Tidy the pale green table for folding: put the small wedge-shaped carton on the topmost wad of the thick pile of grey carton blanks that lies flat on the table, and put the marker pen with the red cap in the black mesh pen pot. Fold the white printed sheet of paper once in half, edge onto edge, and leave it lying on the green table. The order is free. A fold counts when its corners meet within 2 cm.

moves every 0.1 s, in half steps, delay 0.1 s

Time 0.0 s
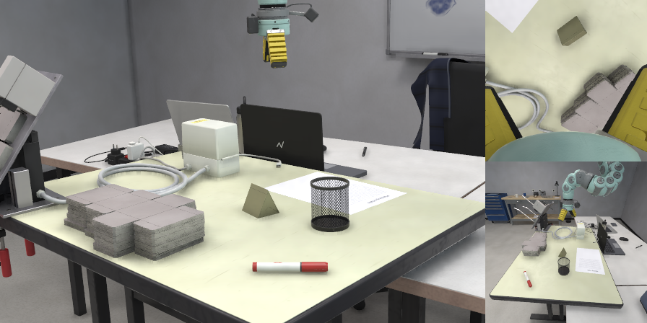C515 R521542604500600500510500400087e557493623

hold
R500502500
R500510500e500512500
R500522500e500524500
R500534500e500536500
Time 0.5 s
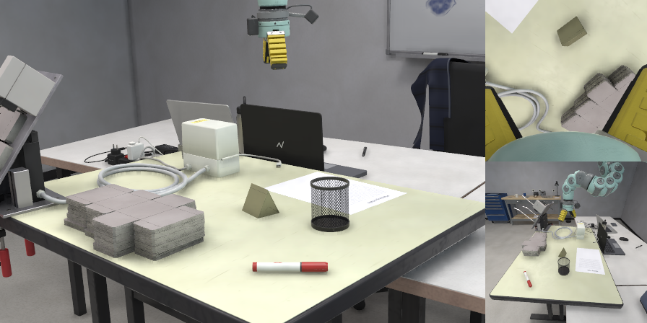C515 R521543604500600500510500400087e557494623

R499544498e500542500
R500554500e500546500
R500552500e500546500
R500550500e500544500
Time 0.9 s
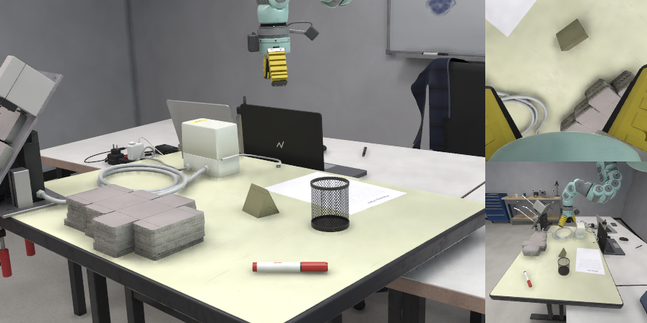C515 R521553604500600500510500400087e557502623

R500542500e500542500
R501542502e500542500
R501540502e500542500
R501544502e500544500
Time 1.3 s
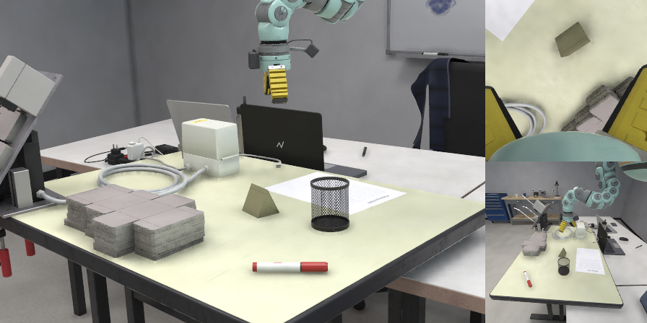C515 R521562604500600500510500400087e557511623

R500544500e500544500
R500544500e500544500
R500542500e500544500
R500544500e500544500
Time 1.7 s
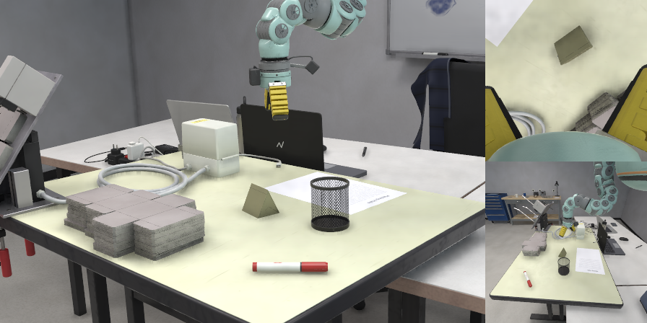C515 R521571604500600500510500400087e557520623

R500544500e500544500
R500542500e500544500
R500542500e500544500
R500544500e500544500
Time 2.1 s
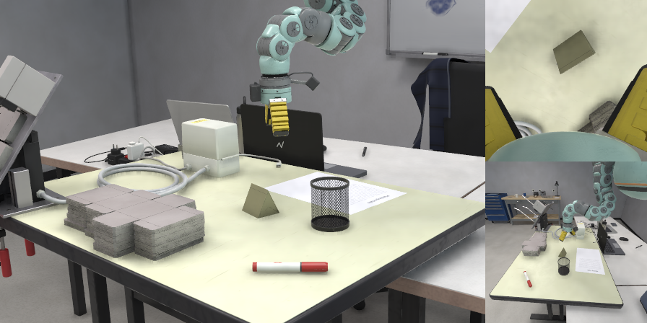C515 R521579604500600500510500400087e557529623

R500544500e500544500
R500544500e500544500
R500538500e500544500
R500530500e497540500
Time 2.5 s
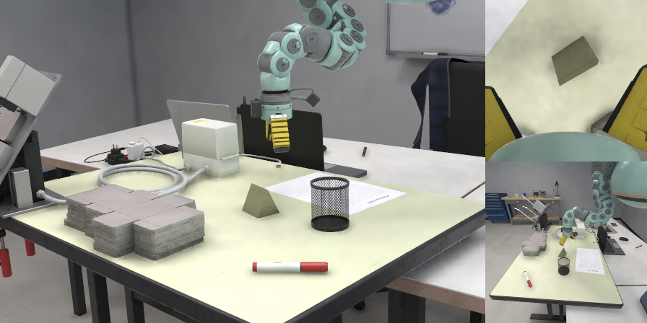C515 R521588604500600500510500400087e557538623

R500518500e498526501
hold
hold
hold
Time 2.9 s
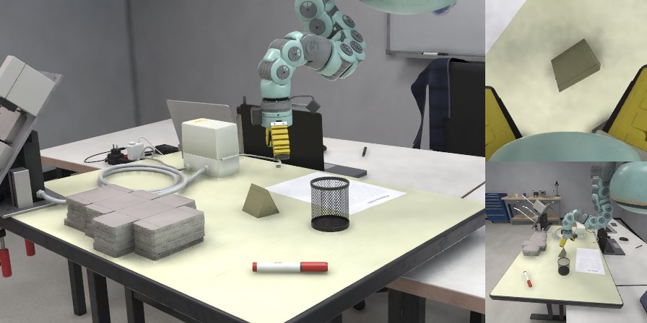C515 R521591604500600500510500400087e557543623

hold
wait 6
R496500498500506500500
R490500497500514500500e501490482
R486502495500526500500e501482469
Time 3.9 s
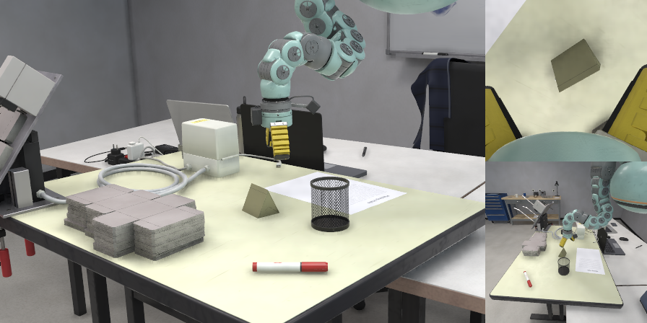C515 R521591604500600500508500400087e556543623

R484502495500532500500e500478464
R484504495500534500500e496478465
R482504496500534500500e494482472
R485506497500536500500
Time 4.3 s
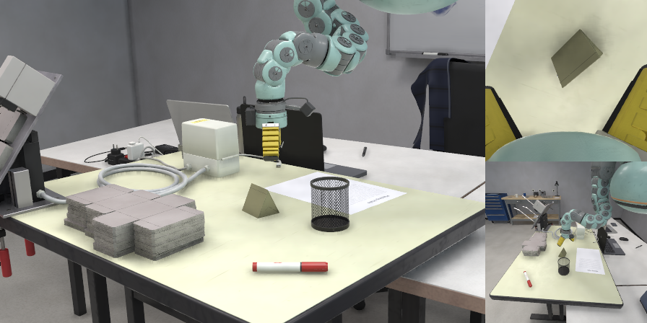C515 R517592603500600500488500401087e556539616

R486508498500536500500
R485510497500534500500
R485510497500534500500e487504493
R488512497500534500500
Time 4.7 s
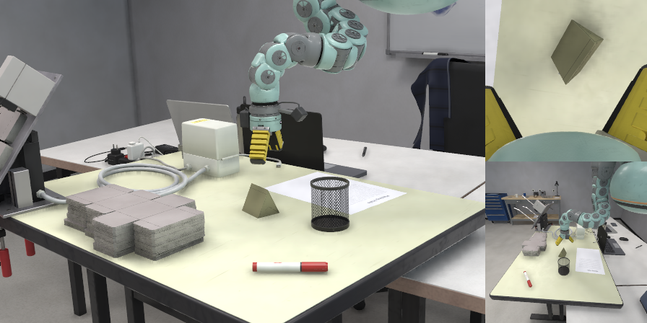C515 R514594603500600500464500407087e554538612

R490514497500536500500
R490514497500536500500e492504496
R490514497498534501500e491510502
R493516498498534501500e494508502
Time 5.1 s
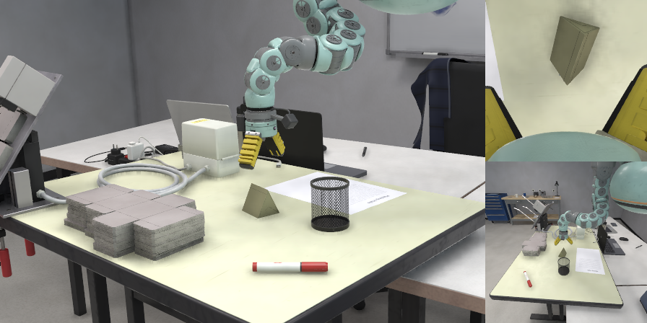C515 R512596602500600500442500419087e551538610

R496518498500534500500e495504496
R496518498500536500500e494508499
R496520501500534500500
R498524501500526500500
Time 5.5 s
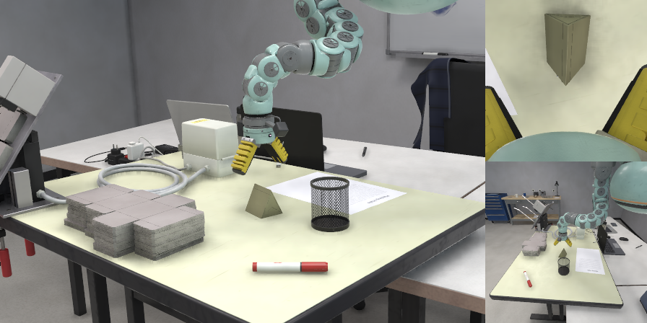C515 R511600601500600500424500435087e550540610

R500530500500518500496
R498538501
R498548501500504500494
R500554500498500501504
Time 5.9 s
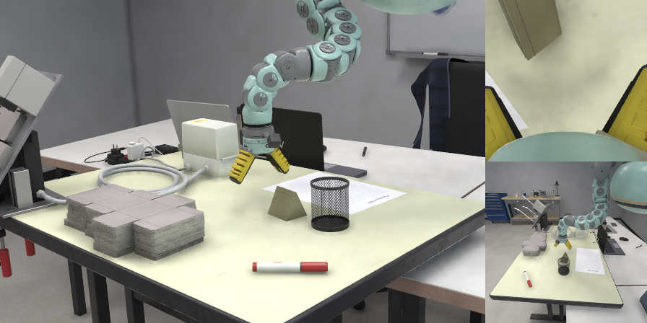C515 R510606602500600500415500447087e549543611

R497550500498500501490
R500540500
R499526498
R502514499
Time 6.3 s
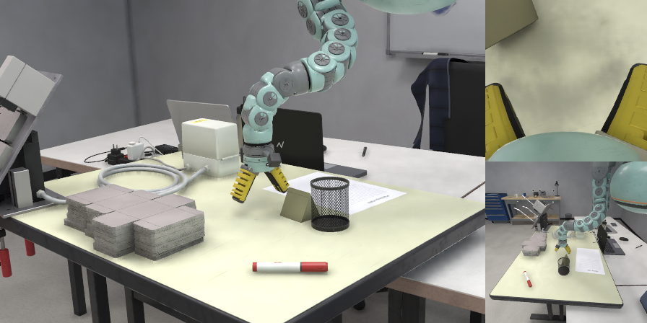C515 R510617602500600500415501447081e546548612

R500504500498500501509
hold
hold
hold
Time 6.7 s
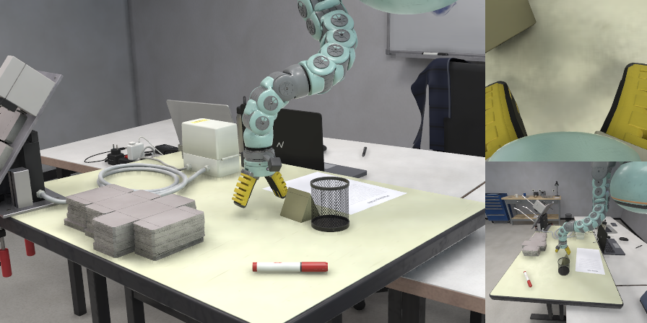C515 R510618602500600499415500447077e546549612

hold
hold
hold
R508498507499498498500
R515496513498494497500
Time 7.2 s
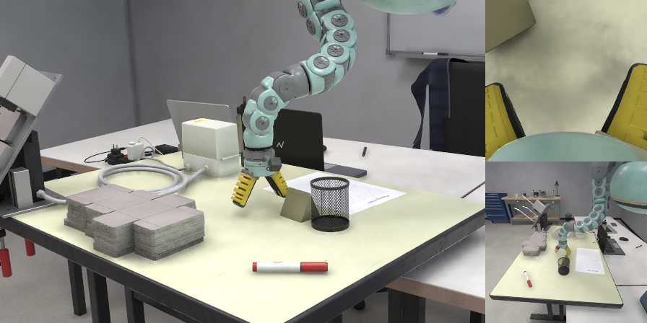C515 R510618602500600499415500447081e546549612

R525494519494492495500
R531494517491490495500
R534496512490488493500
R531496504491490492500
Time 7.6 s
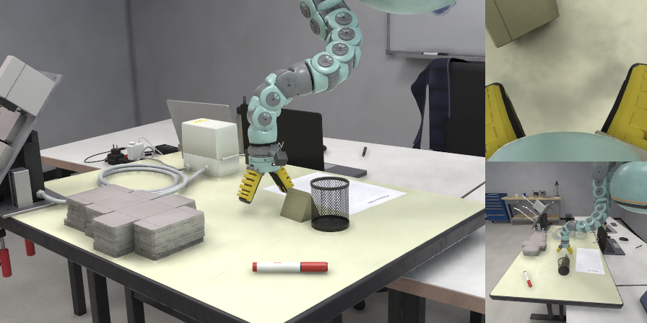C515 R515617605503600495418500443081e550548615

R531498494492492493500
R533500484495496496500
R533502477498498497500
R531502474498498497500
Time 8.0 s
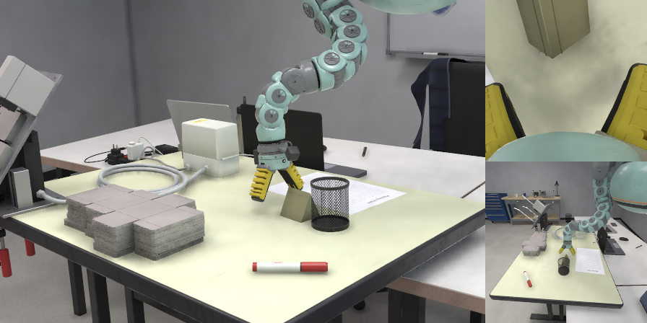C515 R521616604507599490421500438081e554547616

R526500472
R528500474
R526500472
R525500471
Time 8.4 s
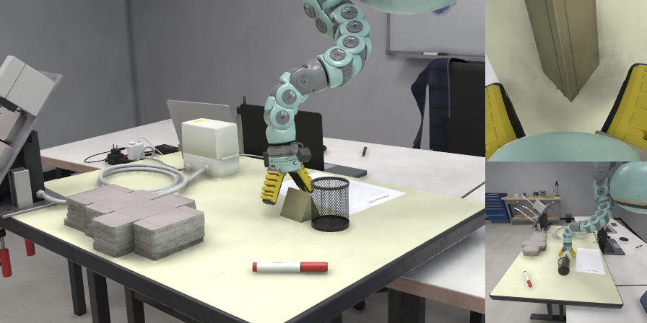C515 R527617599509599489422500438081e557545614

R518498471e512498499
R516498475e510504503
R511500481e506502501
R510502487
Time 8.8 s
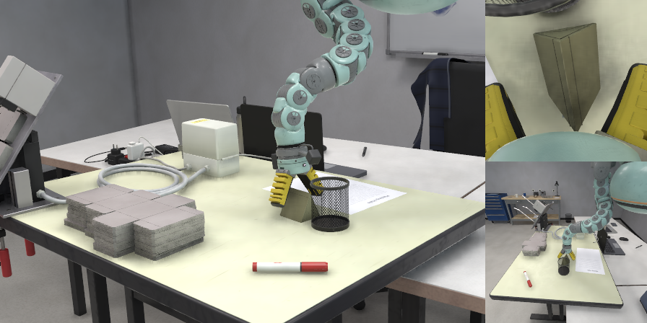C515 R531616593509599489422500438081e560545613

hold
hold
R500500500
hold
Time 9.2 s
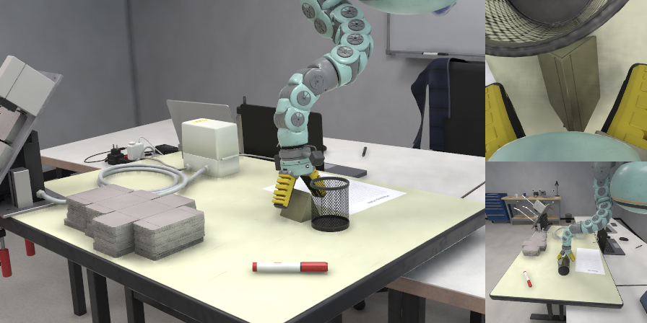C515 R532617591509599489422500438081e560545613

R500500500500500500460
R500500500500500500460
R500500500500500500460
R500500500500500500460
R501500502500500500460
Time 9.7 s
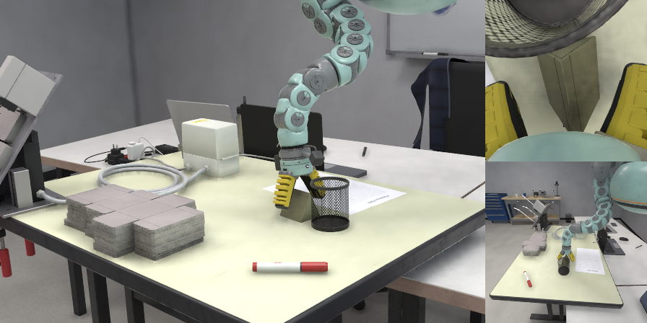C515 R532617591509599489422500438073e560545613

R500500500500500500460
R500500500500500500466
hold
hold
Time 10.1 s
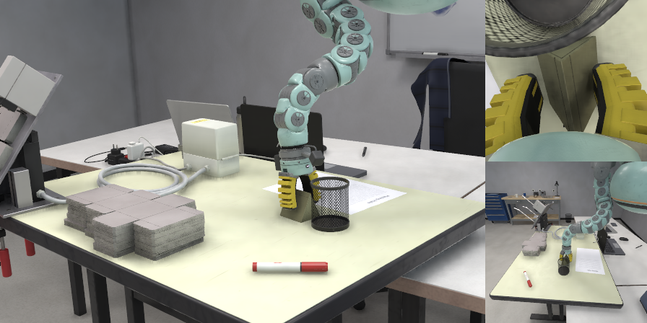C515 R532617591509599489422500438041e560544613

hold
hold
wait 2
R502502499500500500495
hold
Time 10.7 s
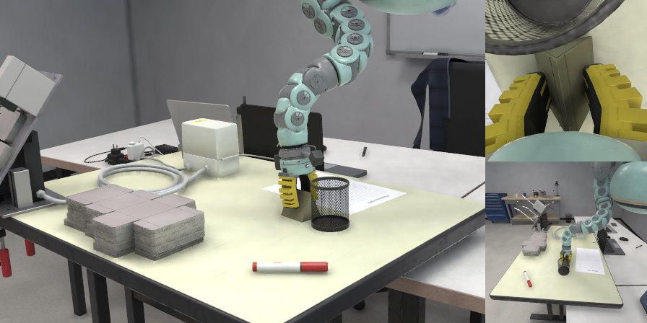C515 R532616591509599489422500438030e560544613

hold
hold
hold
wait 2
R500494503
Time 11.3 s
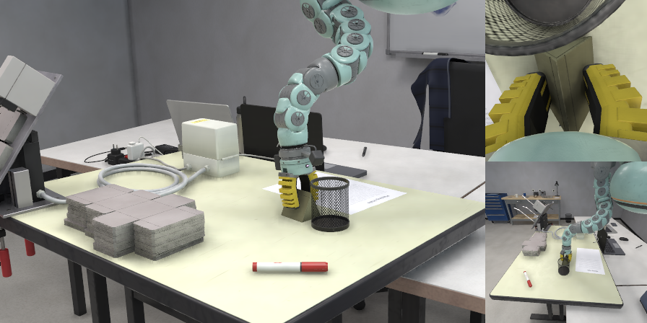C515 R532616591508599489422500438030e560544613

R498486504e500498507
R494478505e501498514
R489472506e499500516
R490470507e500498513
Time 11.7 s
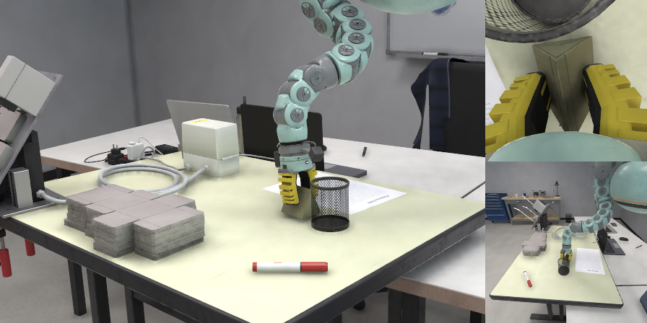C515 R532614592509599489422500438030e560544614

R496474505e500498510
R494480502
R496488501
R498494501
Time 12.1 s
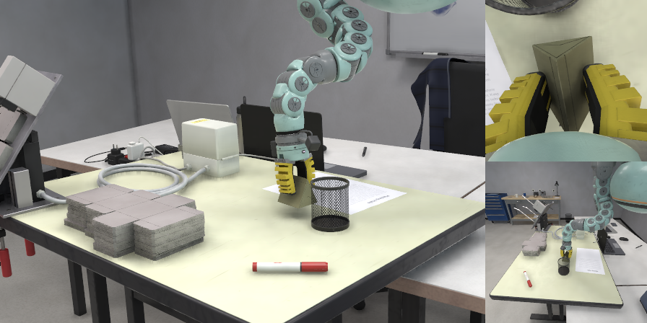C515 R531608593509599489422500438030e561543617

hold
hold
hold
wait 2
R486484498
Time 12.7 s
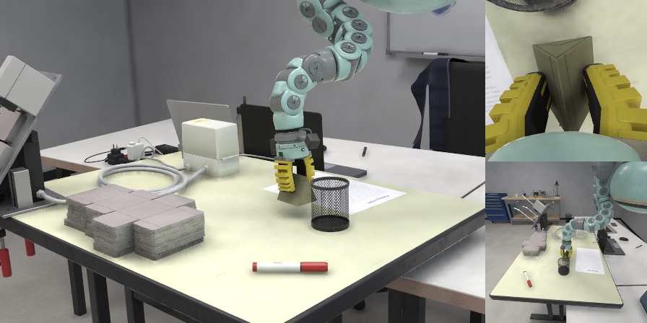C515 R530608593509599489422500438030e561543617

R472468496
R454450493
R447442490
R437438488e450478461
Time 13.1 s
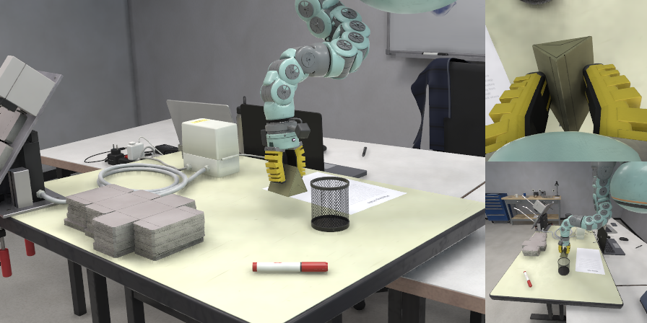C515 R524600592508599488422499438030e558541615

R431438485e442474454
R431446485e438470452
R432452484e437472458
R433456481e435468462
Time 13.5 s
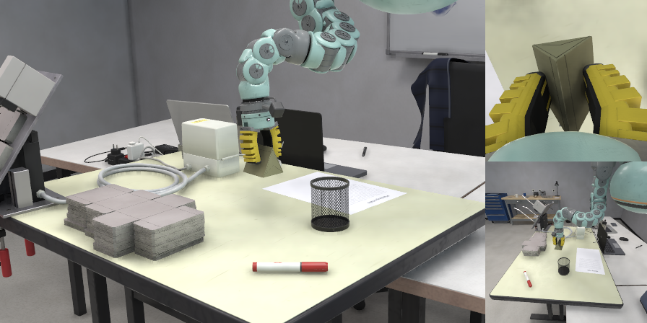C515 R510589590509599489422500438030e547536607

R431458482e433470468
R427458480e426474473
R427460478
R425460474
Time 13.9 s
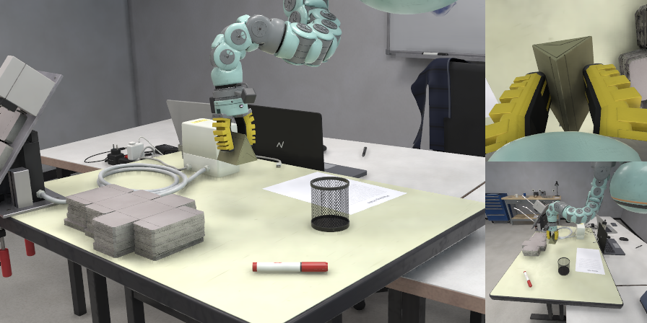C515 R496580586509599489422500438030e533531600

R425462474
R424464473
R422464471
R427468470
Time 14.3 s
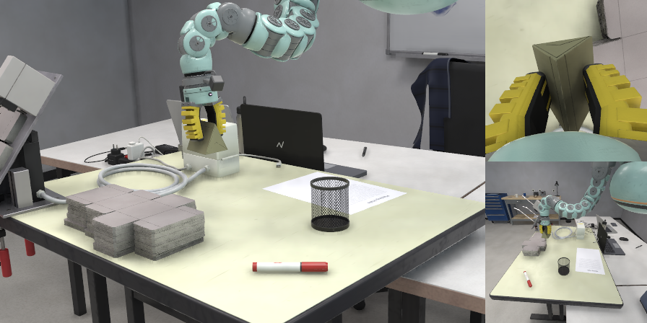C515 R481573580509599490422501438030e516526598

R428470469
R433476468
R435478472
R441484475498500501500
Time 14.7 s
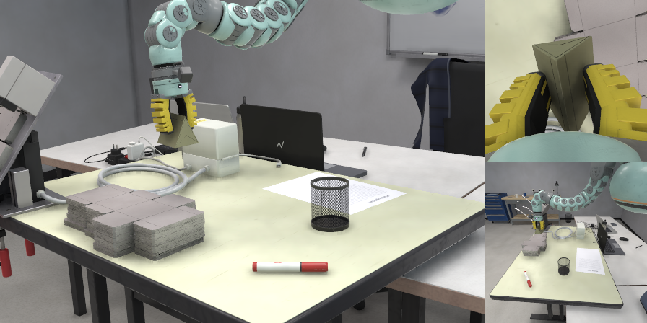C515 R466567574509599490422501438030e498519601

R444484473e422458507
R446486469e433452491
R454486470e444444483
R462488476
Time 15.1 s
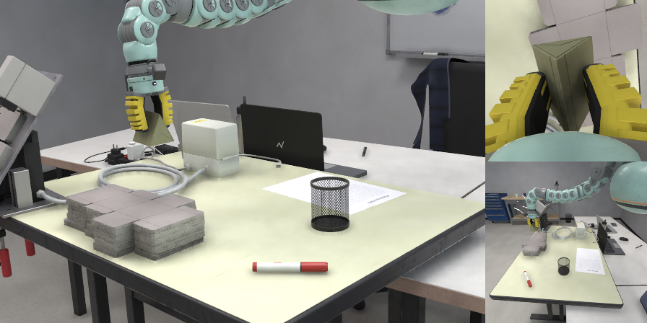C515 R455565570509599490422501438030e481510603

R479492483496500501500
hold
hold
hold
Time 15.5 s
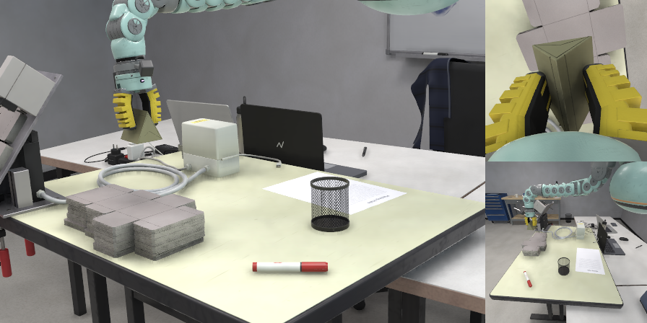C515 R451563567509599489422500438030e475502601

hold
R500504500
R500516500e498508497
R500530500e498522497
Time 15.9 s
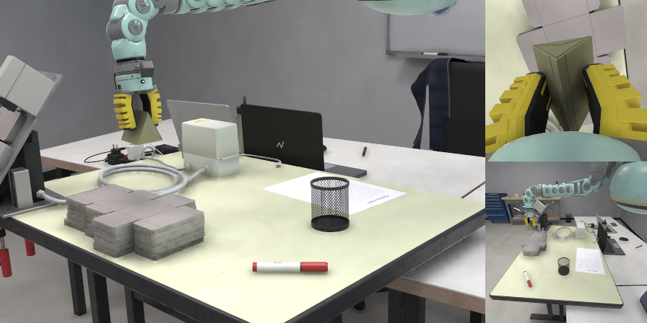C515 R451564567509599489422500438030e475502601

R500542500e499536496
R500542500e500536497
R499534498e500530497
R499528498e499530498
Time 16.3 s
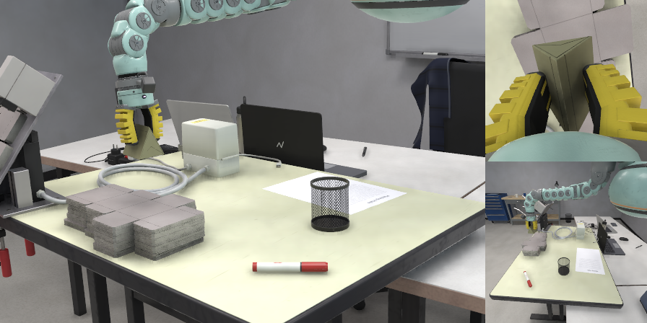C515 R451572567509599489422500438030e475508600

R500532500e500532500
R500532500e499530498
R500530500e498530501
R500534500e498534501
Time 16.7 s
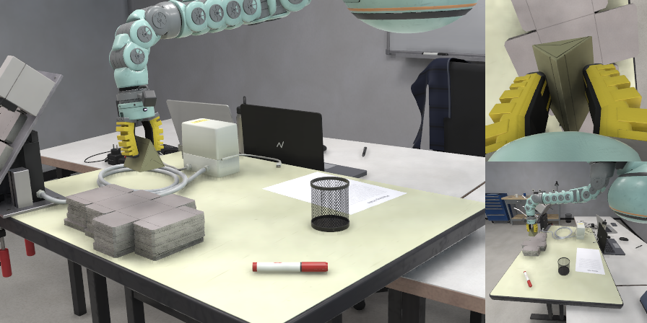C515 R451578567509599489422500438030e475514600

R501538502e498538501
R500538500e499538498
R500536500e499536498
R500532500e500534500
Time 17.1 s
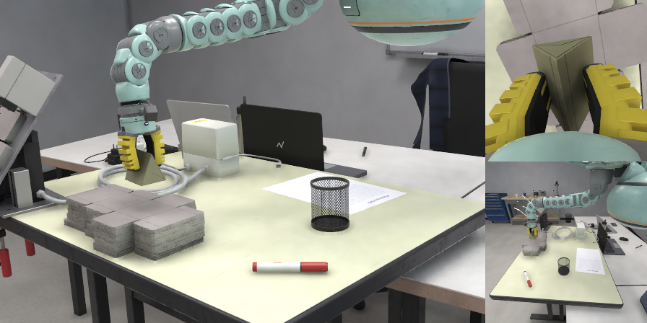C515 R451586567509599489422500438030e475521600

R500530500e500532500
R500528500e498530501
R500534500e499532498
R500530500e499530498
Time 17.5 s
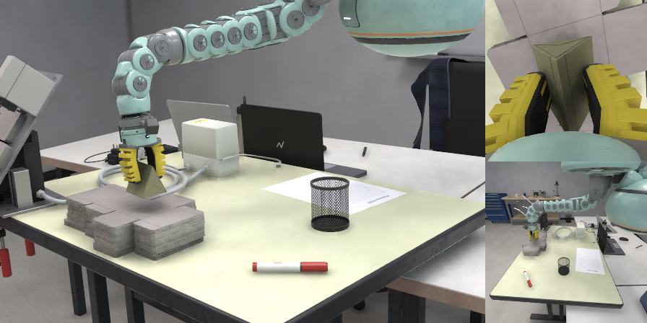C515 R451592567508599489422500438030e475528600

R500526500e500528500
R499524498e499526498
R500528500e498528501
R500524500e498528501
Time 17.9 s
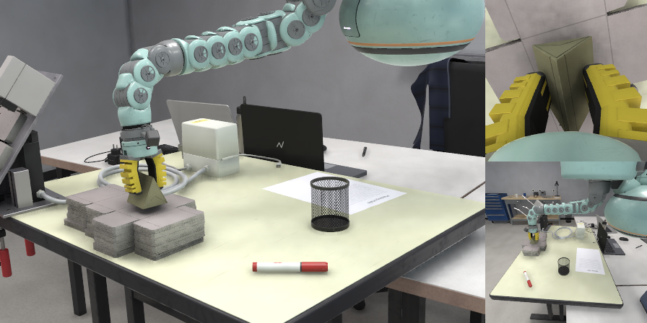C515 R451598567509599489422500438030e475534600

Re498520504
hold
hold
hold
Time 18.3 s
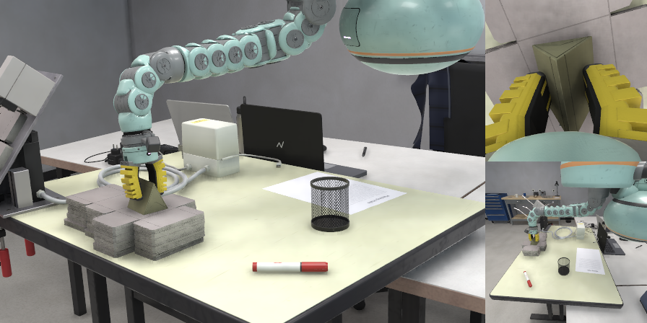C515 R451600567508599489422499438030e475538601

R502502499
R502502499500500500521
hold
hold
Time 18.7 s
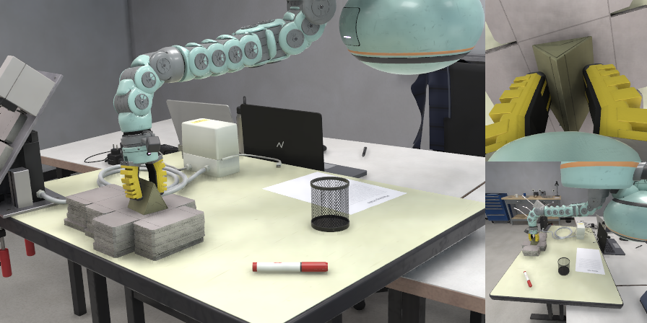C515 R451600567508599489422500438030e475538600

hold
hold
hold
hold
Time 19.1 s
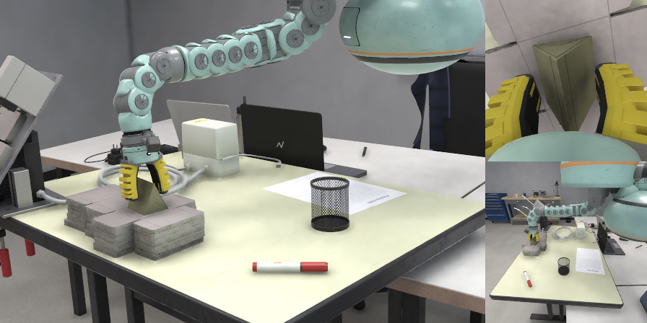C515 R451600567508599489422500438049e475538600

hold
R500490497
R504476495
R507464490
R510460487
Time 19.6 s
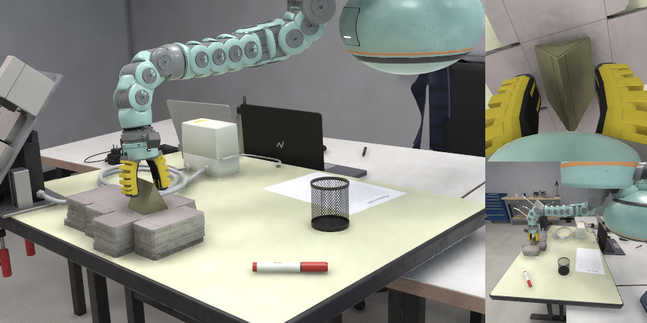C515 R451597566508599489422499438049e475537600

R517462482501498502500
R523466480502494503500e510468490
R528472481502494503500e511456491
R525476483502494503500e510462493
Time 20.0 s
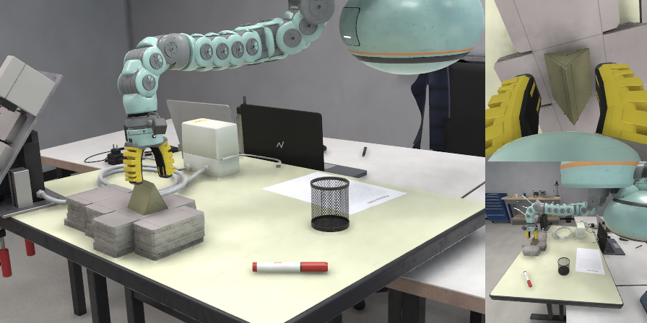C515 R455589562507599489423498436049e477533599

R522484486
R519492488501498502500
R510494493
hold
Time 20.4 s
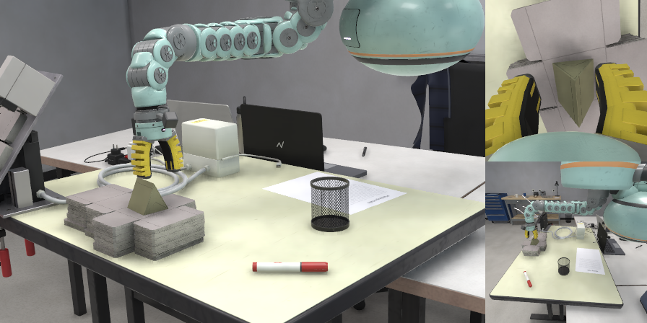C515 R459586560505599491425498434049e479527598

hold
hold
R513500485500494500500
R528500468501488502500
R549500449501482504500
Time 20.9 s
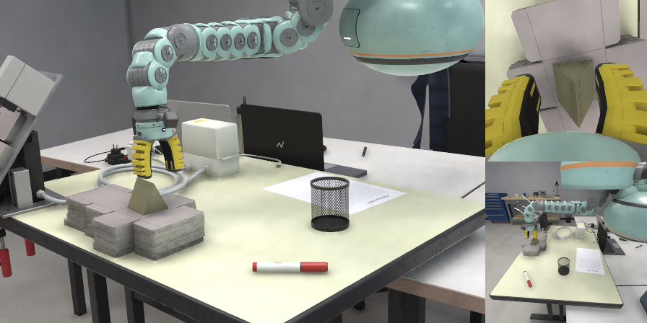C515 R460586559505599491425498433049e480527597

R563500441499478506500
R574500436499474506500
R578498438499474506500
R578498440499474506500
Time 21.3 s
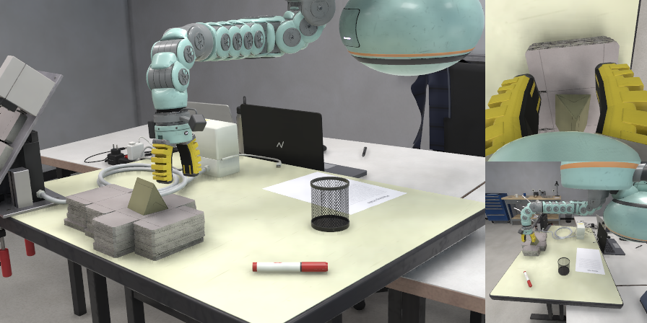C515 R472586548503600492436496423049e488526588

R577498446499476506500
R580500446501476504500
R582500449501476504500
R583502451499476506500
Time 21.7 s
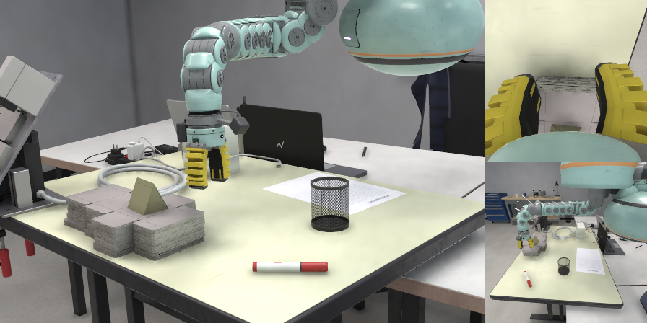C515 R488586536501600492451494413049e499526579

R583502457498478504500
R585504460500478503500
R586506461500478503500
R590510463500476503500
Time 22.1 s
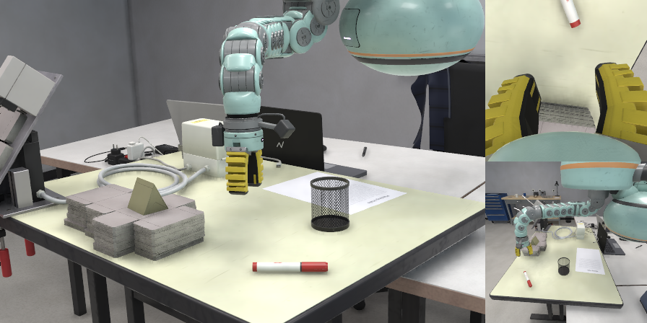C515 R505586527500600492466492406049e511526571

R591512468500478503500
R584514471498480501500
R570512476498482501500
R553508484498486501500
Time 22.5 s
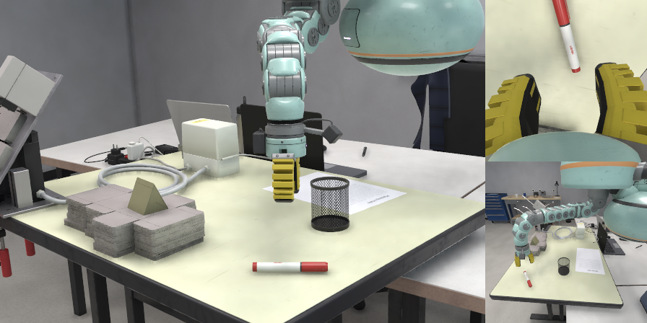C515 R523589520499600492481492402049e524528565

R540502490500490503500
R522500496
R508500497
hold
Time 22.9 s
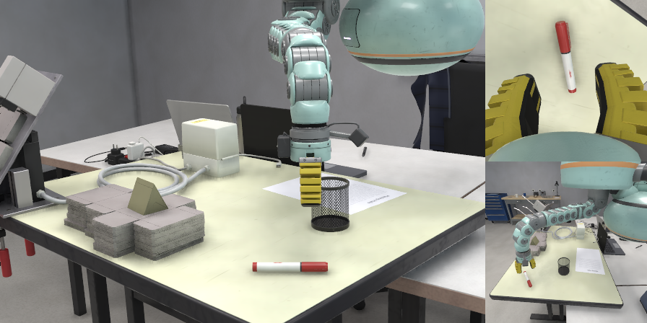C515 R532590518499600492489491401049e531529562

hold
hold
R500508500
R500522500e498522501
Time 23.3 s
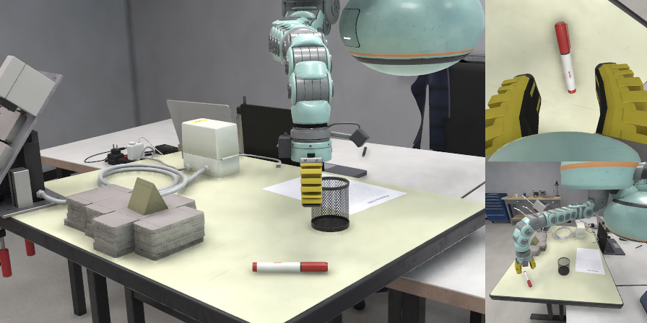C515 R532590518499600491489491401049e531529562

R501540502e498540501
R501554502e498552501
R500560500e500556500
R499556498e500554500
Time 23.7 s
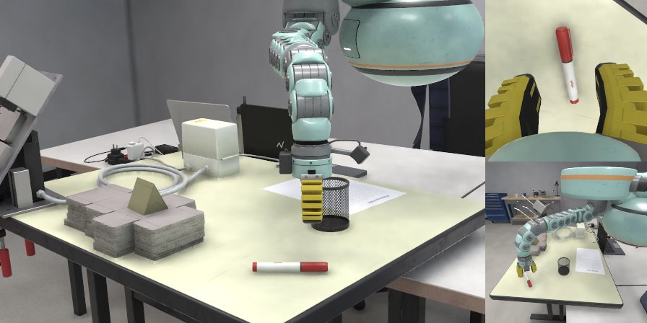C515 R532599518499600491488491401049e531536562

R500552500e500550500
R500546500e498548501
R500546500e498548501
R500542500e498544501
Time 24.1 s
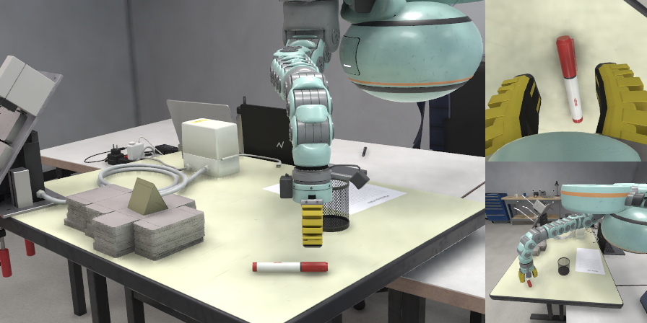C515 R532609518499600491489491401049e531546562

R500532500e498536501
R500516500
hold
hold
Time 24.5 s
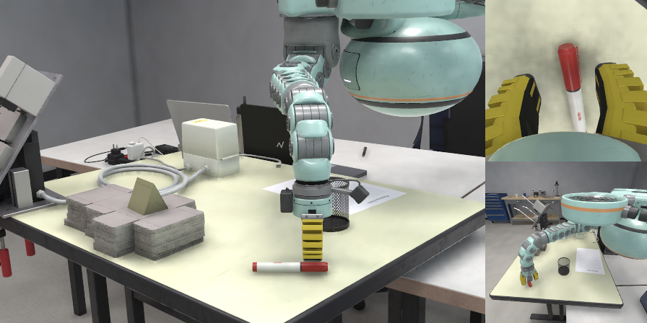C515 R532615518499600491488491401049e531554562

hold
hold
R499506498500500500497
R496510498500500500494
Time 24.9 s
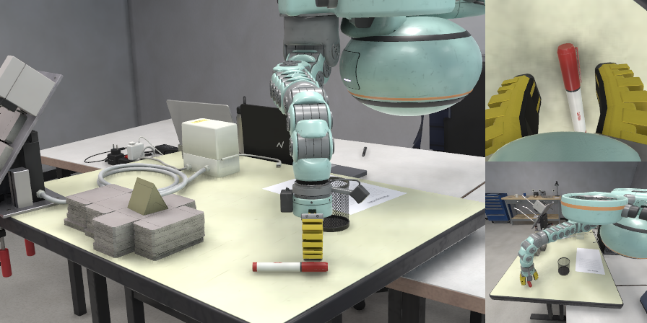C515 R532615518499600491488491401049e531554562

R496516498
R496518498500500500491
R496518498
R496516498500500500494
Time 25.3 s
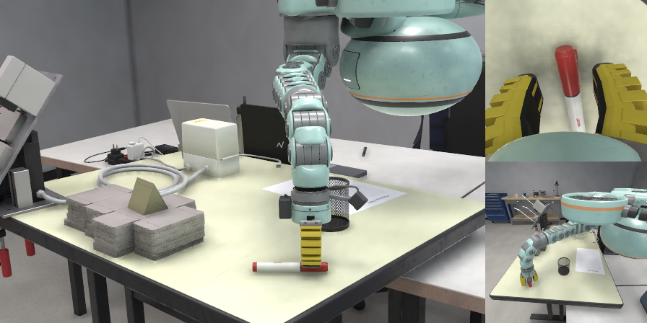C515 R531618517499600492488492401042e531556562

R498514497
R499510498
R499506498
hold
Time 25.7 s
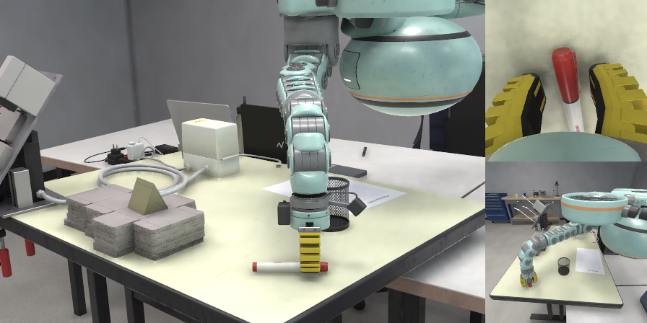C515 R530620517499600492489492401041e532558561

hold
hold
R500500500500500500467
hold
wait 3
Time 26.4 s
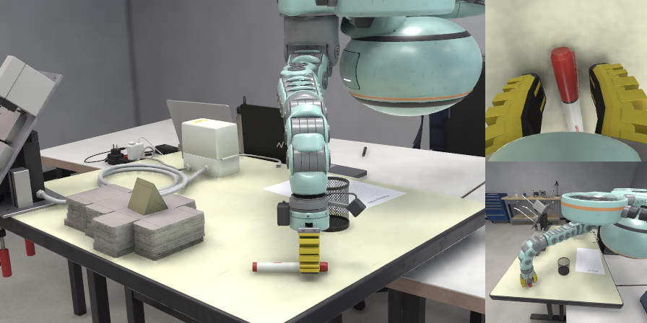C515 R530621517499600492489492401040e532558561

hold
hold
hold
R501502502
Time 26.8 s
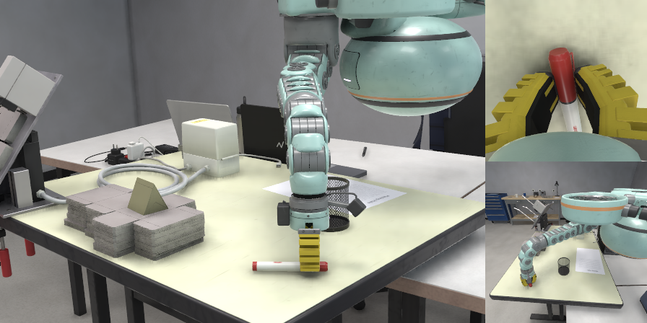C515 R530620517499600492489491401016e532558561

hold
hold
R501504502500500500497
hold
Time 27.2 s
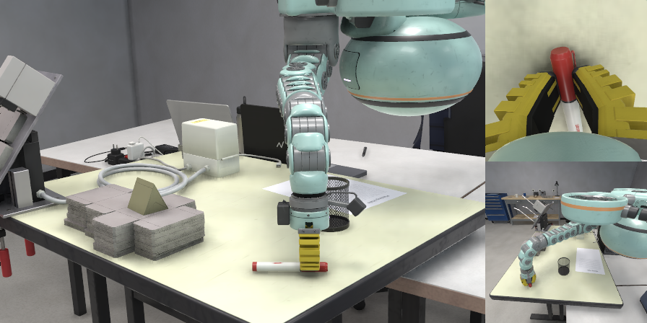C515 R530620517499600491489491401013e532558561

hold
hold
hold
R501504502500500500517
hold
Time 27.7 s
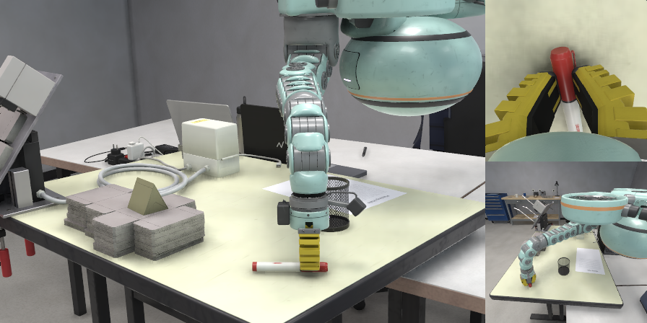C515 R530620517499600491489491401012e532558561

hold
hold
hold
R500500500
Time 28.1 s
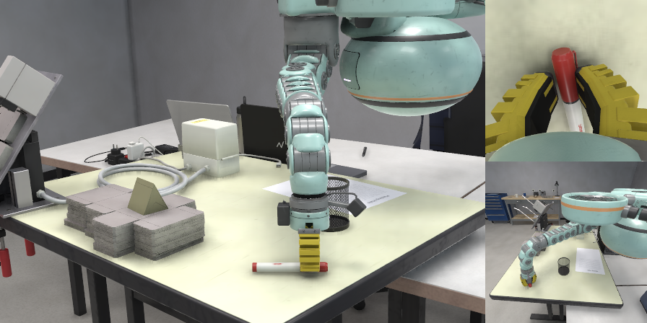C515 R530621517499600491488491401023e532558561

hold
hold
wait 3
R500504500
R500506500
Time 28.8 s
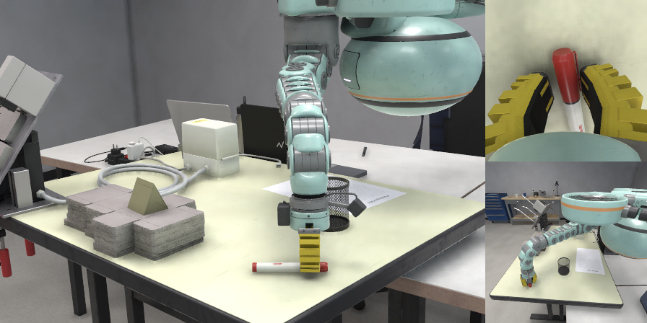C515 R530621517499600491488491401027e532558561

R500506500
R500504500
hold
hold
R500502500500500500480
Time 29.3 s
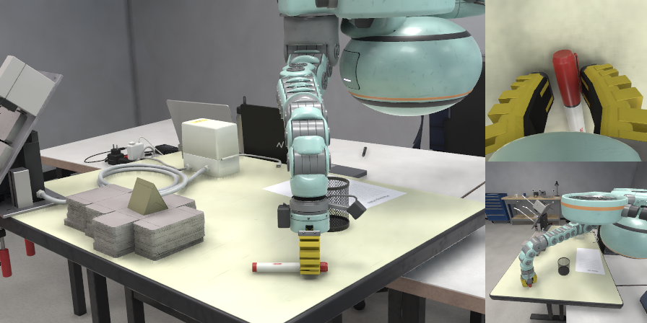C515 R530622517499600491489491401027e532559561

hold
hold
hold
hold
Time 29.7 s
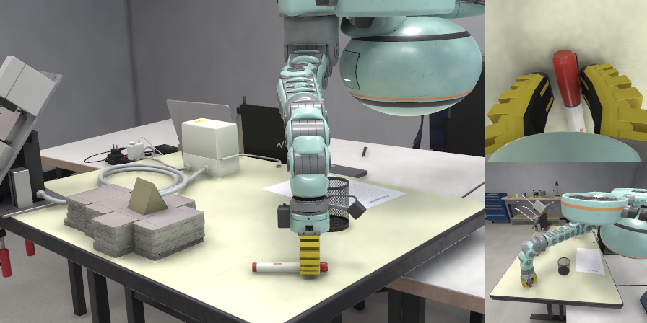C515 R530622517499600491489491401027e532559561

hold
hold
hold
hold
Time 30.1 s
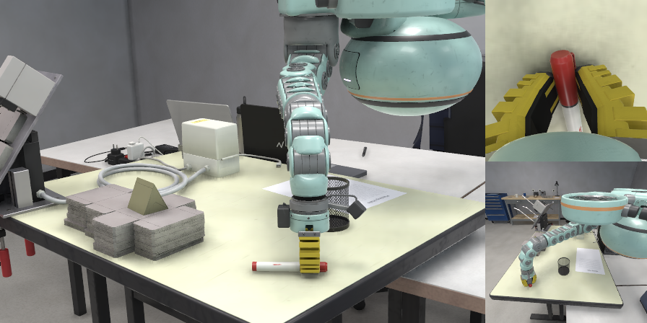C515 R530622517499600491489491401015e532559561

hold
R501500502
R501494502e502492499
R500484500500500500490e502482499
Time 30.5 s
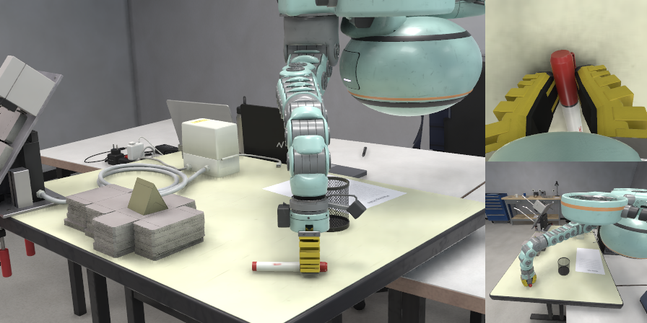C515 R530621517499600491489491401015e532559561

R500472497e503470498
R499462498e500462500
R500452500e498454501
R498446501500500500497e497450502
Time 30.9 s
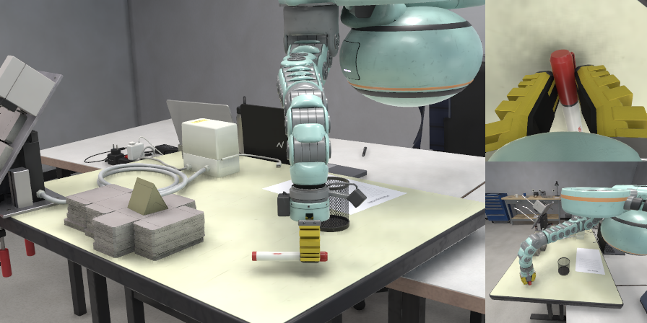C515 R530615517499600491489491401014e532553561

R500444500e497446500
R500452500e500454500
R501460502e500458500
R501456502e500456500
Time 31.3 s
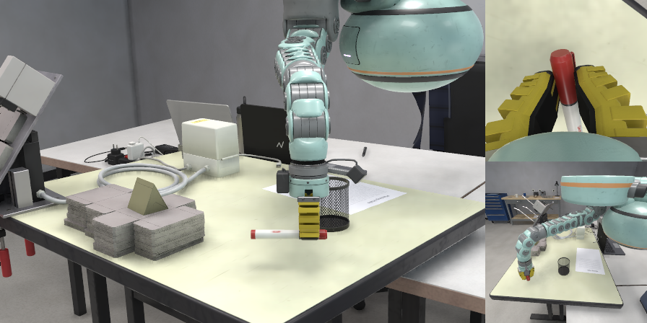C515 R530605517499600491488491401013e532543561

R500452500e500452500
R499454498e500454500
R500460500e500460500
R501464502e500464500
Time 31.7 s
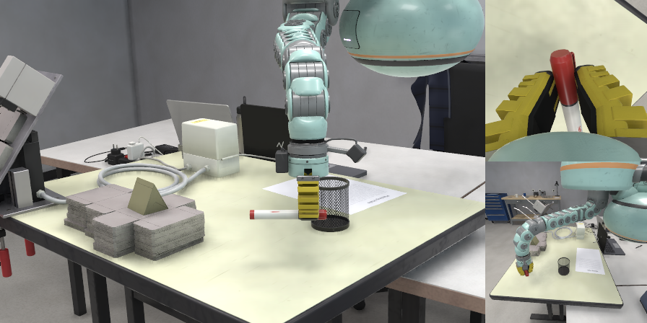C515 R530595517499600491489491401014e532534561

R500460500e500460500
R500462500e502460499
R500456500e500456500
R500452500e500452500
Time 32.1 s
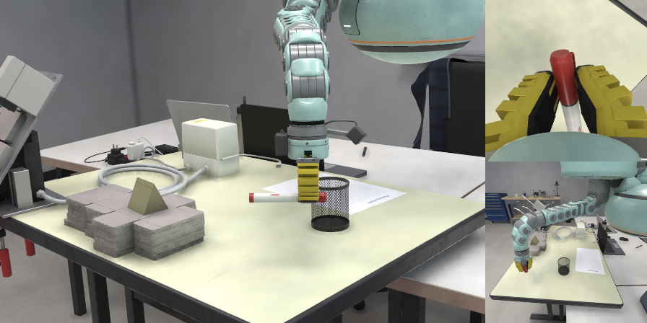C515 R530588517499600491489491401014e532526561

R499454498e500454497
R500458500e502458499
R501454502e500454500
R500450500e499452498
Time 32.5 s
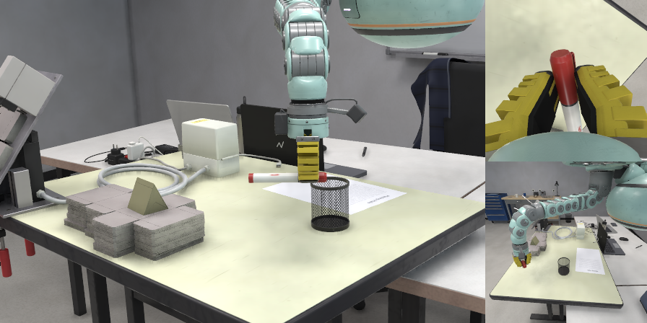C515 R530578517499600491489491401014e532517561

R500452500e500452500
R500454500e500454500
R498458501e500456500
R500456500e500456500
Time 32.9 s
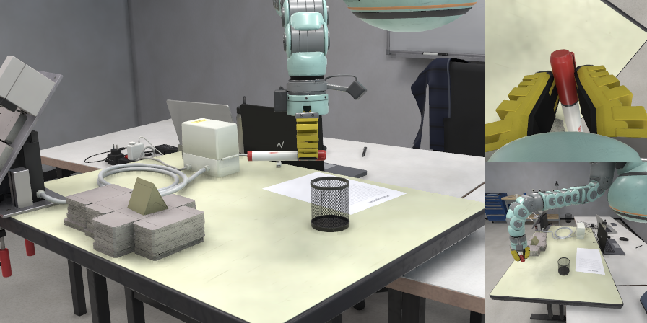C515 R530568517499600491489491401014e532507561

R500460500e502456499
R500464500e502462499
R500474500e502472499
R500484500e502484499
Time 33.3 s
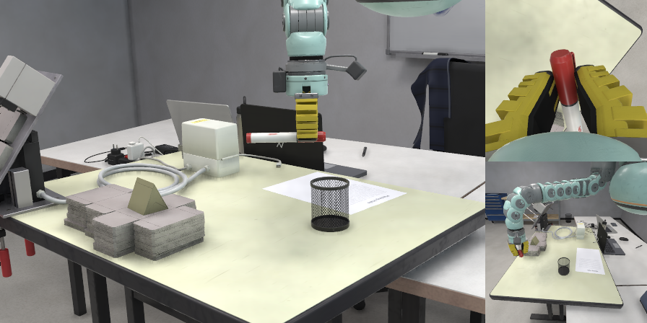C515 R530561517499600491489491401014e532498561

Re500494500
hold
hold
hold
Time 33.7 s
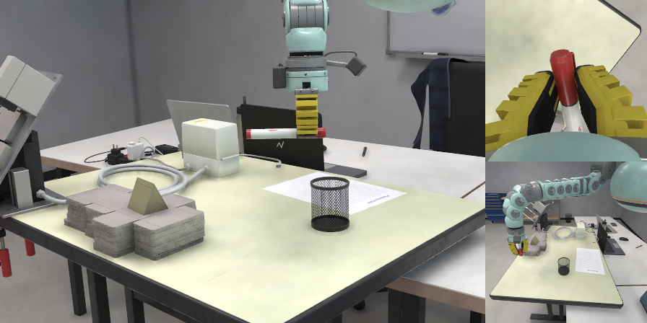C515 R530560517499600491489491401014e532497561

hold
hold
R502500499e504512502
Re505522504
Re508524504
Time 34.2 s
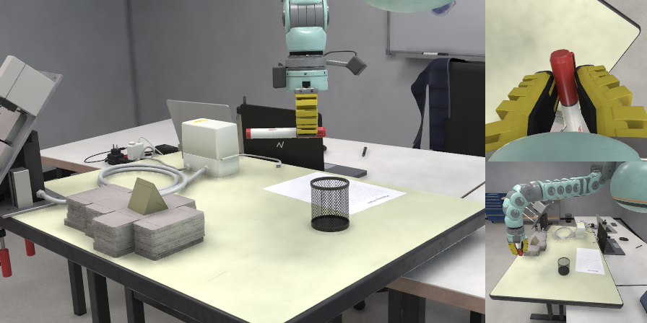C515 R530559517499600491489491401014e532497561

hold
Re508514501
hold
R501500502e511512501
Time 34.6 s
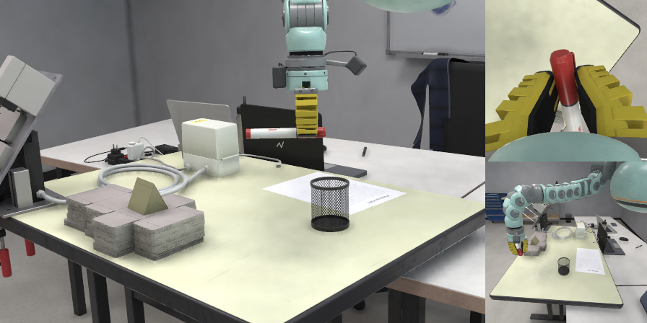C515 R530559517499600491489491401014e533501562

Re510506500
hold
Re509502498
hold
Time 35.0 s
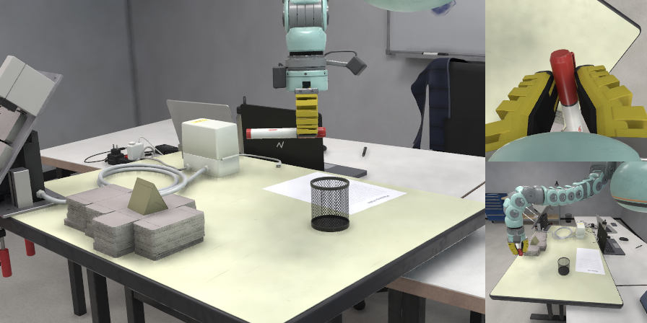C515 R530560517499600491489491401014e535503562

hold
Re510492497
hold
Re514482495
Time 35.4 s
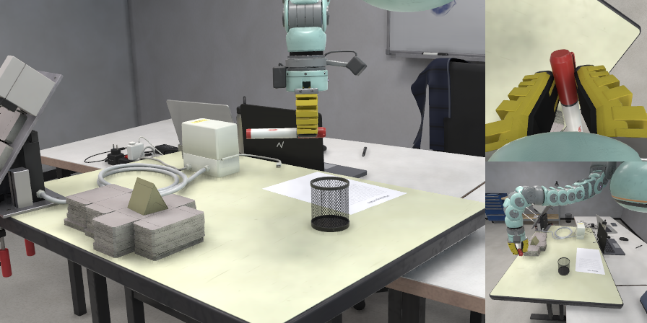C515 R530560517499600491489491401014e537502562

R498500501500502500500
R507502510498504491500e506506508
R506506521497506487500e498534527
R510508530494506482500e484554545
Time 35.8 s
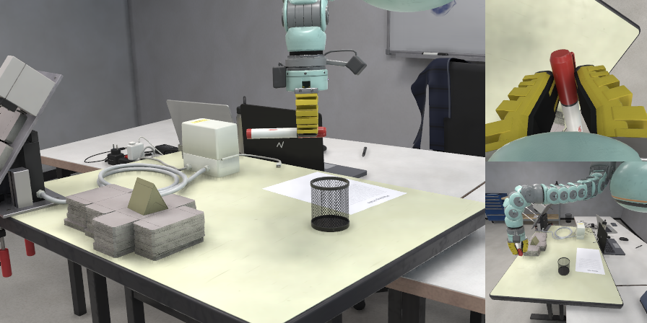C515 R531560517501600491487491401014e538501562

R511506534490506477500e467560556
R514508542489508473500e453554564
R515508546490510470500e442548569
R515508546490510470500
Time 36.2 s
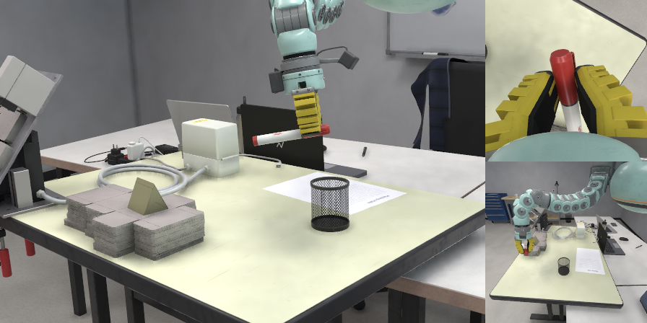C515 R533561524515598484481487403014e533512573

R515510546488510469500
R518508547490510467500
R518510549490510465500
R518510549489510466500
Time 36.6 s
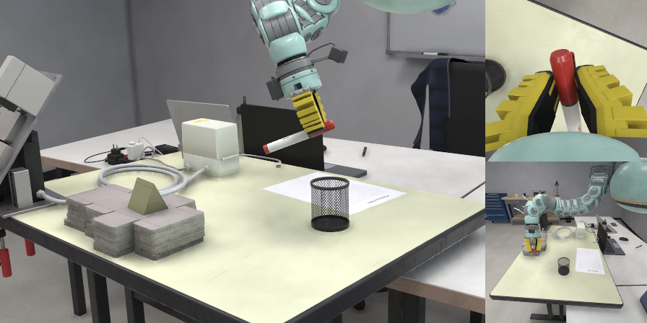C515 R536562534533591475471484405014e520520587

R515510549489512466500
R518508549489510466500
R515504549489510466500
R513504550489512466500
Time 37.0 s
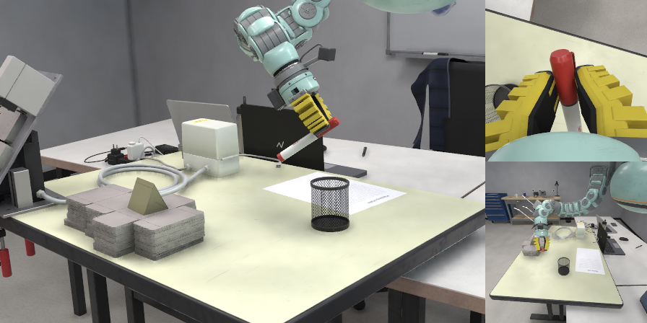C515 R540564543550580466462484409014e510528602

R512506549489512466500
R514508547489510466500
R515508546489510466500
R515510549489510466500
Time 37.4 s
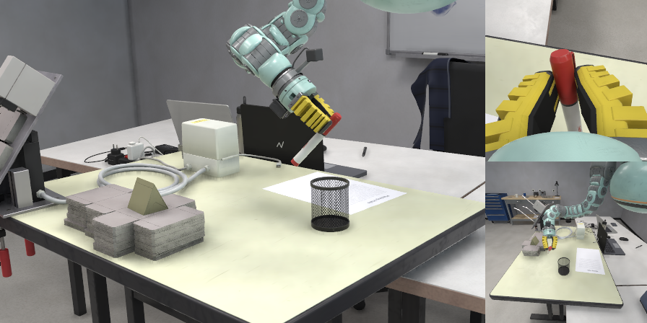C515 R543565553563564456452487413014e508537617

R515508546487510467500
R514506545488510469500
R514504545488510469500
R514504545490510470500
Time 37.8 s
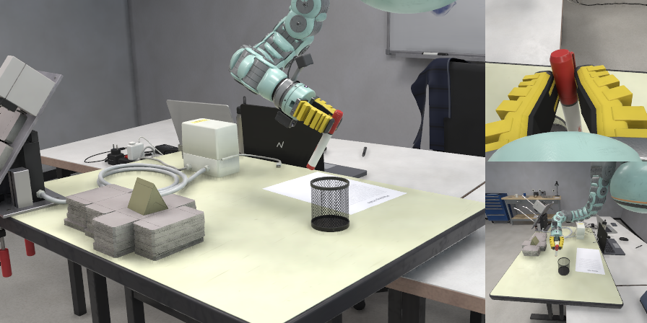C515 R546567563572544446443492418014e511546632

R513504540491508475500
R510504533491506479500
R507504522495506484500
R504502512497504490500
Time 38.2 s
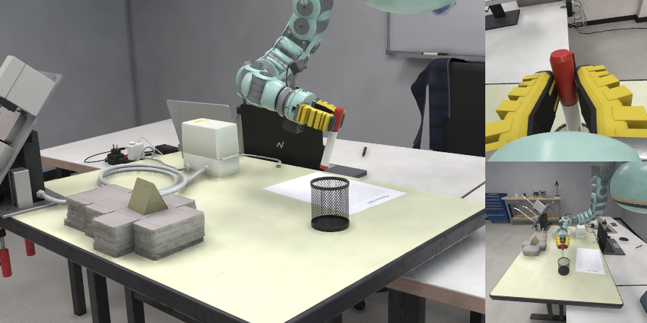C515 R548568571575527439437498422014e519552643

hold
hold
hold
R500512500
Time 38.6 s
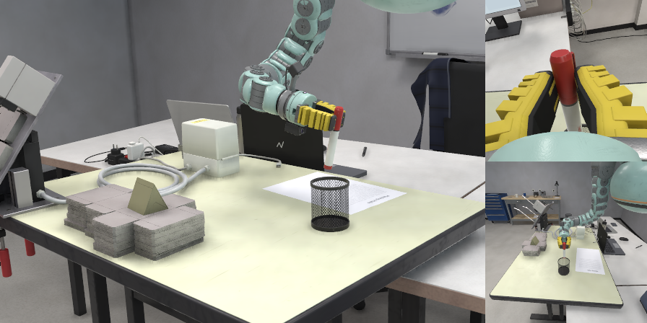C515 R549568573575522438436500423014e521554645

R500524500
R503540500
R501552502
R501556502
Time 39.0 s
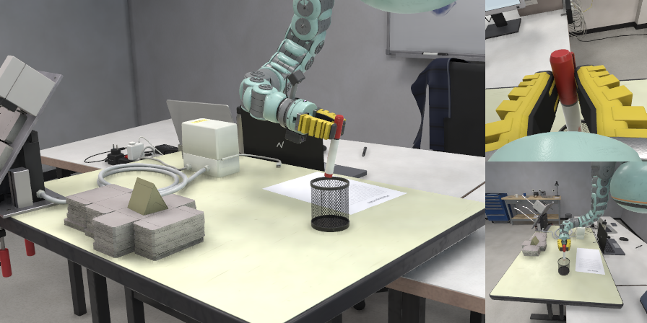C515 R549574573575522438436500423014e522555644

R500554500
R499556498
R499556498
R498550501
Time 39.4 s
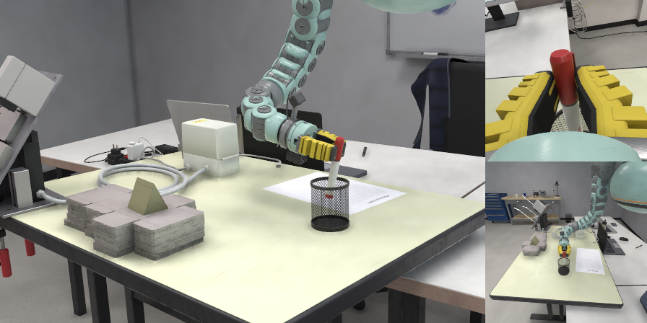C515 R549585573575522438436500423014e524559642

R498546501
R500534500
R499524498
R500512500
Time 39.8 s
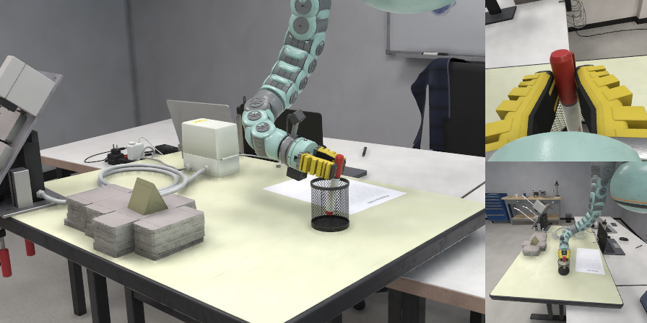C515 R549593573575522438436500423014e525562638

hold
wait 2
R500500500500500500532
hold
hold
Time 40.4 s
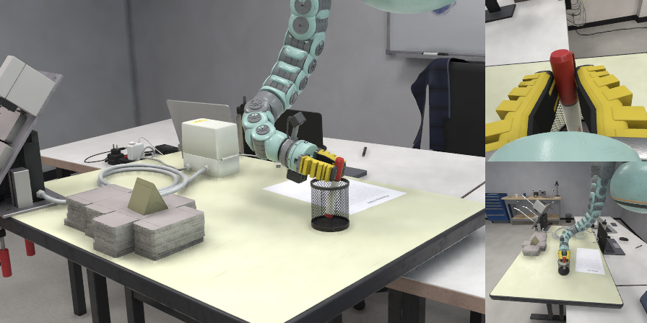C515 R549595573575523438436500423014e524562638

hold
hold
hold
hold
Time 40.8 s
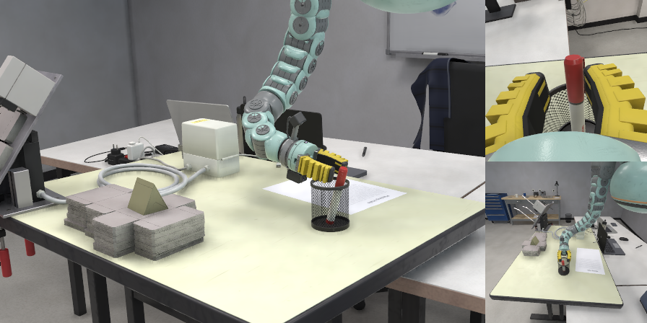C515 R549595573575522438436500423037e524562638

hold
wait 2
R500496500e493490498
R500482500e493476498
R500466500e496462498
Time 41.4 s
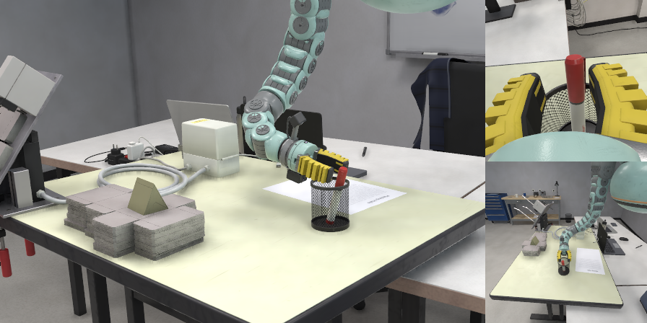C515 R549594573575522438436500423040e524562638

R500452500e501456502
R500446500e502452503
R499448498e501452502
R500460500e499456496
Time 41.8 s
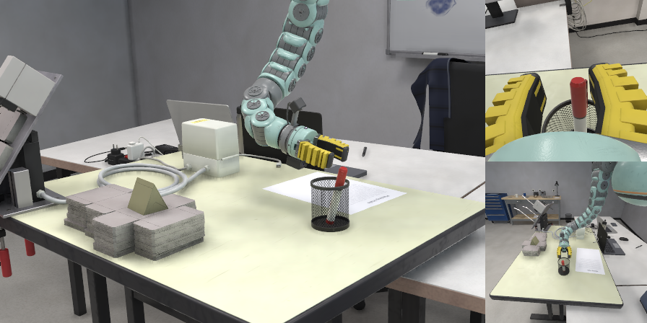C515 R549585573575522438436500423040e524553638

R500476500e498468494
hold
hold
hold
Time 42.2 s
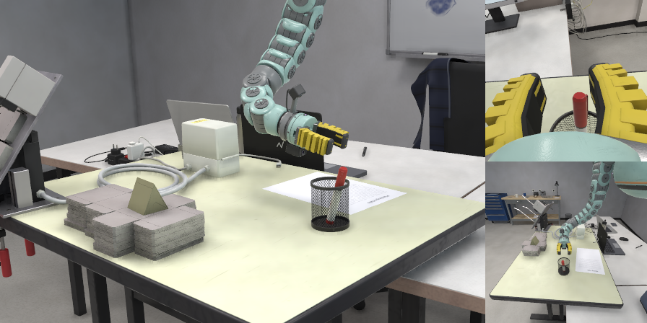C515 R549580573575522438436500423040e524546637

hold
hold
R502502509499496506503
R502506519500490513500
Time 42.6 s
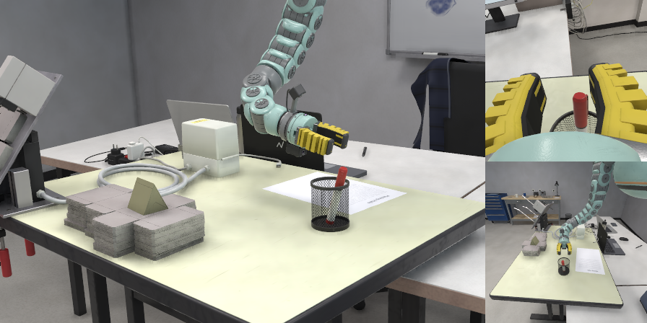C515 R549580573575523438436500423040e524546637

R503512530500484520500
R505514536500480523505
R504516542499478526500
R504516542499476528507
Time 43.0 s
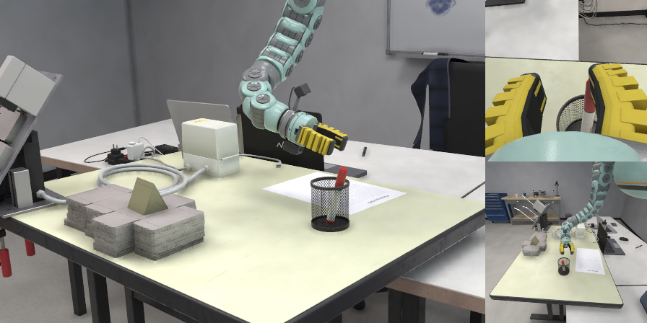C515 R550582579578534447446491416040e523545640

R504516542501476527500
R504518542501476527506
R505516539499478528500
R505518539499478528500
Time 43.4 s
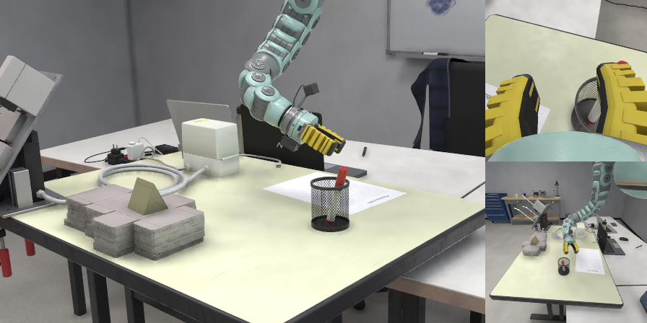C515 R551585588577549460464482409051e521542644

R504518542501476527500
R504518542499476526504
R503516543501478527500
R504516542501478527500e492480519
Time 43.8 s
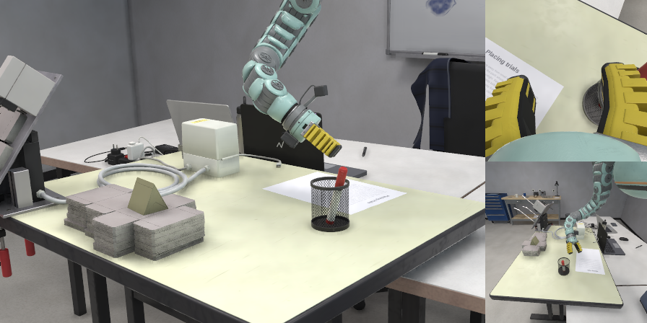C515 R551589596572564471483476404056e520540648

R504518542501478527500e489480516
R505518539498476527503
R504518542501476527500
R503518543501478527500
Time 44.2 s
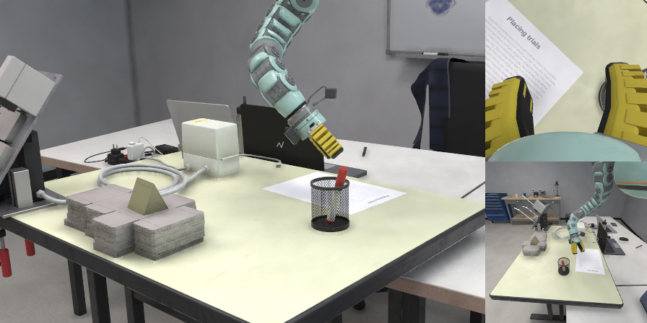C515 R553593605561577482504475403060e519536651

R503516540499478528500
R505518546501478527504
R506518544501476527500
R506516541498476527500
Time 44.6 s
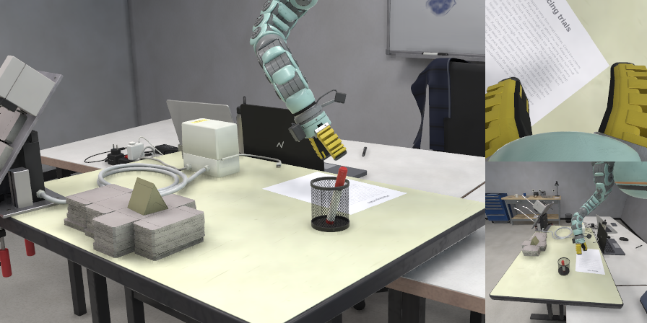C515 R553596614547588491523478405065e519533654

R506518544499478528500
R507516545501478527503e514502515
R506514541501478527500
R503516543501476527500
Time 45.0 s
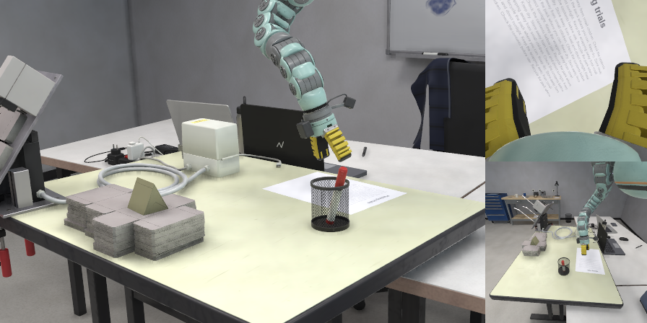C515 R555600622530595497542484411070e522533658

R504516542499478526500
R503516540498478527503
R499516538499480526500
R497514532500482523500
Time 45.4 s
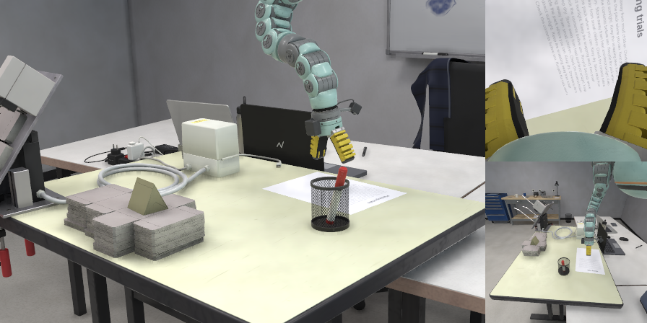C515 R555603631512599499558493419073e527535662

R499510521501486517500
R501508517500490513500
R500504507500494507500
R500502503500498503503
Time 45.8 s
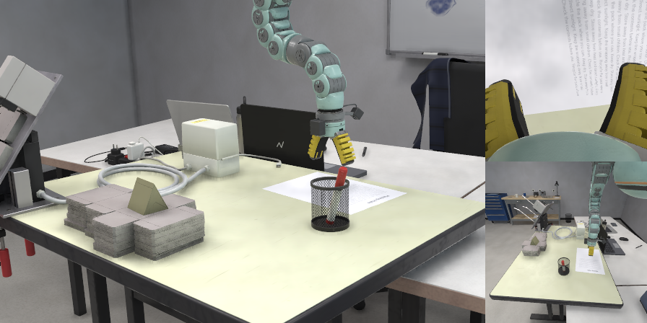C515 R555605636501600500565499424073e530537665

R500500500
hold
hold
R500500500500500500497
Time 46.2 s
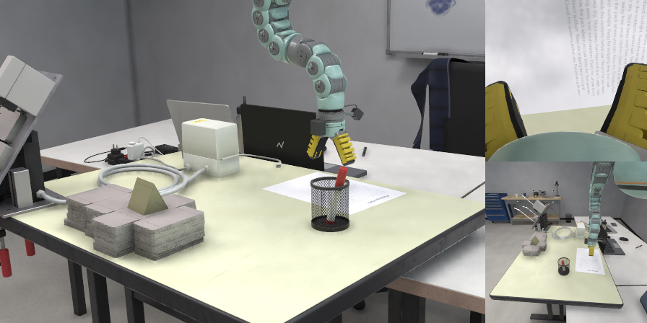C515 R555605636500600500566500424077e531537665

R500500500
hold
hold
hold
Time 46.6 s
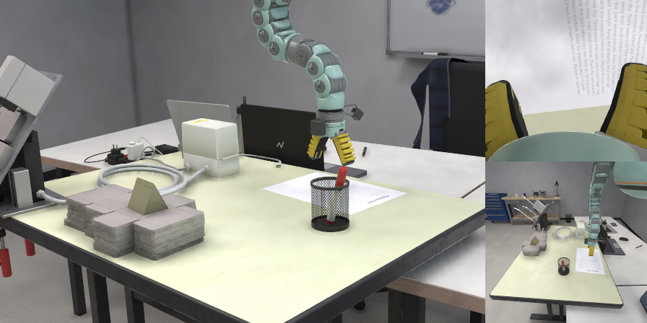C515 R555605636500600500565500424075e531537665

R500508500e510504503
R499518498e515508503
R500530497e521512501
R501536494e516516495
R502540496
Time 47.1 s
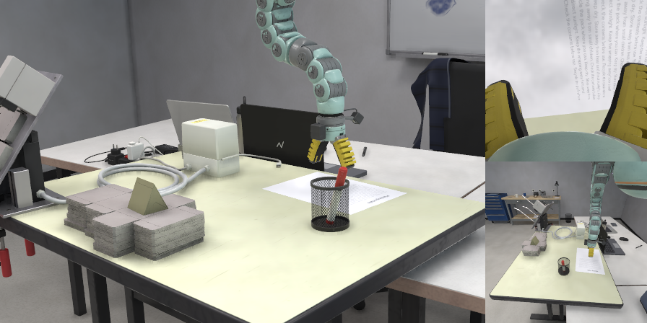C515 R555608635500600500565500424075e533538665

R501540494
R502538496
R500532497
R498524501
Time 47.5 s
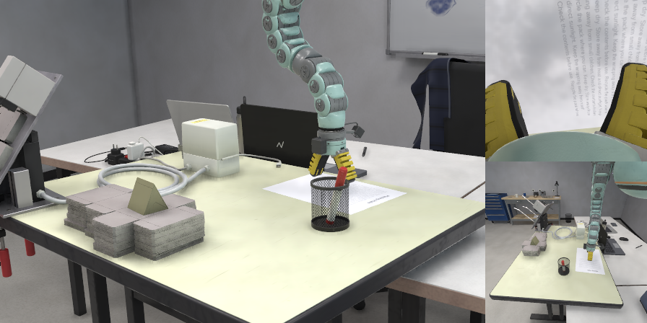C515 R556617634500600500566500424075e536542663

R500516500
R498514501
R498516501
R500514500
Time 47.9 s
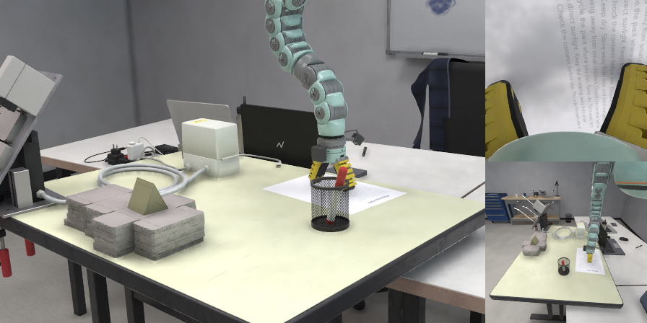C515 R555621635500600500566500424075e537544662

R502512499
hold
hold
R500502503500500500497
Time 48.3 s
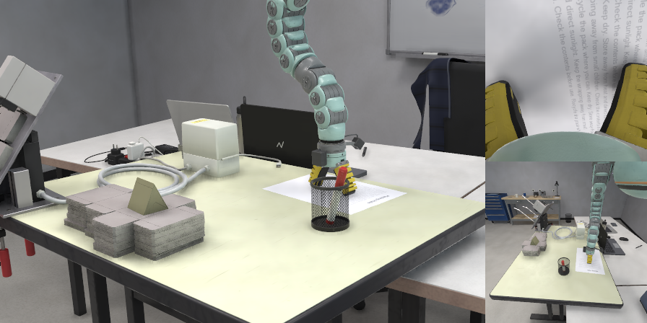C515 R555623634500600500565500424075e538545661

R500502503500500500508
hold
hold
hold
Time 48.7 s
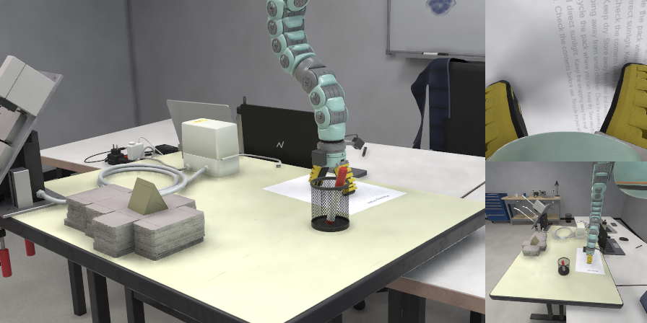C515 R555624634500600500565500424075e538545661

hold
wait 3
R500504500
R500504500500500500504
hold
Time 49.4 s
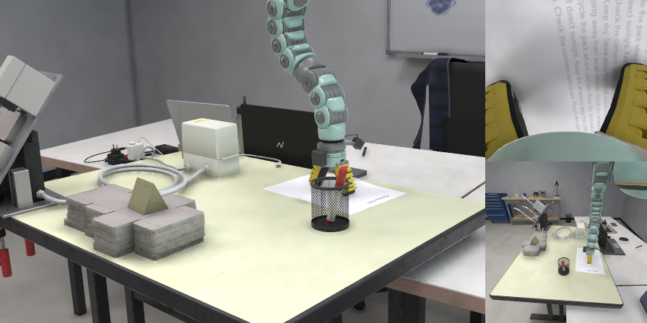C515 R555624634500600500565500424075e538545661

hold
hold
R500506503500500500504
hold
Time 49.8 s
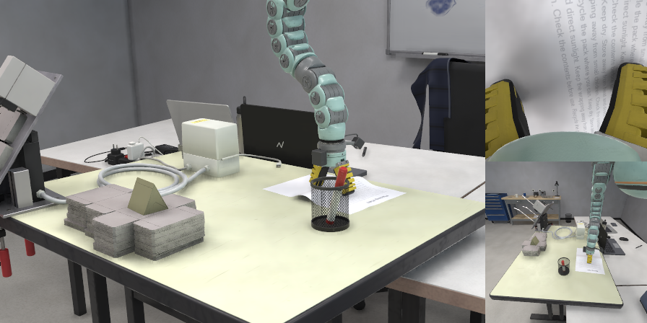C515 R555623634500600500565500424072e538545661

R500506503500500500492
hold
R501508502500500500493
R501508502
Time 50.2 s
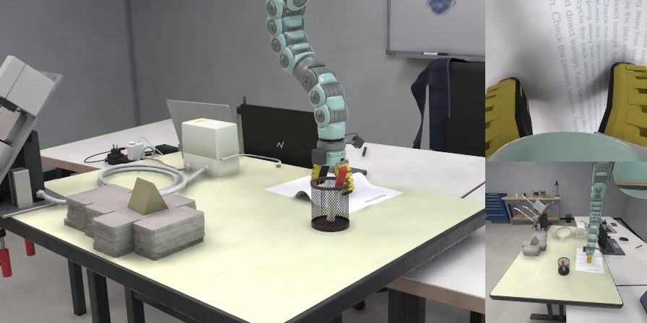C515 R555623634500600500565500424065e538544661

R501508502500500500493
hold
R500508503500500500493
hold
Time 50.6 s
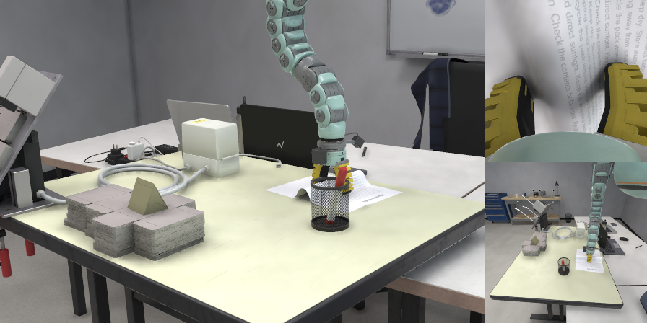C515 R555622634500600500565500424058e538544661

R501508502500500500494
hold
R501508502500500500494
hold
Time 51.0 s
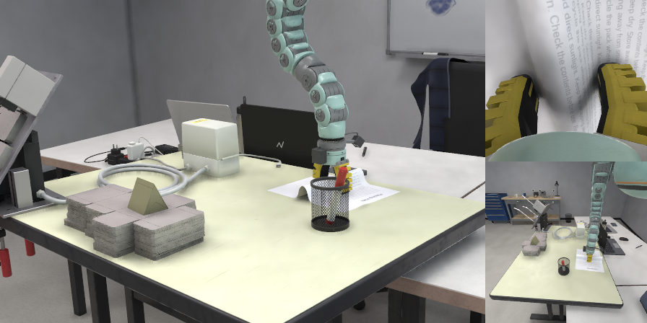C515 R555622634500600500565500424051e538544661

R500508503500500500494
R501506502
R501506502500498500494
hold
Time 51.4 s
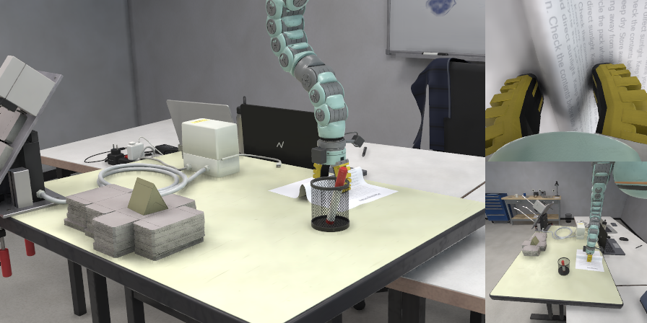C515 R555622634500600500565500424044e537544661

R500506503500500500495
hold
hold
hold
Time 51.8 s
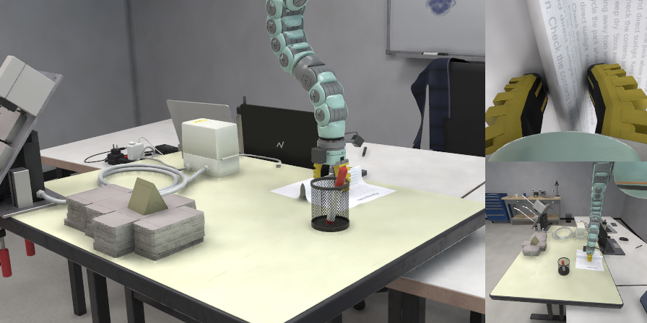C515 R555622634500600500565500424038e537544661

R501504502500500500493
hold
hold
hold
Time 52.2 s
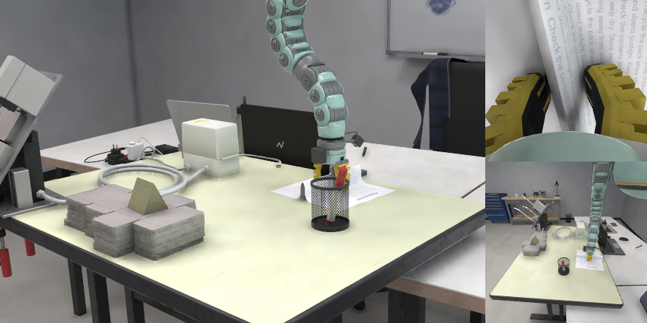C515 R555622634500600500565500424033e537544661

R500504500500500500496
hold
hold
R503504500
R503504500500500500493
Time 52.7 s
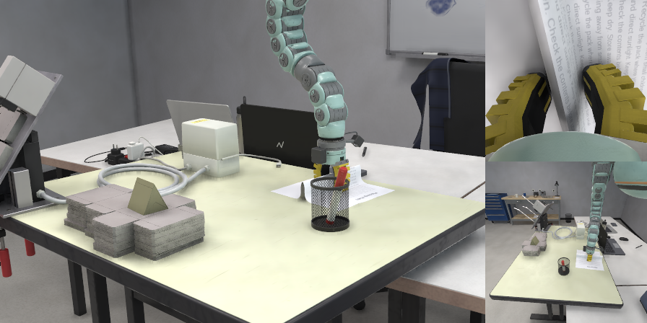C515 R555622634500600500565500424031e537544661

hold
R500504500500500500490
hold
R500502500500500500505
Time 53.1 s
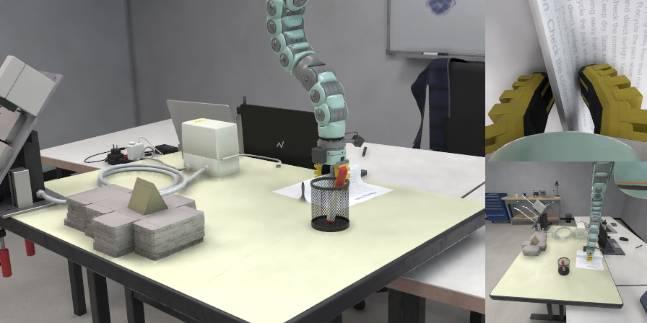C515 R555622634500600500565500424022e537544661

hold
hold
hold
R500502500500500500490
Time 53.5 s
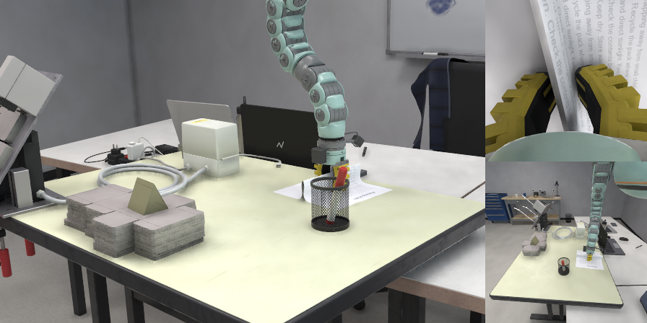C515 R555622634500600500565500424023e537544661

R500504500500500500490
R500504500500500500490
R500504500500500500490
R500504500500500500490
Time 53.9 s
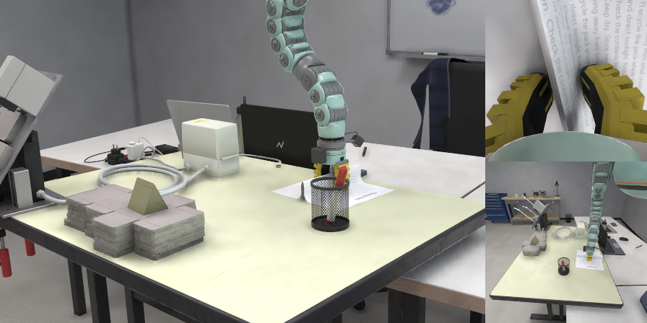C515 R555622634500600500565500424027e537544661

R503502500500500500492
hold
hold
R500502500
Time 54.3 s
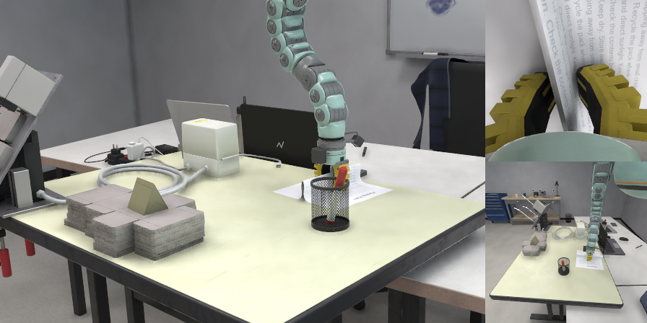C515 R555622635500600500565500424021e538544661

hold
R500502500
hold
R500502500500500500496
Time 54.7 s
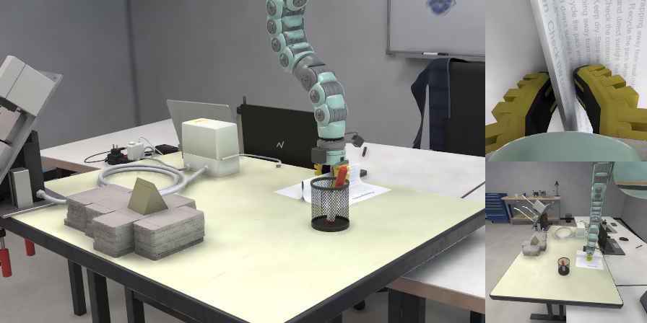C515 R555622635500600500565500424016e537544661

hold
hold
R502502499
R502502499500500500495
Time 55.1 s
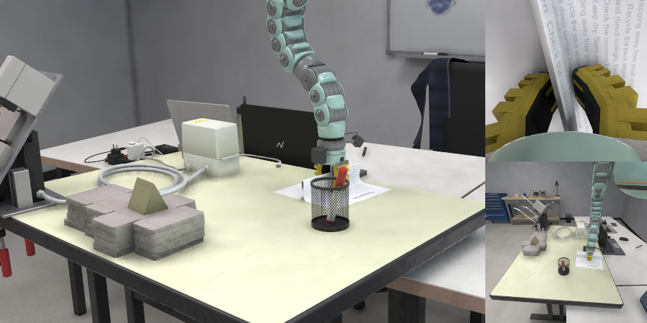C515 R555622635500600500565500424014e537544661

hold
hold
hold
R500502500500498500496
hold
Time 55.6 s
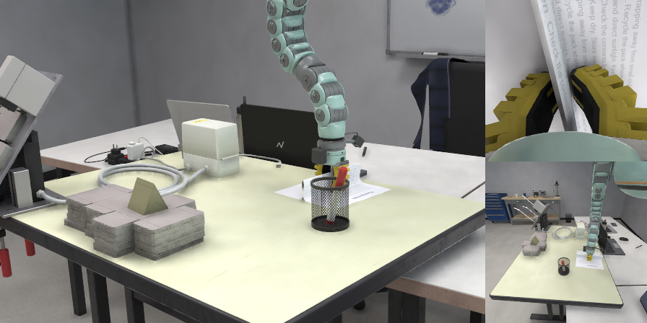C515 R555622634500600500565500424011e538544661

hold
hold
R500502500500500500497
hold
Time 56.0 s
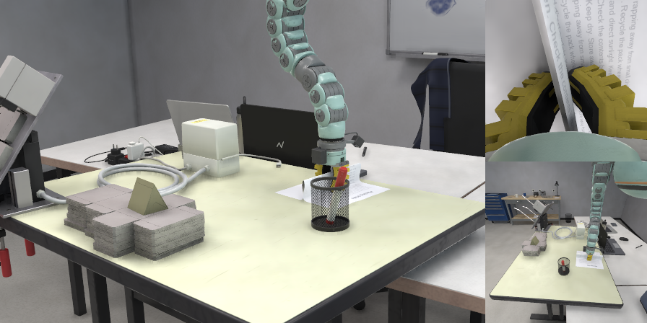C515 R555622634500600500566500425006e538544661

hold
R502502499500502500506
Re495502496
hold
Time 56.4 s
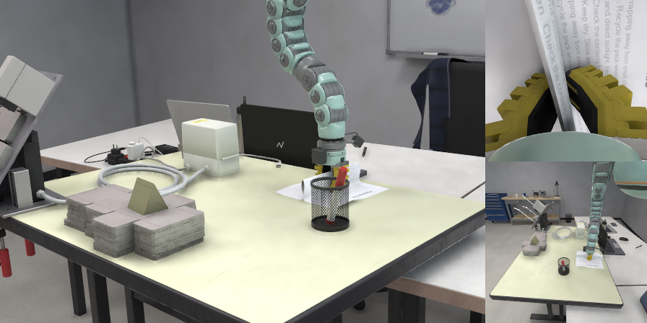C515 R555622634500600500566500425001e538544661

hold
hold
hold
hold
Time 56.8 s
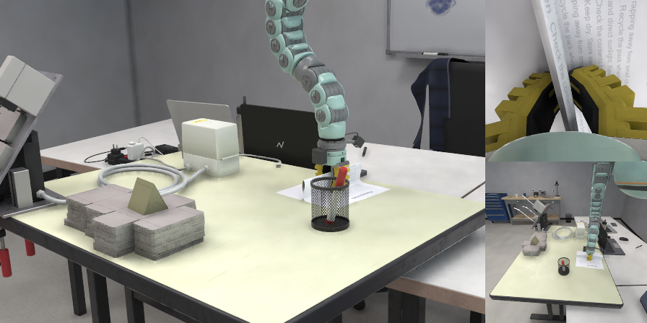C515 R556622634500600500565500424006e537545661

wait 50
R500494500
R500486500
R500478500
R500472500
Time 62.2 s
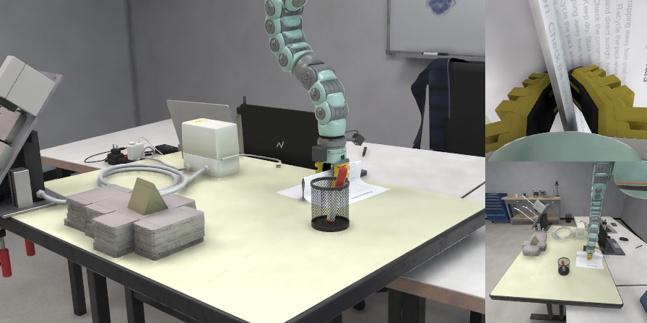C515 R556620634500600500565500424006e537544661

R500468500
R500468497
R500468500
R500468500
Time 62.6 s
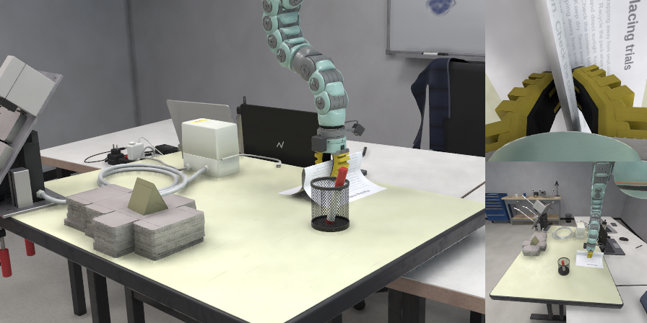C515 R555614634500600500565500424006e536541664

R502466499e491484505
R500466500
R502464499
R498468501
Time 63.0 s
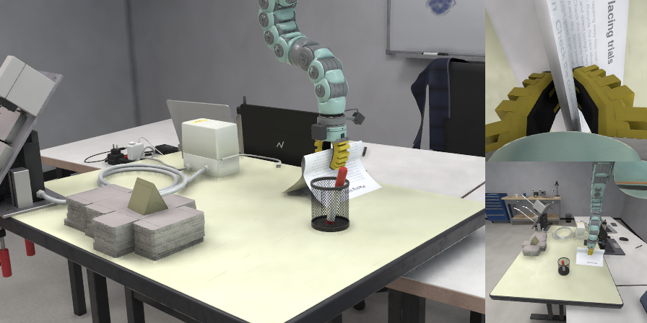C515 R556607634500600500565500424006e534538665

R498468501
R500468500
R503472500
R502474499
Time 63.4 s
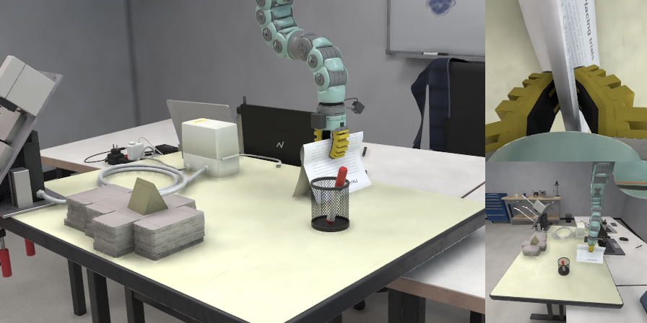C515 R555600634500600500565500424006e534535667

R500482500
R500488500
R500494500
hold
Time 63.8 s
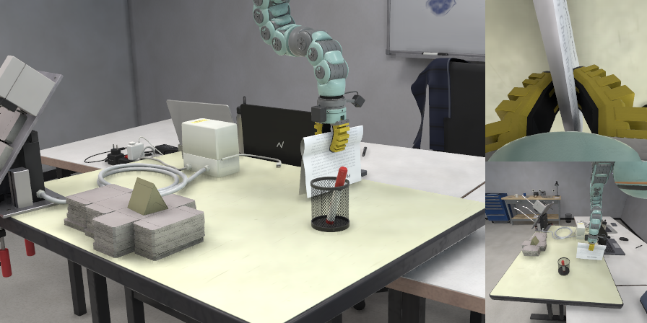C515 R556596634500600500565500424006e533533667

hold
hold
hold
hold
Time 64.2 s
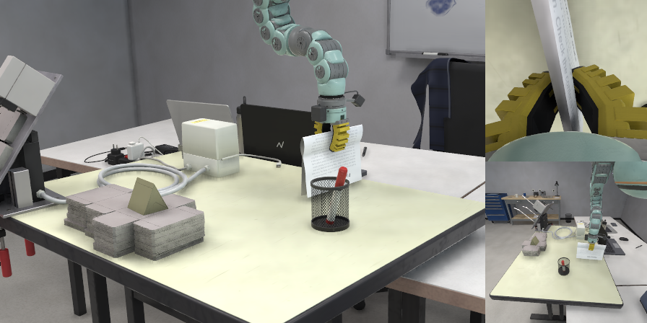C515 R556596634500600500565500424006e533533667

hold
hold
hold
hold
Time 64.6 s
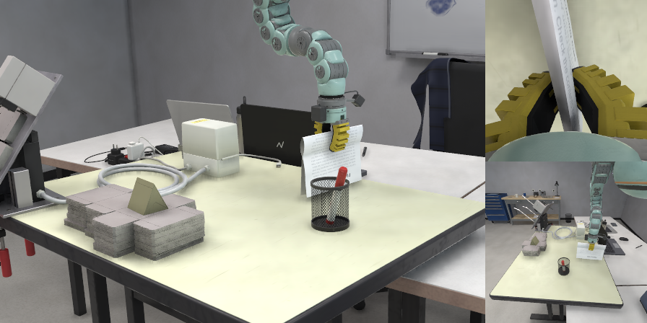C515 R556596634500600500565500424006e533533667

hold
hold
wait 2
R502498496496500495500
R505496494492500493500
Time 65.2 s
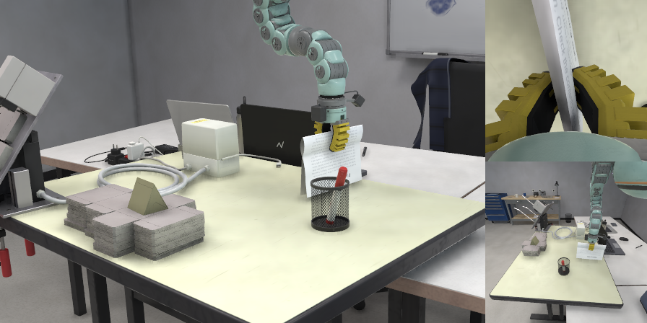C515 R556596634500600500565500424006e533533667

R507496490487500490500
R511496484482498486500
R511496484482500483500
R511494481482500483500
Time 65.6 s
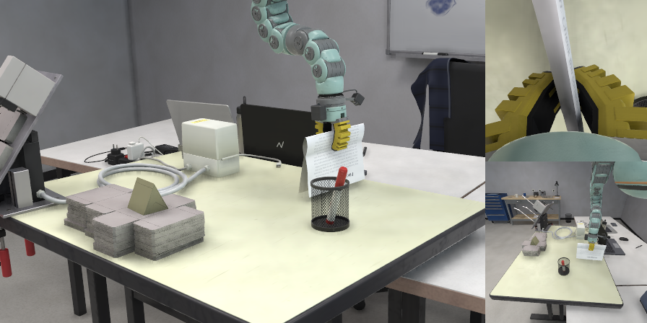C515 R557595632507599492565490425006e531532669

R509496483481500485500
R509498485481500485500
R507500487479500483500
R509500488482500483500
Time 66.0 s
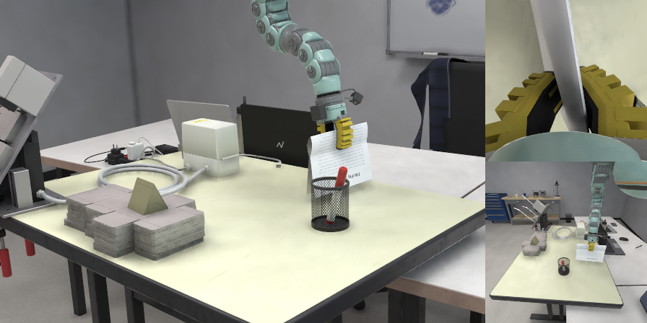C515 R559595629517596480563473427006e529531673

R507500490482500483500
R507500490482500483500
R506502488481500485500
R506502485479500483500
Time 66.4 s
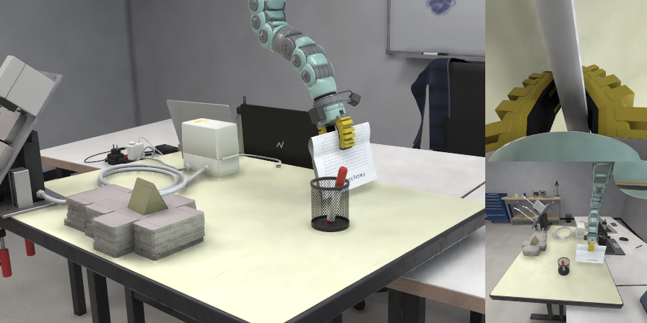C515 R561595626528590468559457432006e524531674

R506504485479500483500
R503506488482500483500
R506506488482500483500
R504510489481500485500
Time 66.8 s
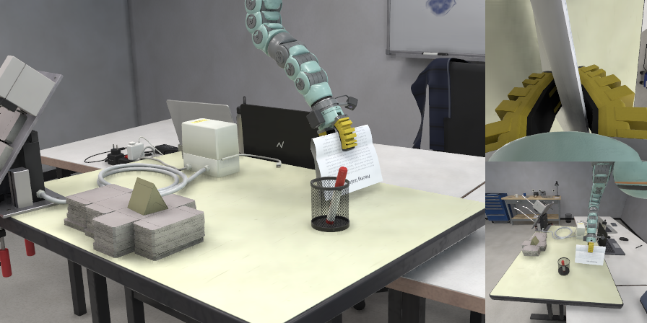C515 R562596623538581456553442438006e521532675

R504510492481500485500
R502512496481500485500
R499514498483500485500
R497518502486500488500
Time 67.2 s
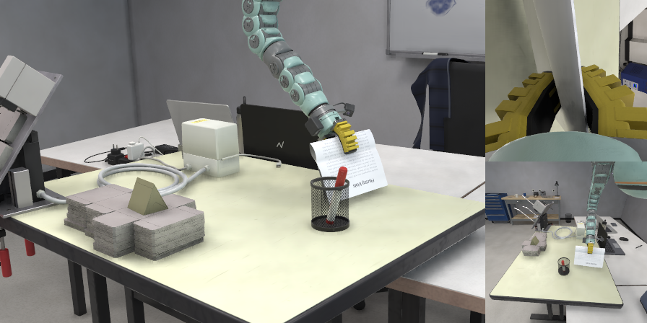C515 R563597621547570446546429447006e518534674

R494522505486500488500
R493530510487502490500
R491534512487502490500
R490534513488500491500e515526496
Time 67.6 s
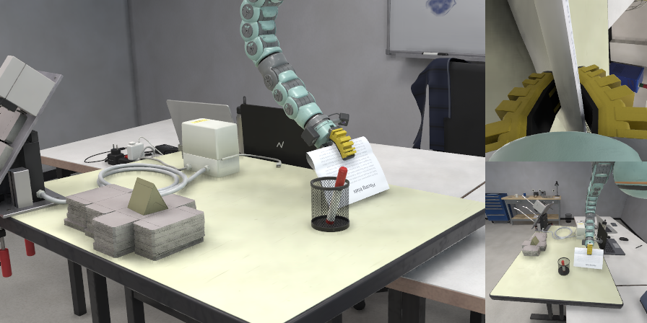C515 R562602622552560440539420454006e516538672

R488532514490500493500e519526498
R489532516494500495500e522524499
R487528515496500495500e519520495
R488526514498500497500e521518494
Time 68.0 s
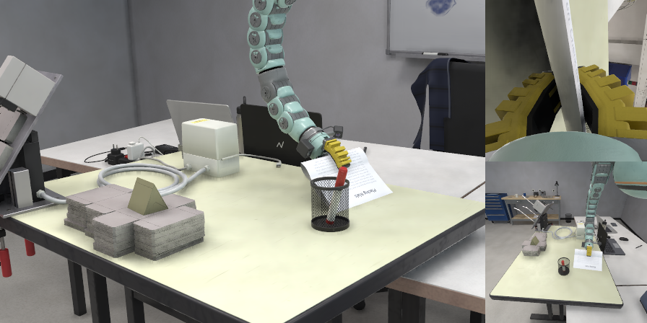C515 R559609625556553436535415460006e519543671

R485524517
R487520513497500500500
R490514510
R493510508
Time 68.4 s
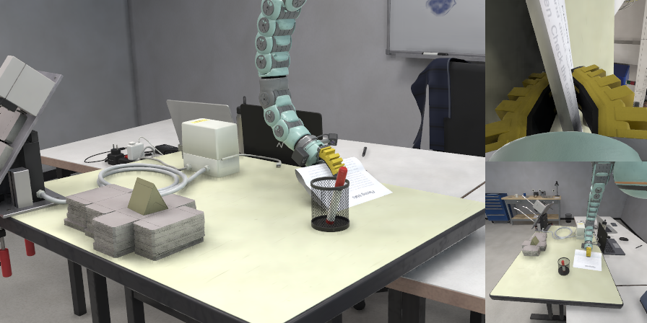C515 R557614628557550435533414462006e523547669

R498504504
hold
hold
hold
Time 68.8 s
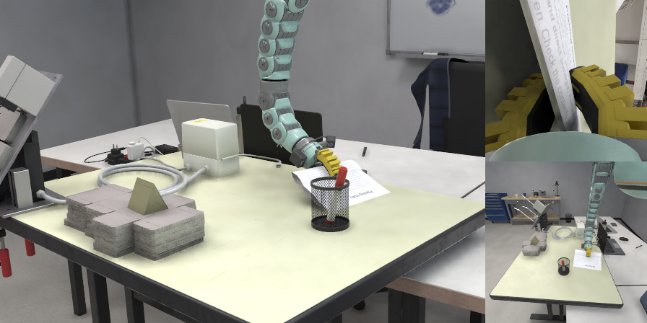C515 R556615629557550435533414462006e524548668

hold
R500500500502500499504
R500500500503500500508
R500498500
R502496499501500502513
R503496498501500502500
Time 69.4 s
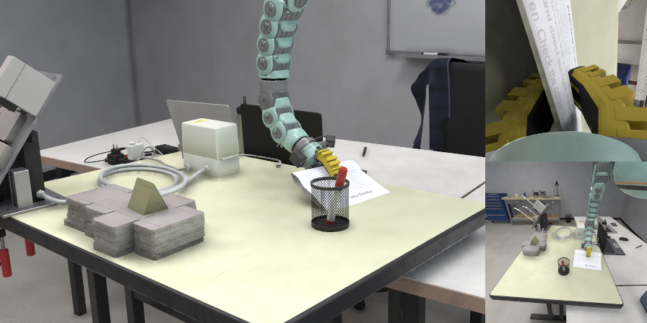C515 R556615630556552436534414461006e523547669

R502498499501500502509
R498498501502500503500
R498496501502500503503
hold
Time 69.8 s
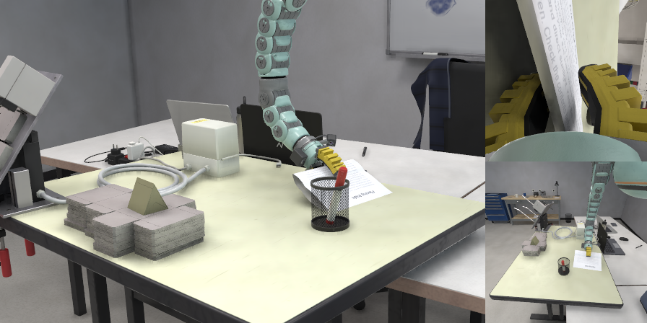C515 R556614629556553436535415460024e522546670

R500498500501500502500
hold
hold
hold
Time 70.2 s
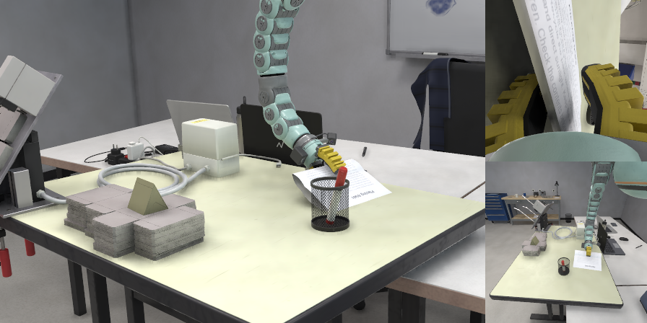C515 R556614629555554437536416459029e521545671

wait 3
R498498501504500502505
R498496504506500505511
R496494505512500509500
R495494506514500512519
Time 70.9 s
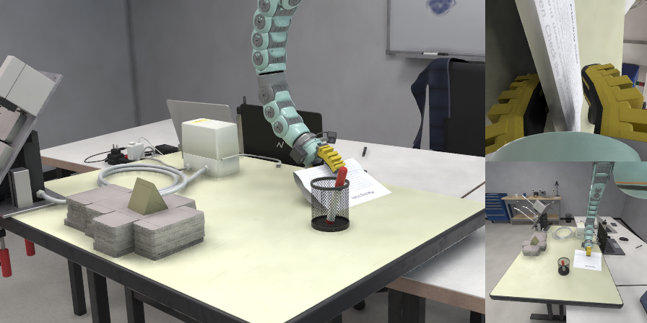C515 R556613630554557438538418457029e520544672

R492494509514500512500
R492496509514500512517
R492500509515500513500
R492500509515500513503
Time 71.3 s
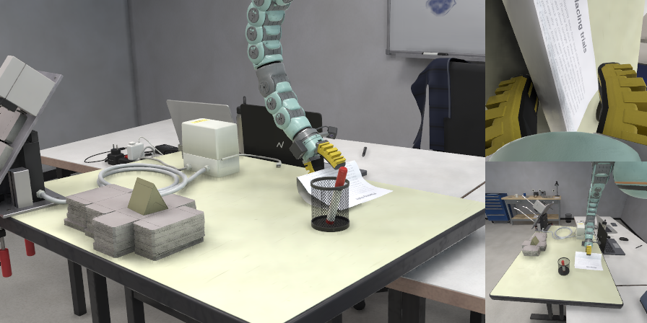C515 R554613631548568445545427448054e518540674

R492502509515500513500
R490502510515500513503
R489502511515500513500
R490500510514500512500
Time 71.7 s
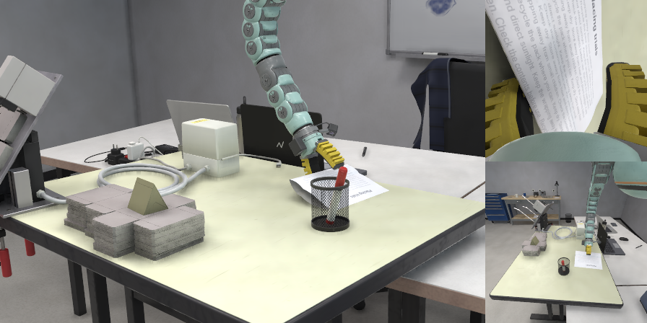C515 R552613633541578453551438441061e516538675

R491500512514500512500
R490502513515500513500
R491500512515500513500
R489500511515500513504
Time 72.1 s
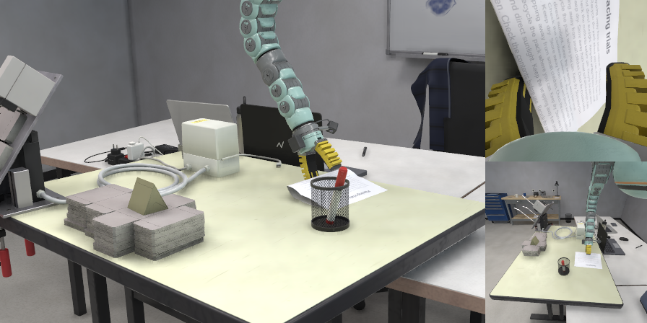C515 R550613636534586461556449435061e515536675

R487498515515500513500
R487496515515500513500
R488496514514500512500
R490498513511500511496
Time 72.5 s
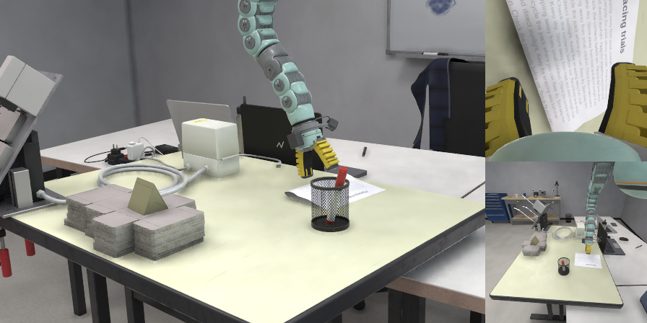C515 R547612639525592471561462430066e515534674

R493498508509500508500
R495498506506500505500e508498504
R497500502504500502506e506500505
Re505500504
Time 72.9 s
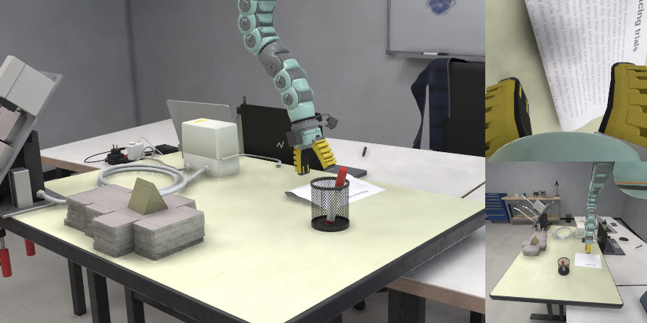C515 R546612640521595476562469428064e516533674

hold
hold
hold
hold
R502500499502500503490
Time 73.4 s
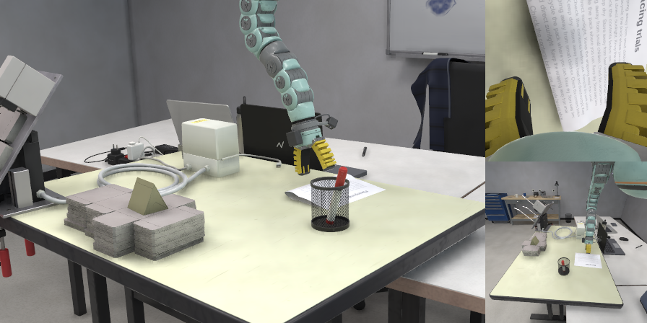C515 R546612640521595477562469428064e516533675

R503500498505500506500
R506500495508500507500
R507502492512500509474
R508502491513500510500
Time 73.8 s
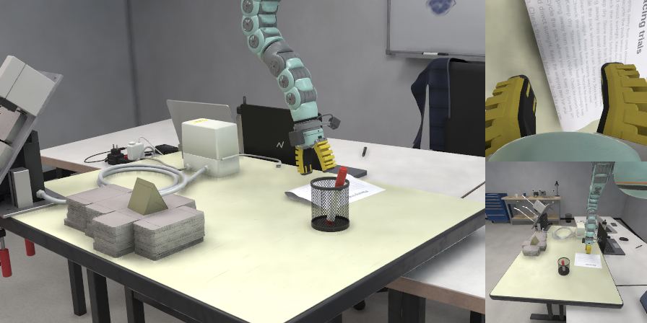C515 R547612640517597481563474427053e518534674

R510500490511500511500e529512488
R510500493511500511500e534512492
R510500493513500510500e531512488
R507502492512500509500e526510485
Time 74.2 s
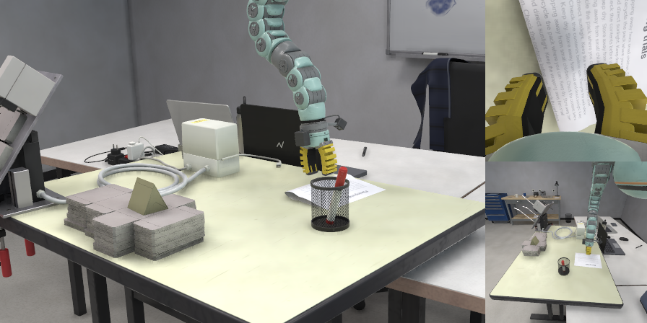C515 R549612638509599489565485425037e523536671

R506502495509500508500e522508486
R503502498508500507500e516506488
R503502498506500505500
R500508497
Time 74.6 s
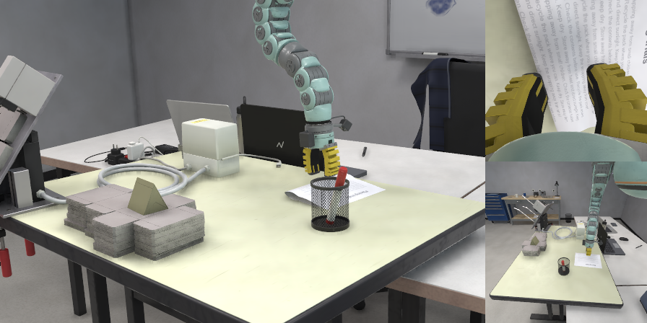C515 R550613637505600495565493425037e527537668

R499514498
R500516500
R503516500
R501514502
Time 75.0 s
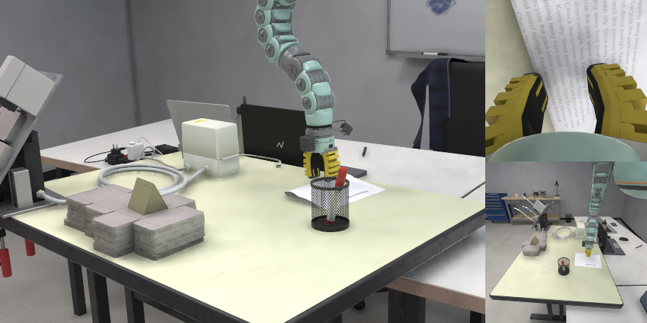C515 R550615637503600496565495425037e529539667

R498514501
R498512501
R502512499
R502510499
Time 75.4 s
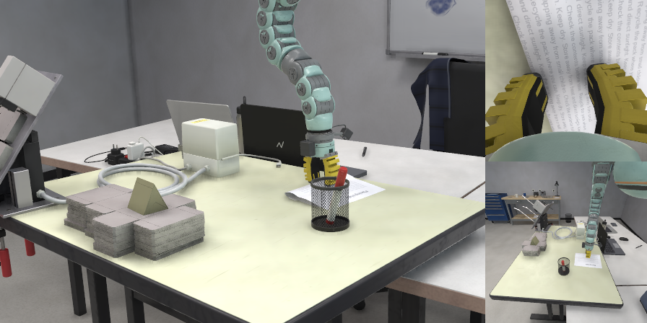C515 R550618637504600496565495425037e530540666

R502510499
R500510500
R500510500
R500508500
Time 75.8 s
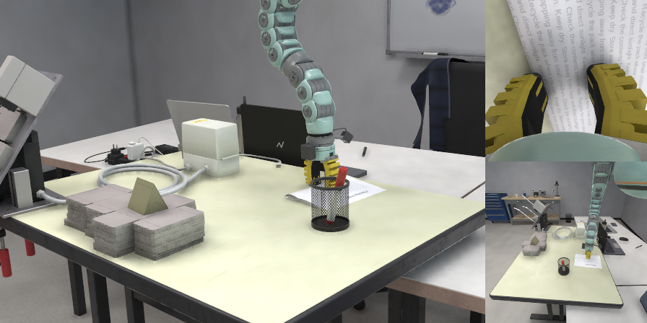C515 R550621637504600496565495425037e531542666

R500506500
R500506500
R499506498
hold
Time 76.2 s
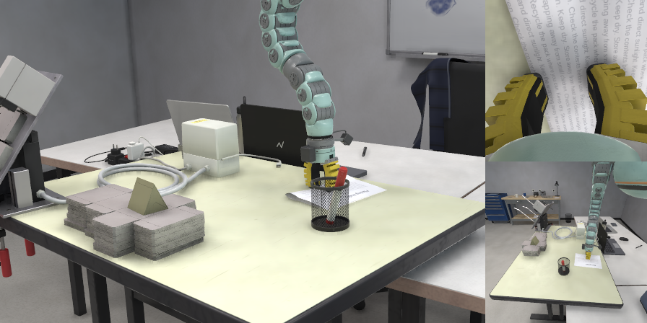C515 R550622637503600496565495425037e531542665

hold
R502504499
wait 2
R502496499
R503486498
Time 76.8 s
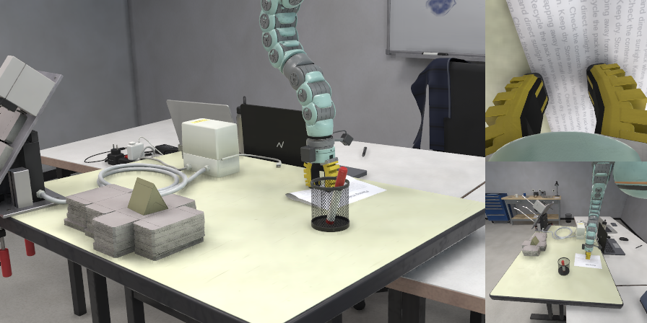C515 R550622637503600497565495424037e531542665

R503474500e490488507
R506470505e494486512
R519476518
R535484529
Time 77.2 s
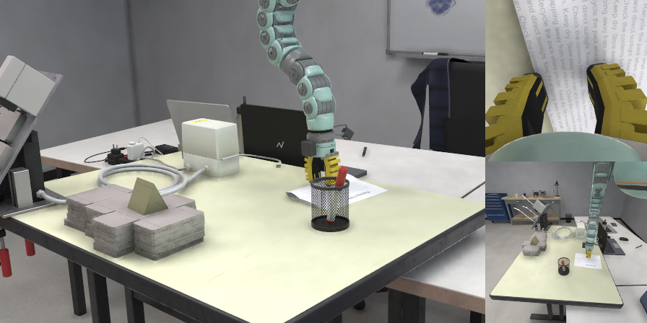C515 R551617637504600496565495425037e530540667

R541492537e558488543
R541498534e562486538
R540500535
R537500535
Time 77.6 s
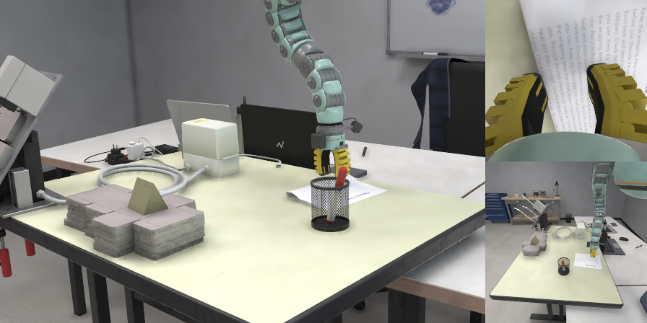C515 R558615643503600496565495424037e540538674

R524506527
R513514513
R502518503
R501518502
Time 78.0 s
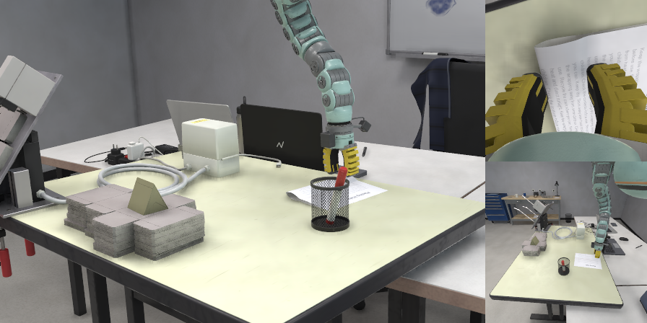C515 R563616649503600496566495425037e547536677

R501516502
R502514499
R500512497
R500512497
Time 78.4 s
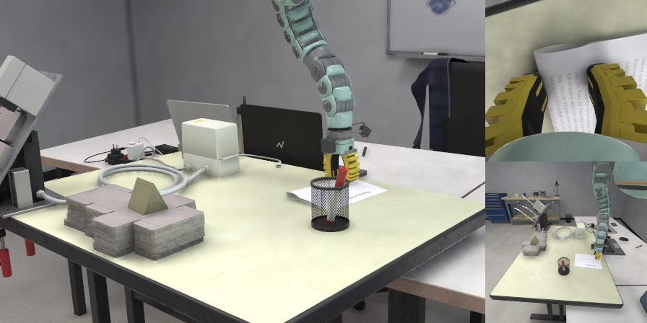C515 R564620649503600496565495425037e547538676

R502510499
R500508500
R500506500
hold
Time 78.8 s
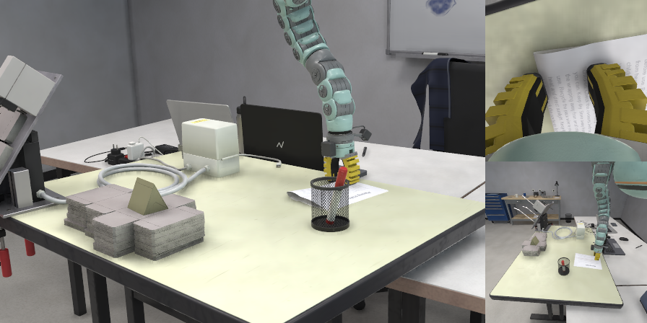C515 R564622649503600496565495425037e547540675

hold
R503496500
R502486499
R496474498
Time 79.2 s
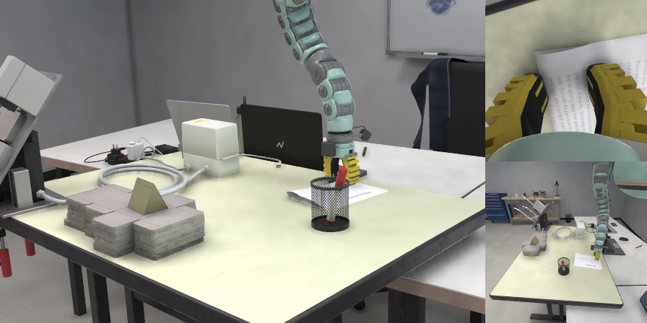C515 R564622649503600496565495424037e547540675

R485470491e480486507
R472474476e465494494
R458480464e450504481
R453486453
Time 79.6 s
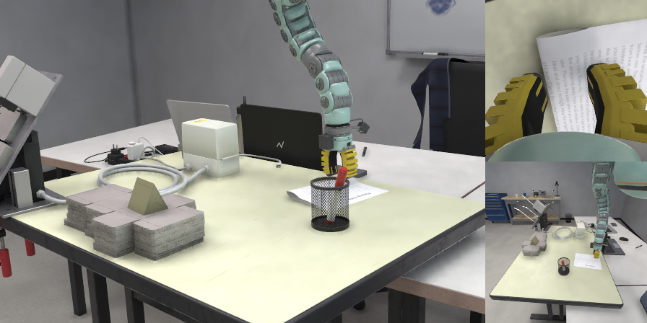C515 R561616647504600496565495425037e544537676

R451494452
R452498451
R452500451
R453500453
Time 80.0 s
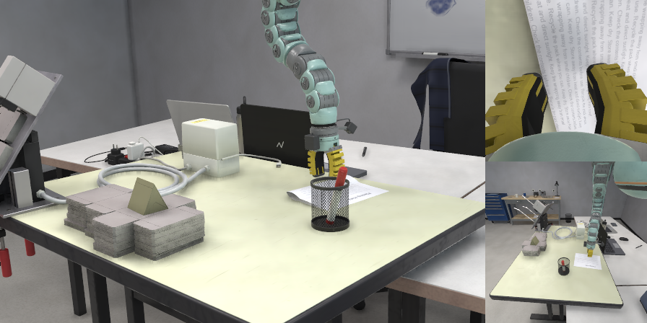C515 R551615637504600496566495425037e532539669

R452502454
R453502453e455494448
R456502456e459492450
R467506467
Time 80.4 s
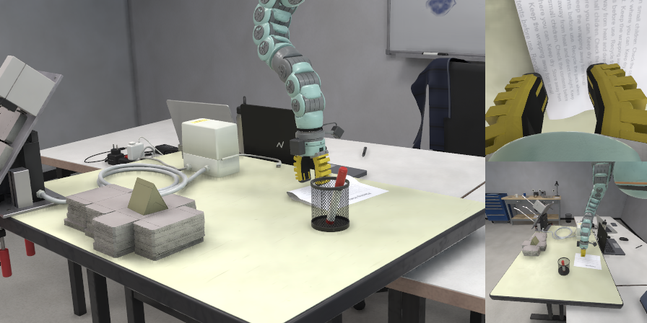C515 R542615628504600496565495425037e523539659

R482512483
R495518494
R497520500
R498518501
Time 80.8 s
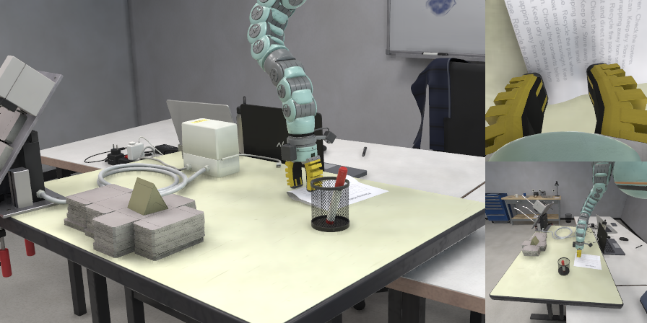C515 R537617623504600496565495425037e520539653

R500516500
R502514499
R502512499
R500510500
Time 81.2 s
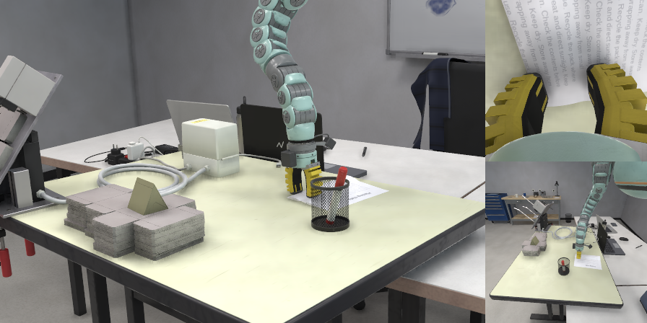C515 R537621623504600496565495425037e521541653

R501508502
R501508502
hold
hold
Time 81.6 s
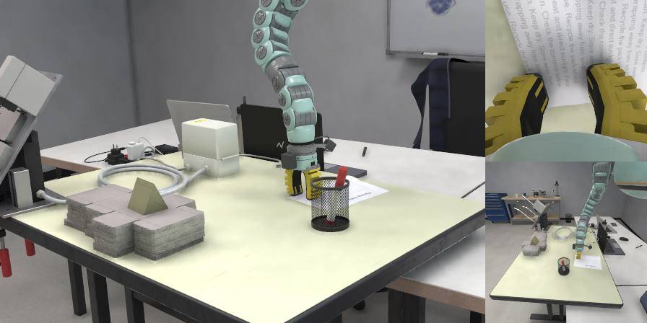C515 R537622623503600497565495425037e522542652

hold
R502496499
R502486499
R501474502
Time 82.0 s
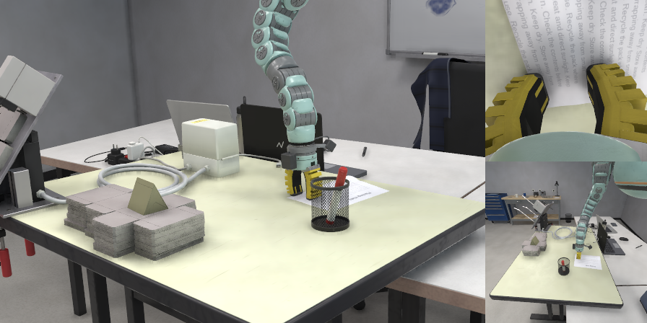C515 R537622623503600497566495425037e522542652

R498464501500500500515
R499456498e480472503
R498452497501500502532e478468497
R496448495
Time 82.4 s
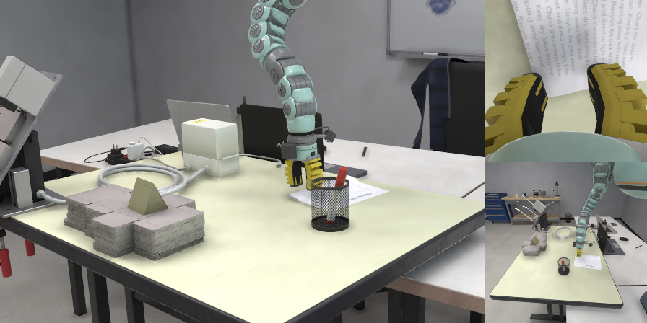C515 R537615623503600496566495425042e519538654

R495446494503500500536
R495444494504500502500
R494446495
R496450495504500502500e504466502
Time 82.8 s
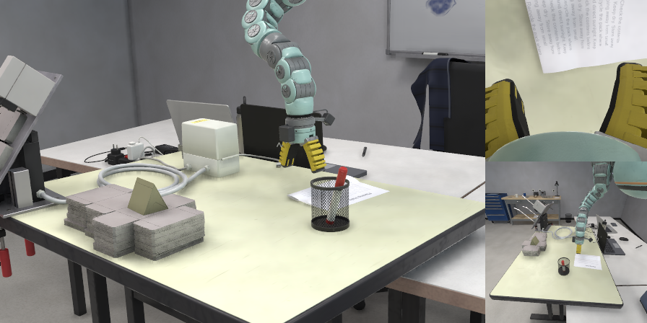C515 R536604622502600497566497425075e516530653

R495456496e513476510
R499464496504500502500e516484511
R497472500e510486507
R500484500501500502500e506492505
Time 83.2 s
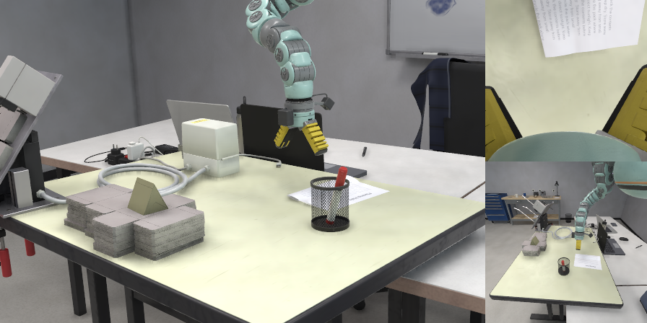C515 R535594621501600499566499424087e517524654

hold
R500500500
hold
hold
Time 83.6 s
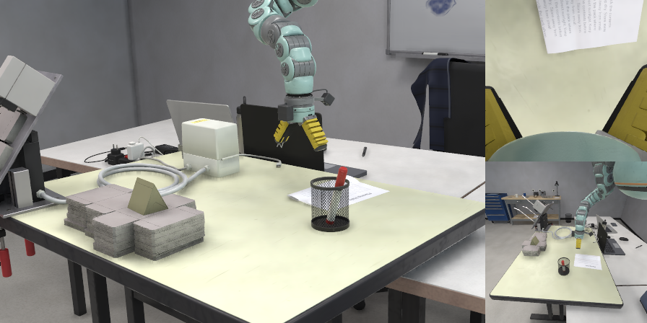C515 R535592621500600500565500424087e518523654

hold
hold
hold
hold
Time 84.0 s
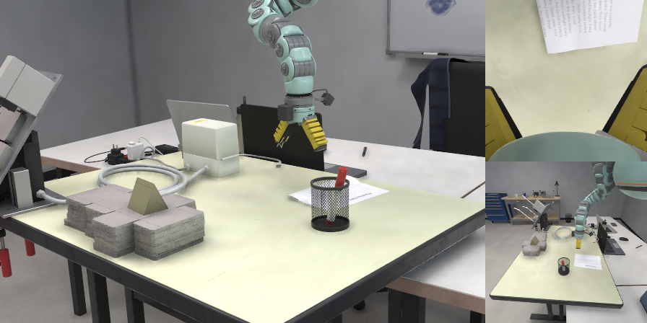C515 R535592621500600500566500424087e518523654

hold
hold
hold
hold
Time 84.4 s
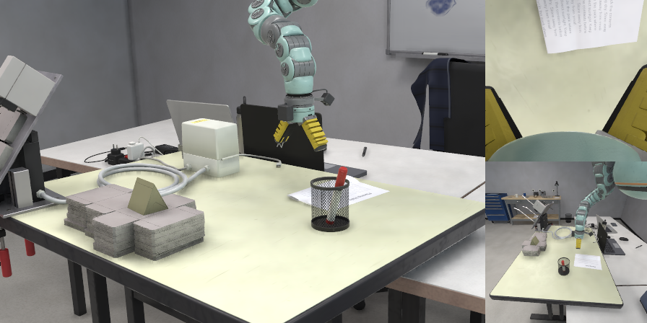C515 R535592621500600500566500424087e518523654

done
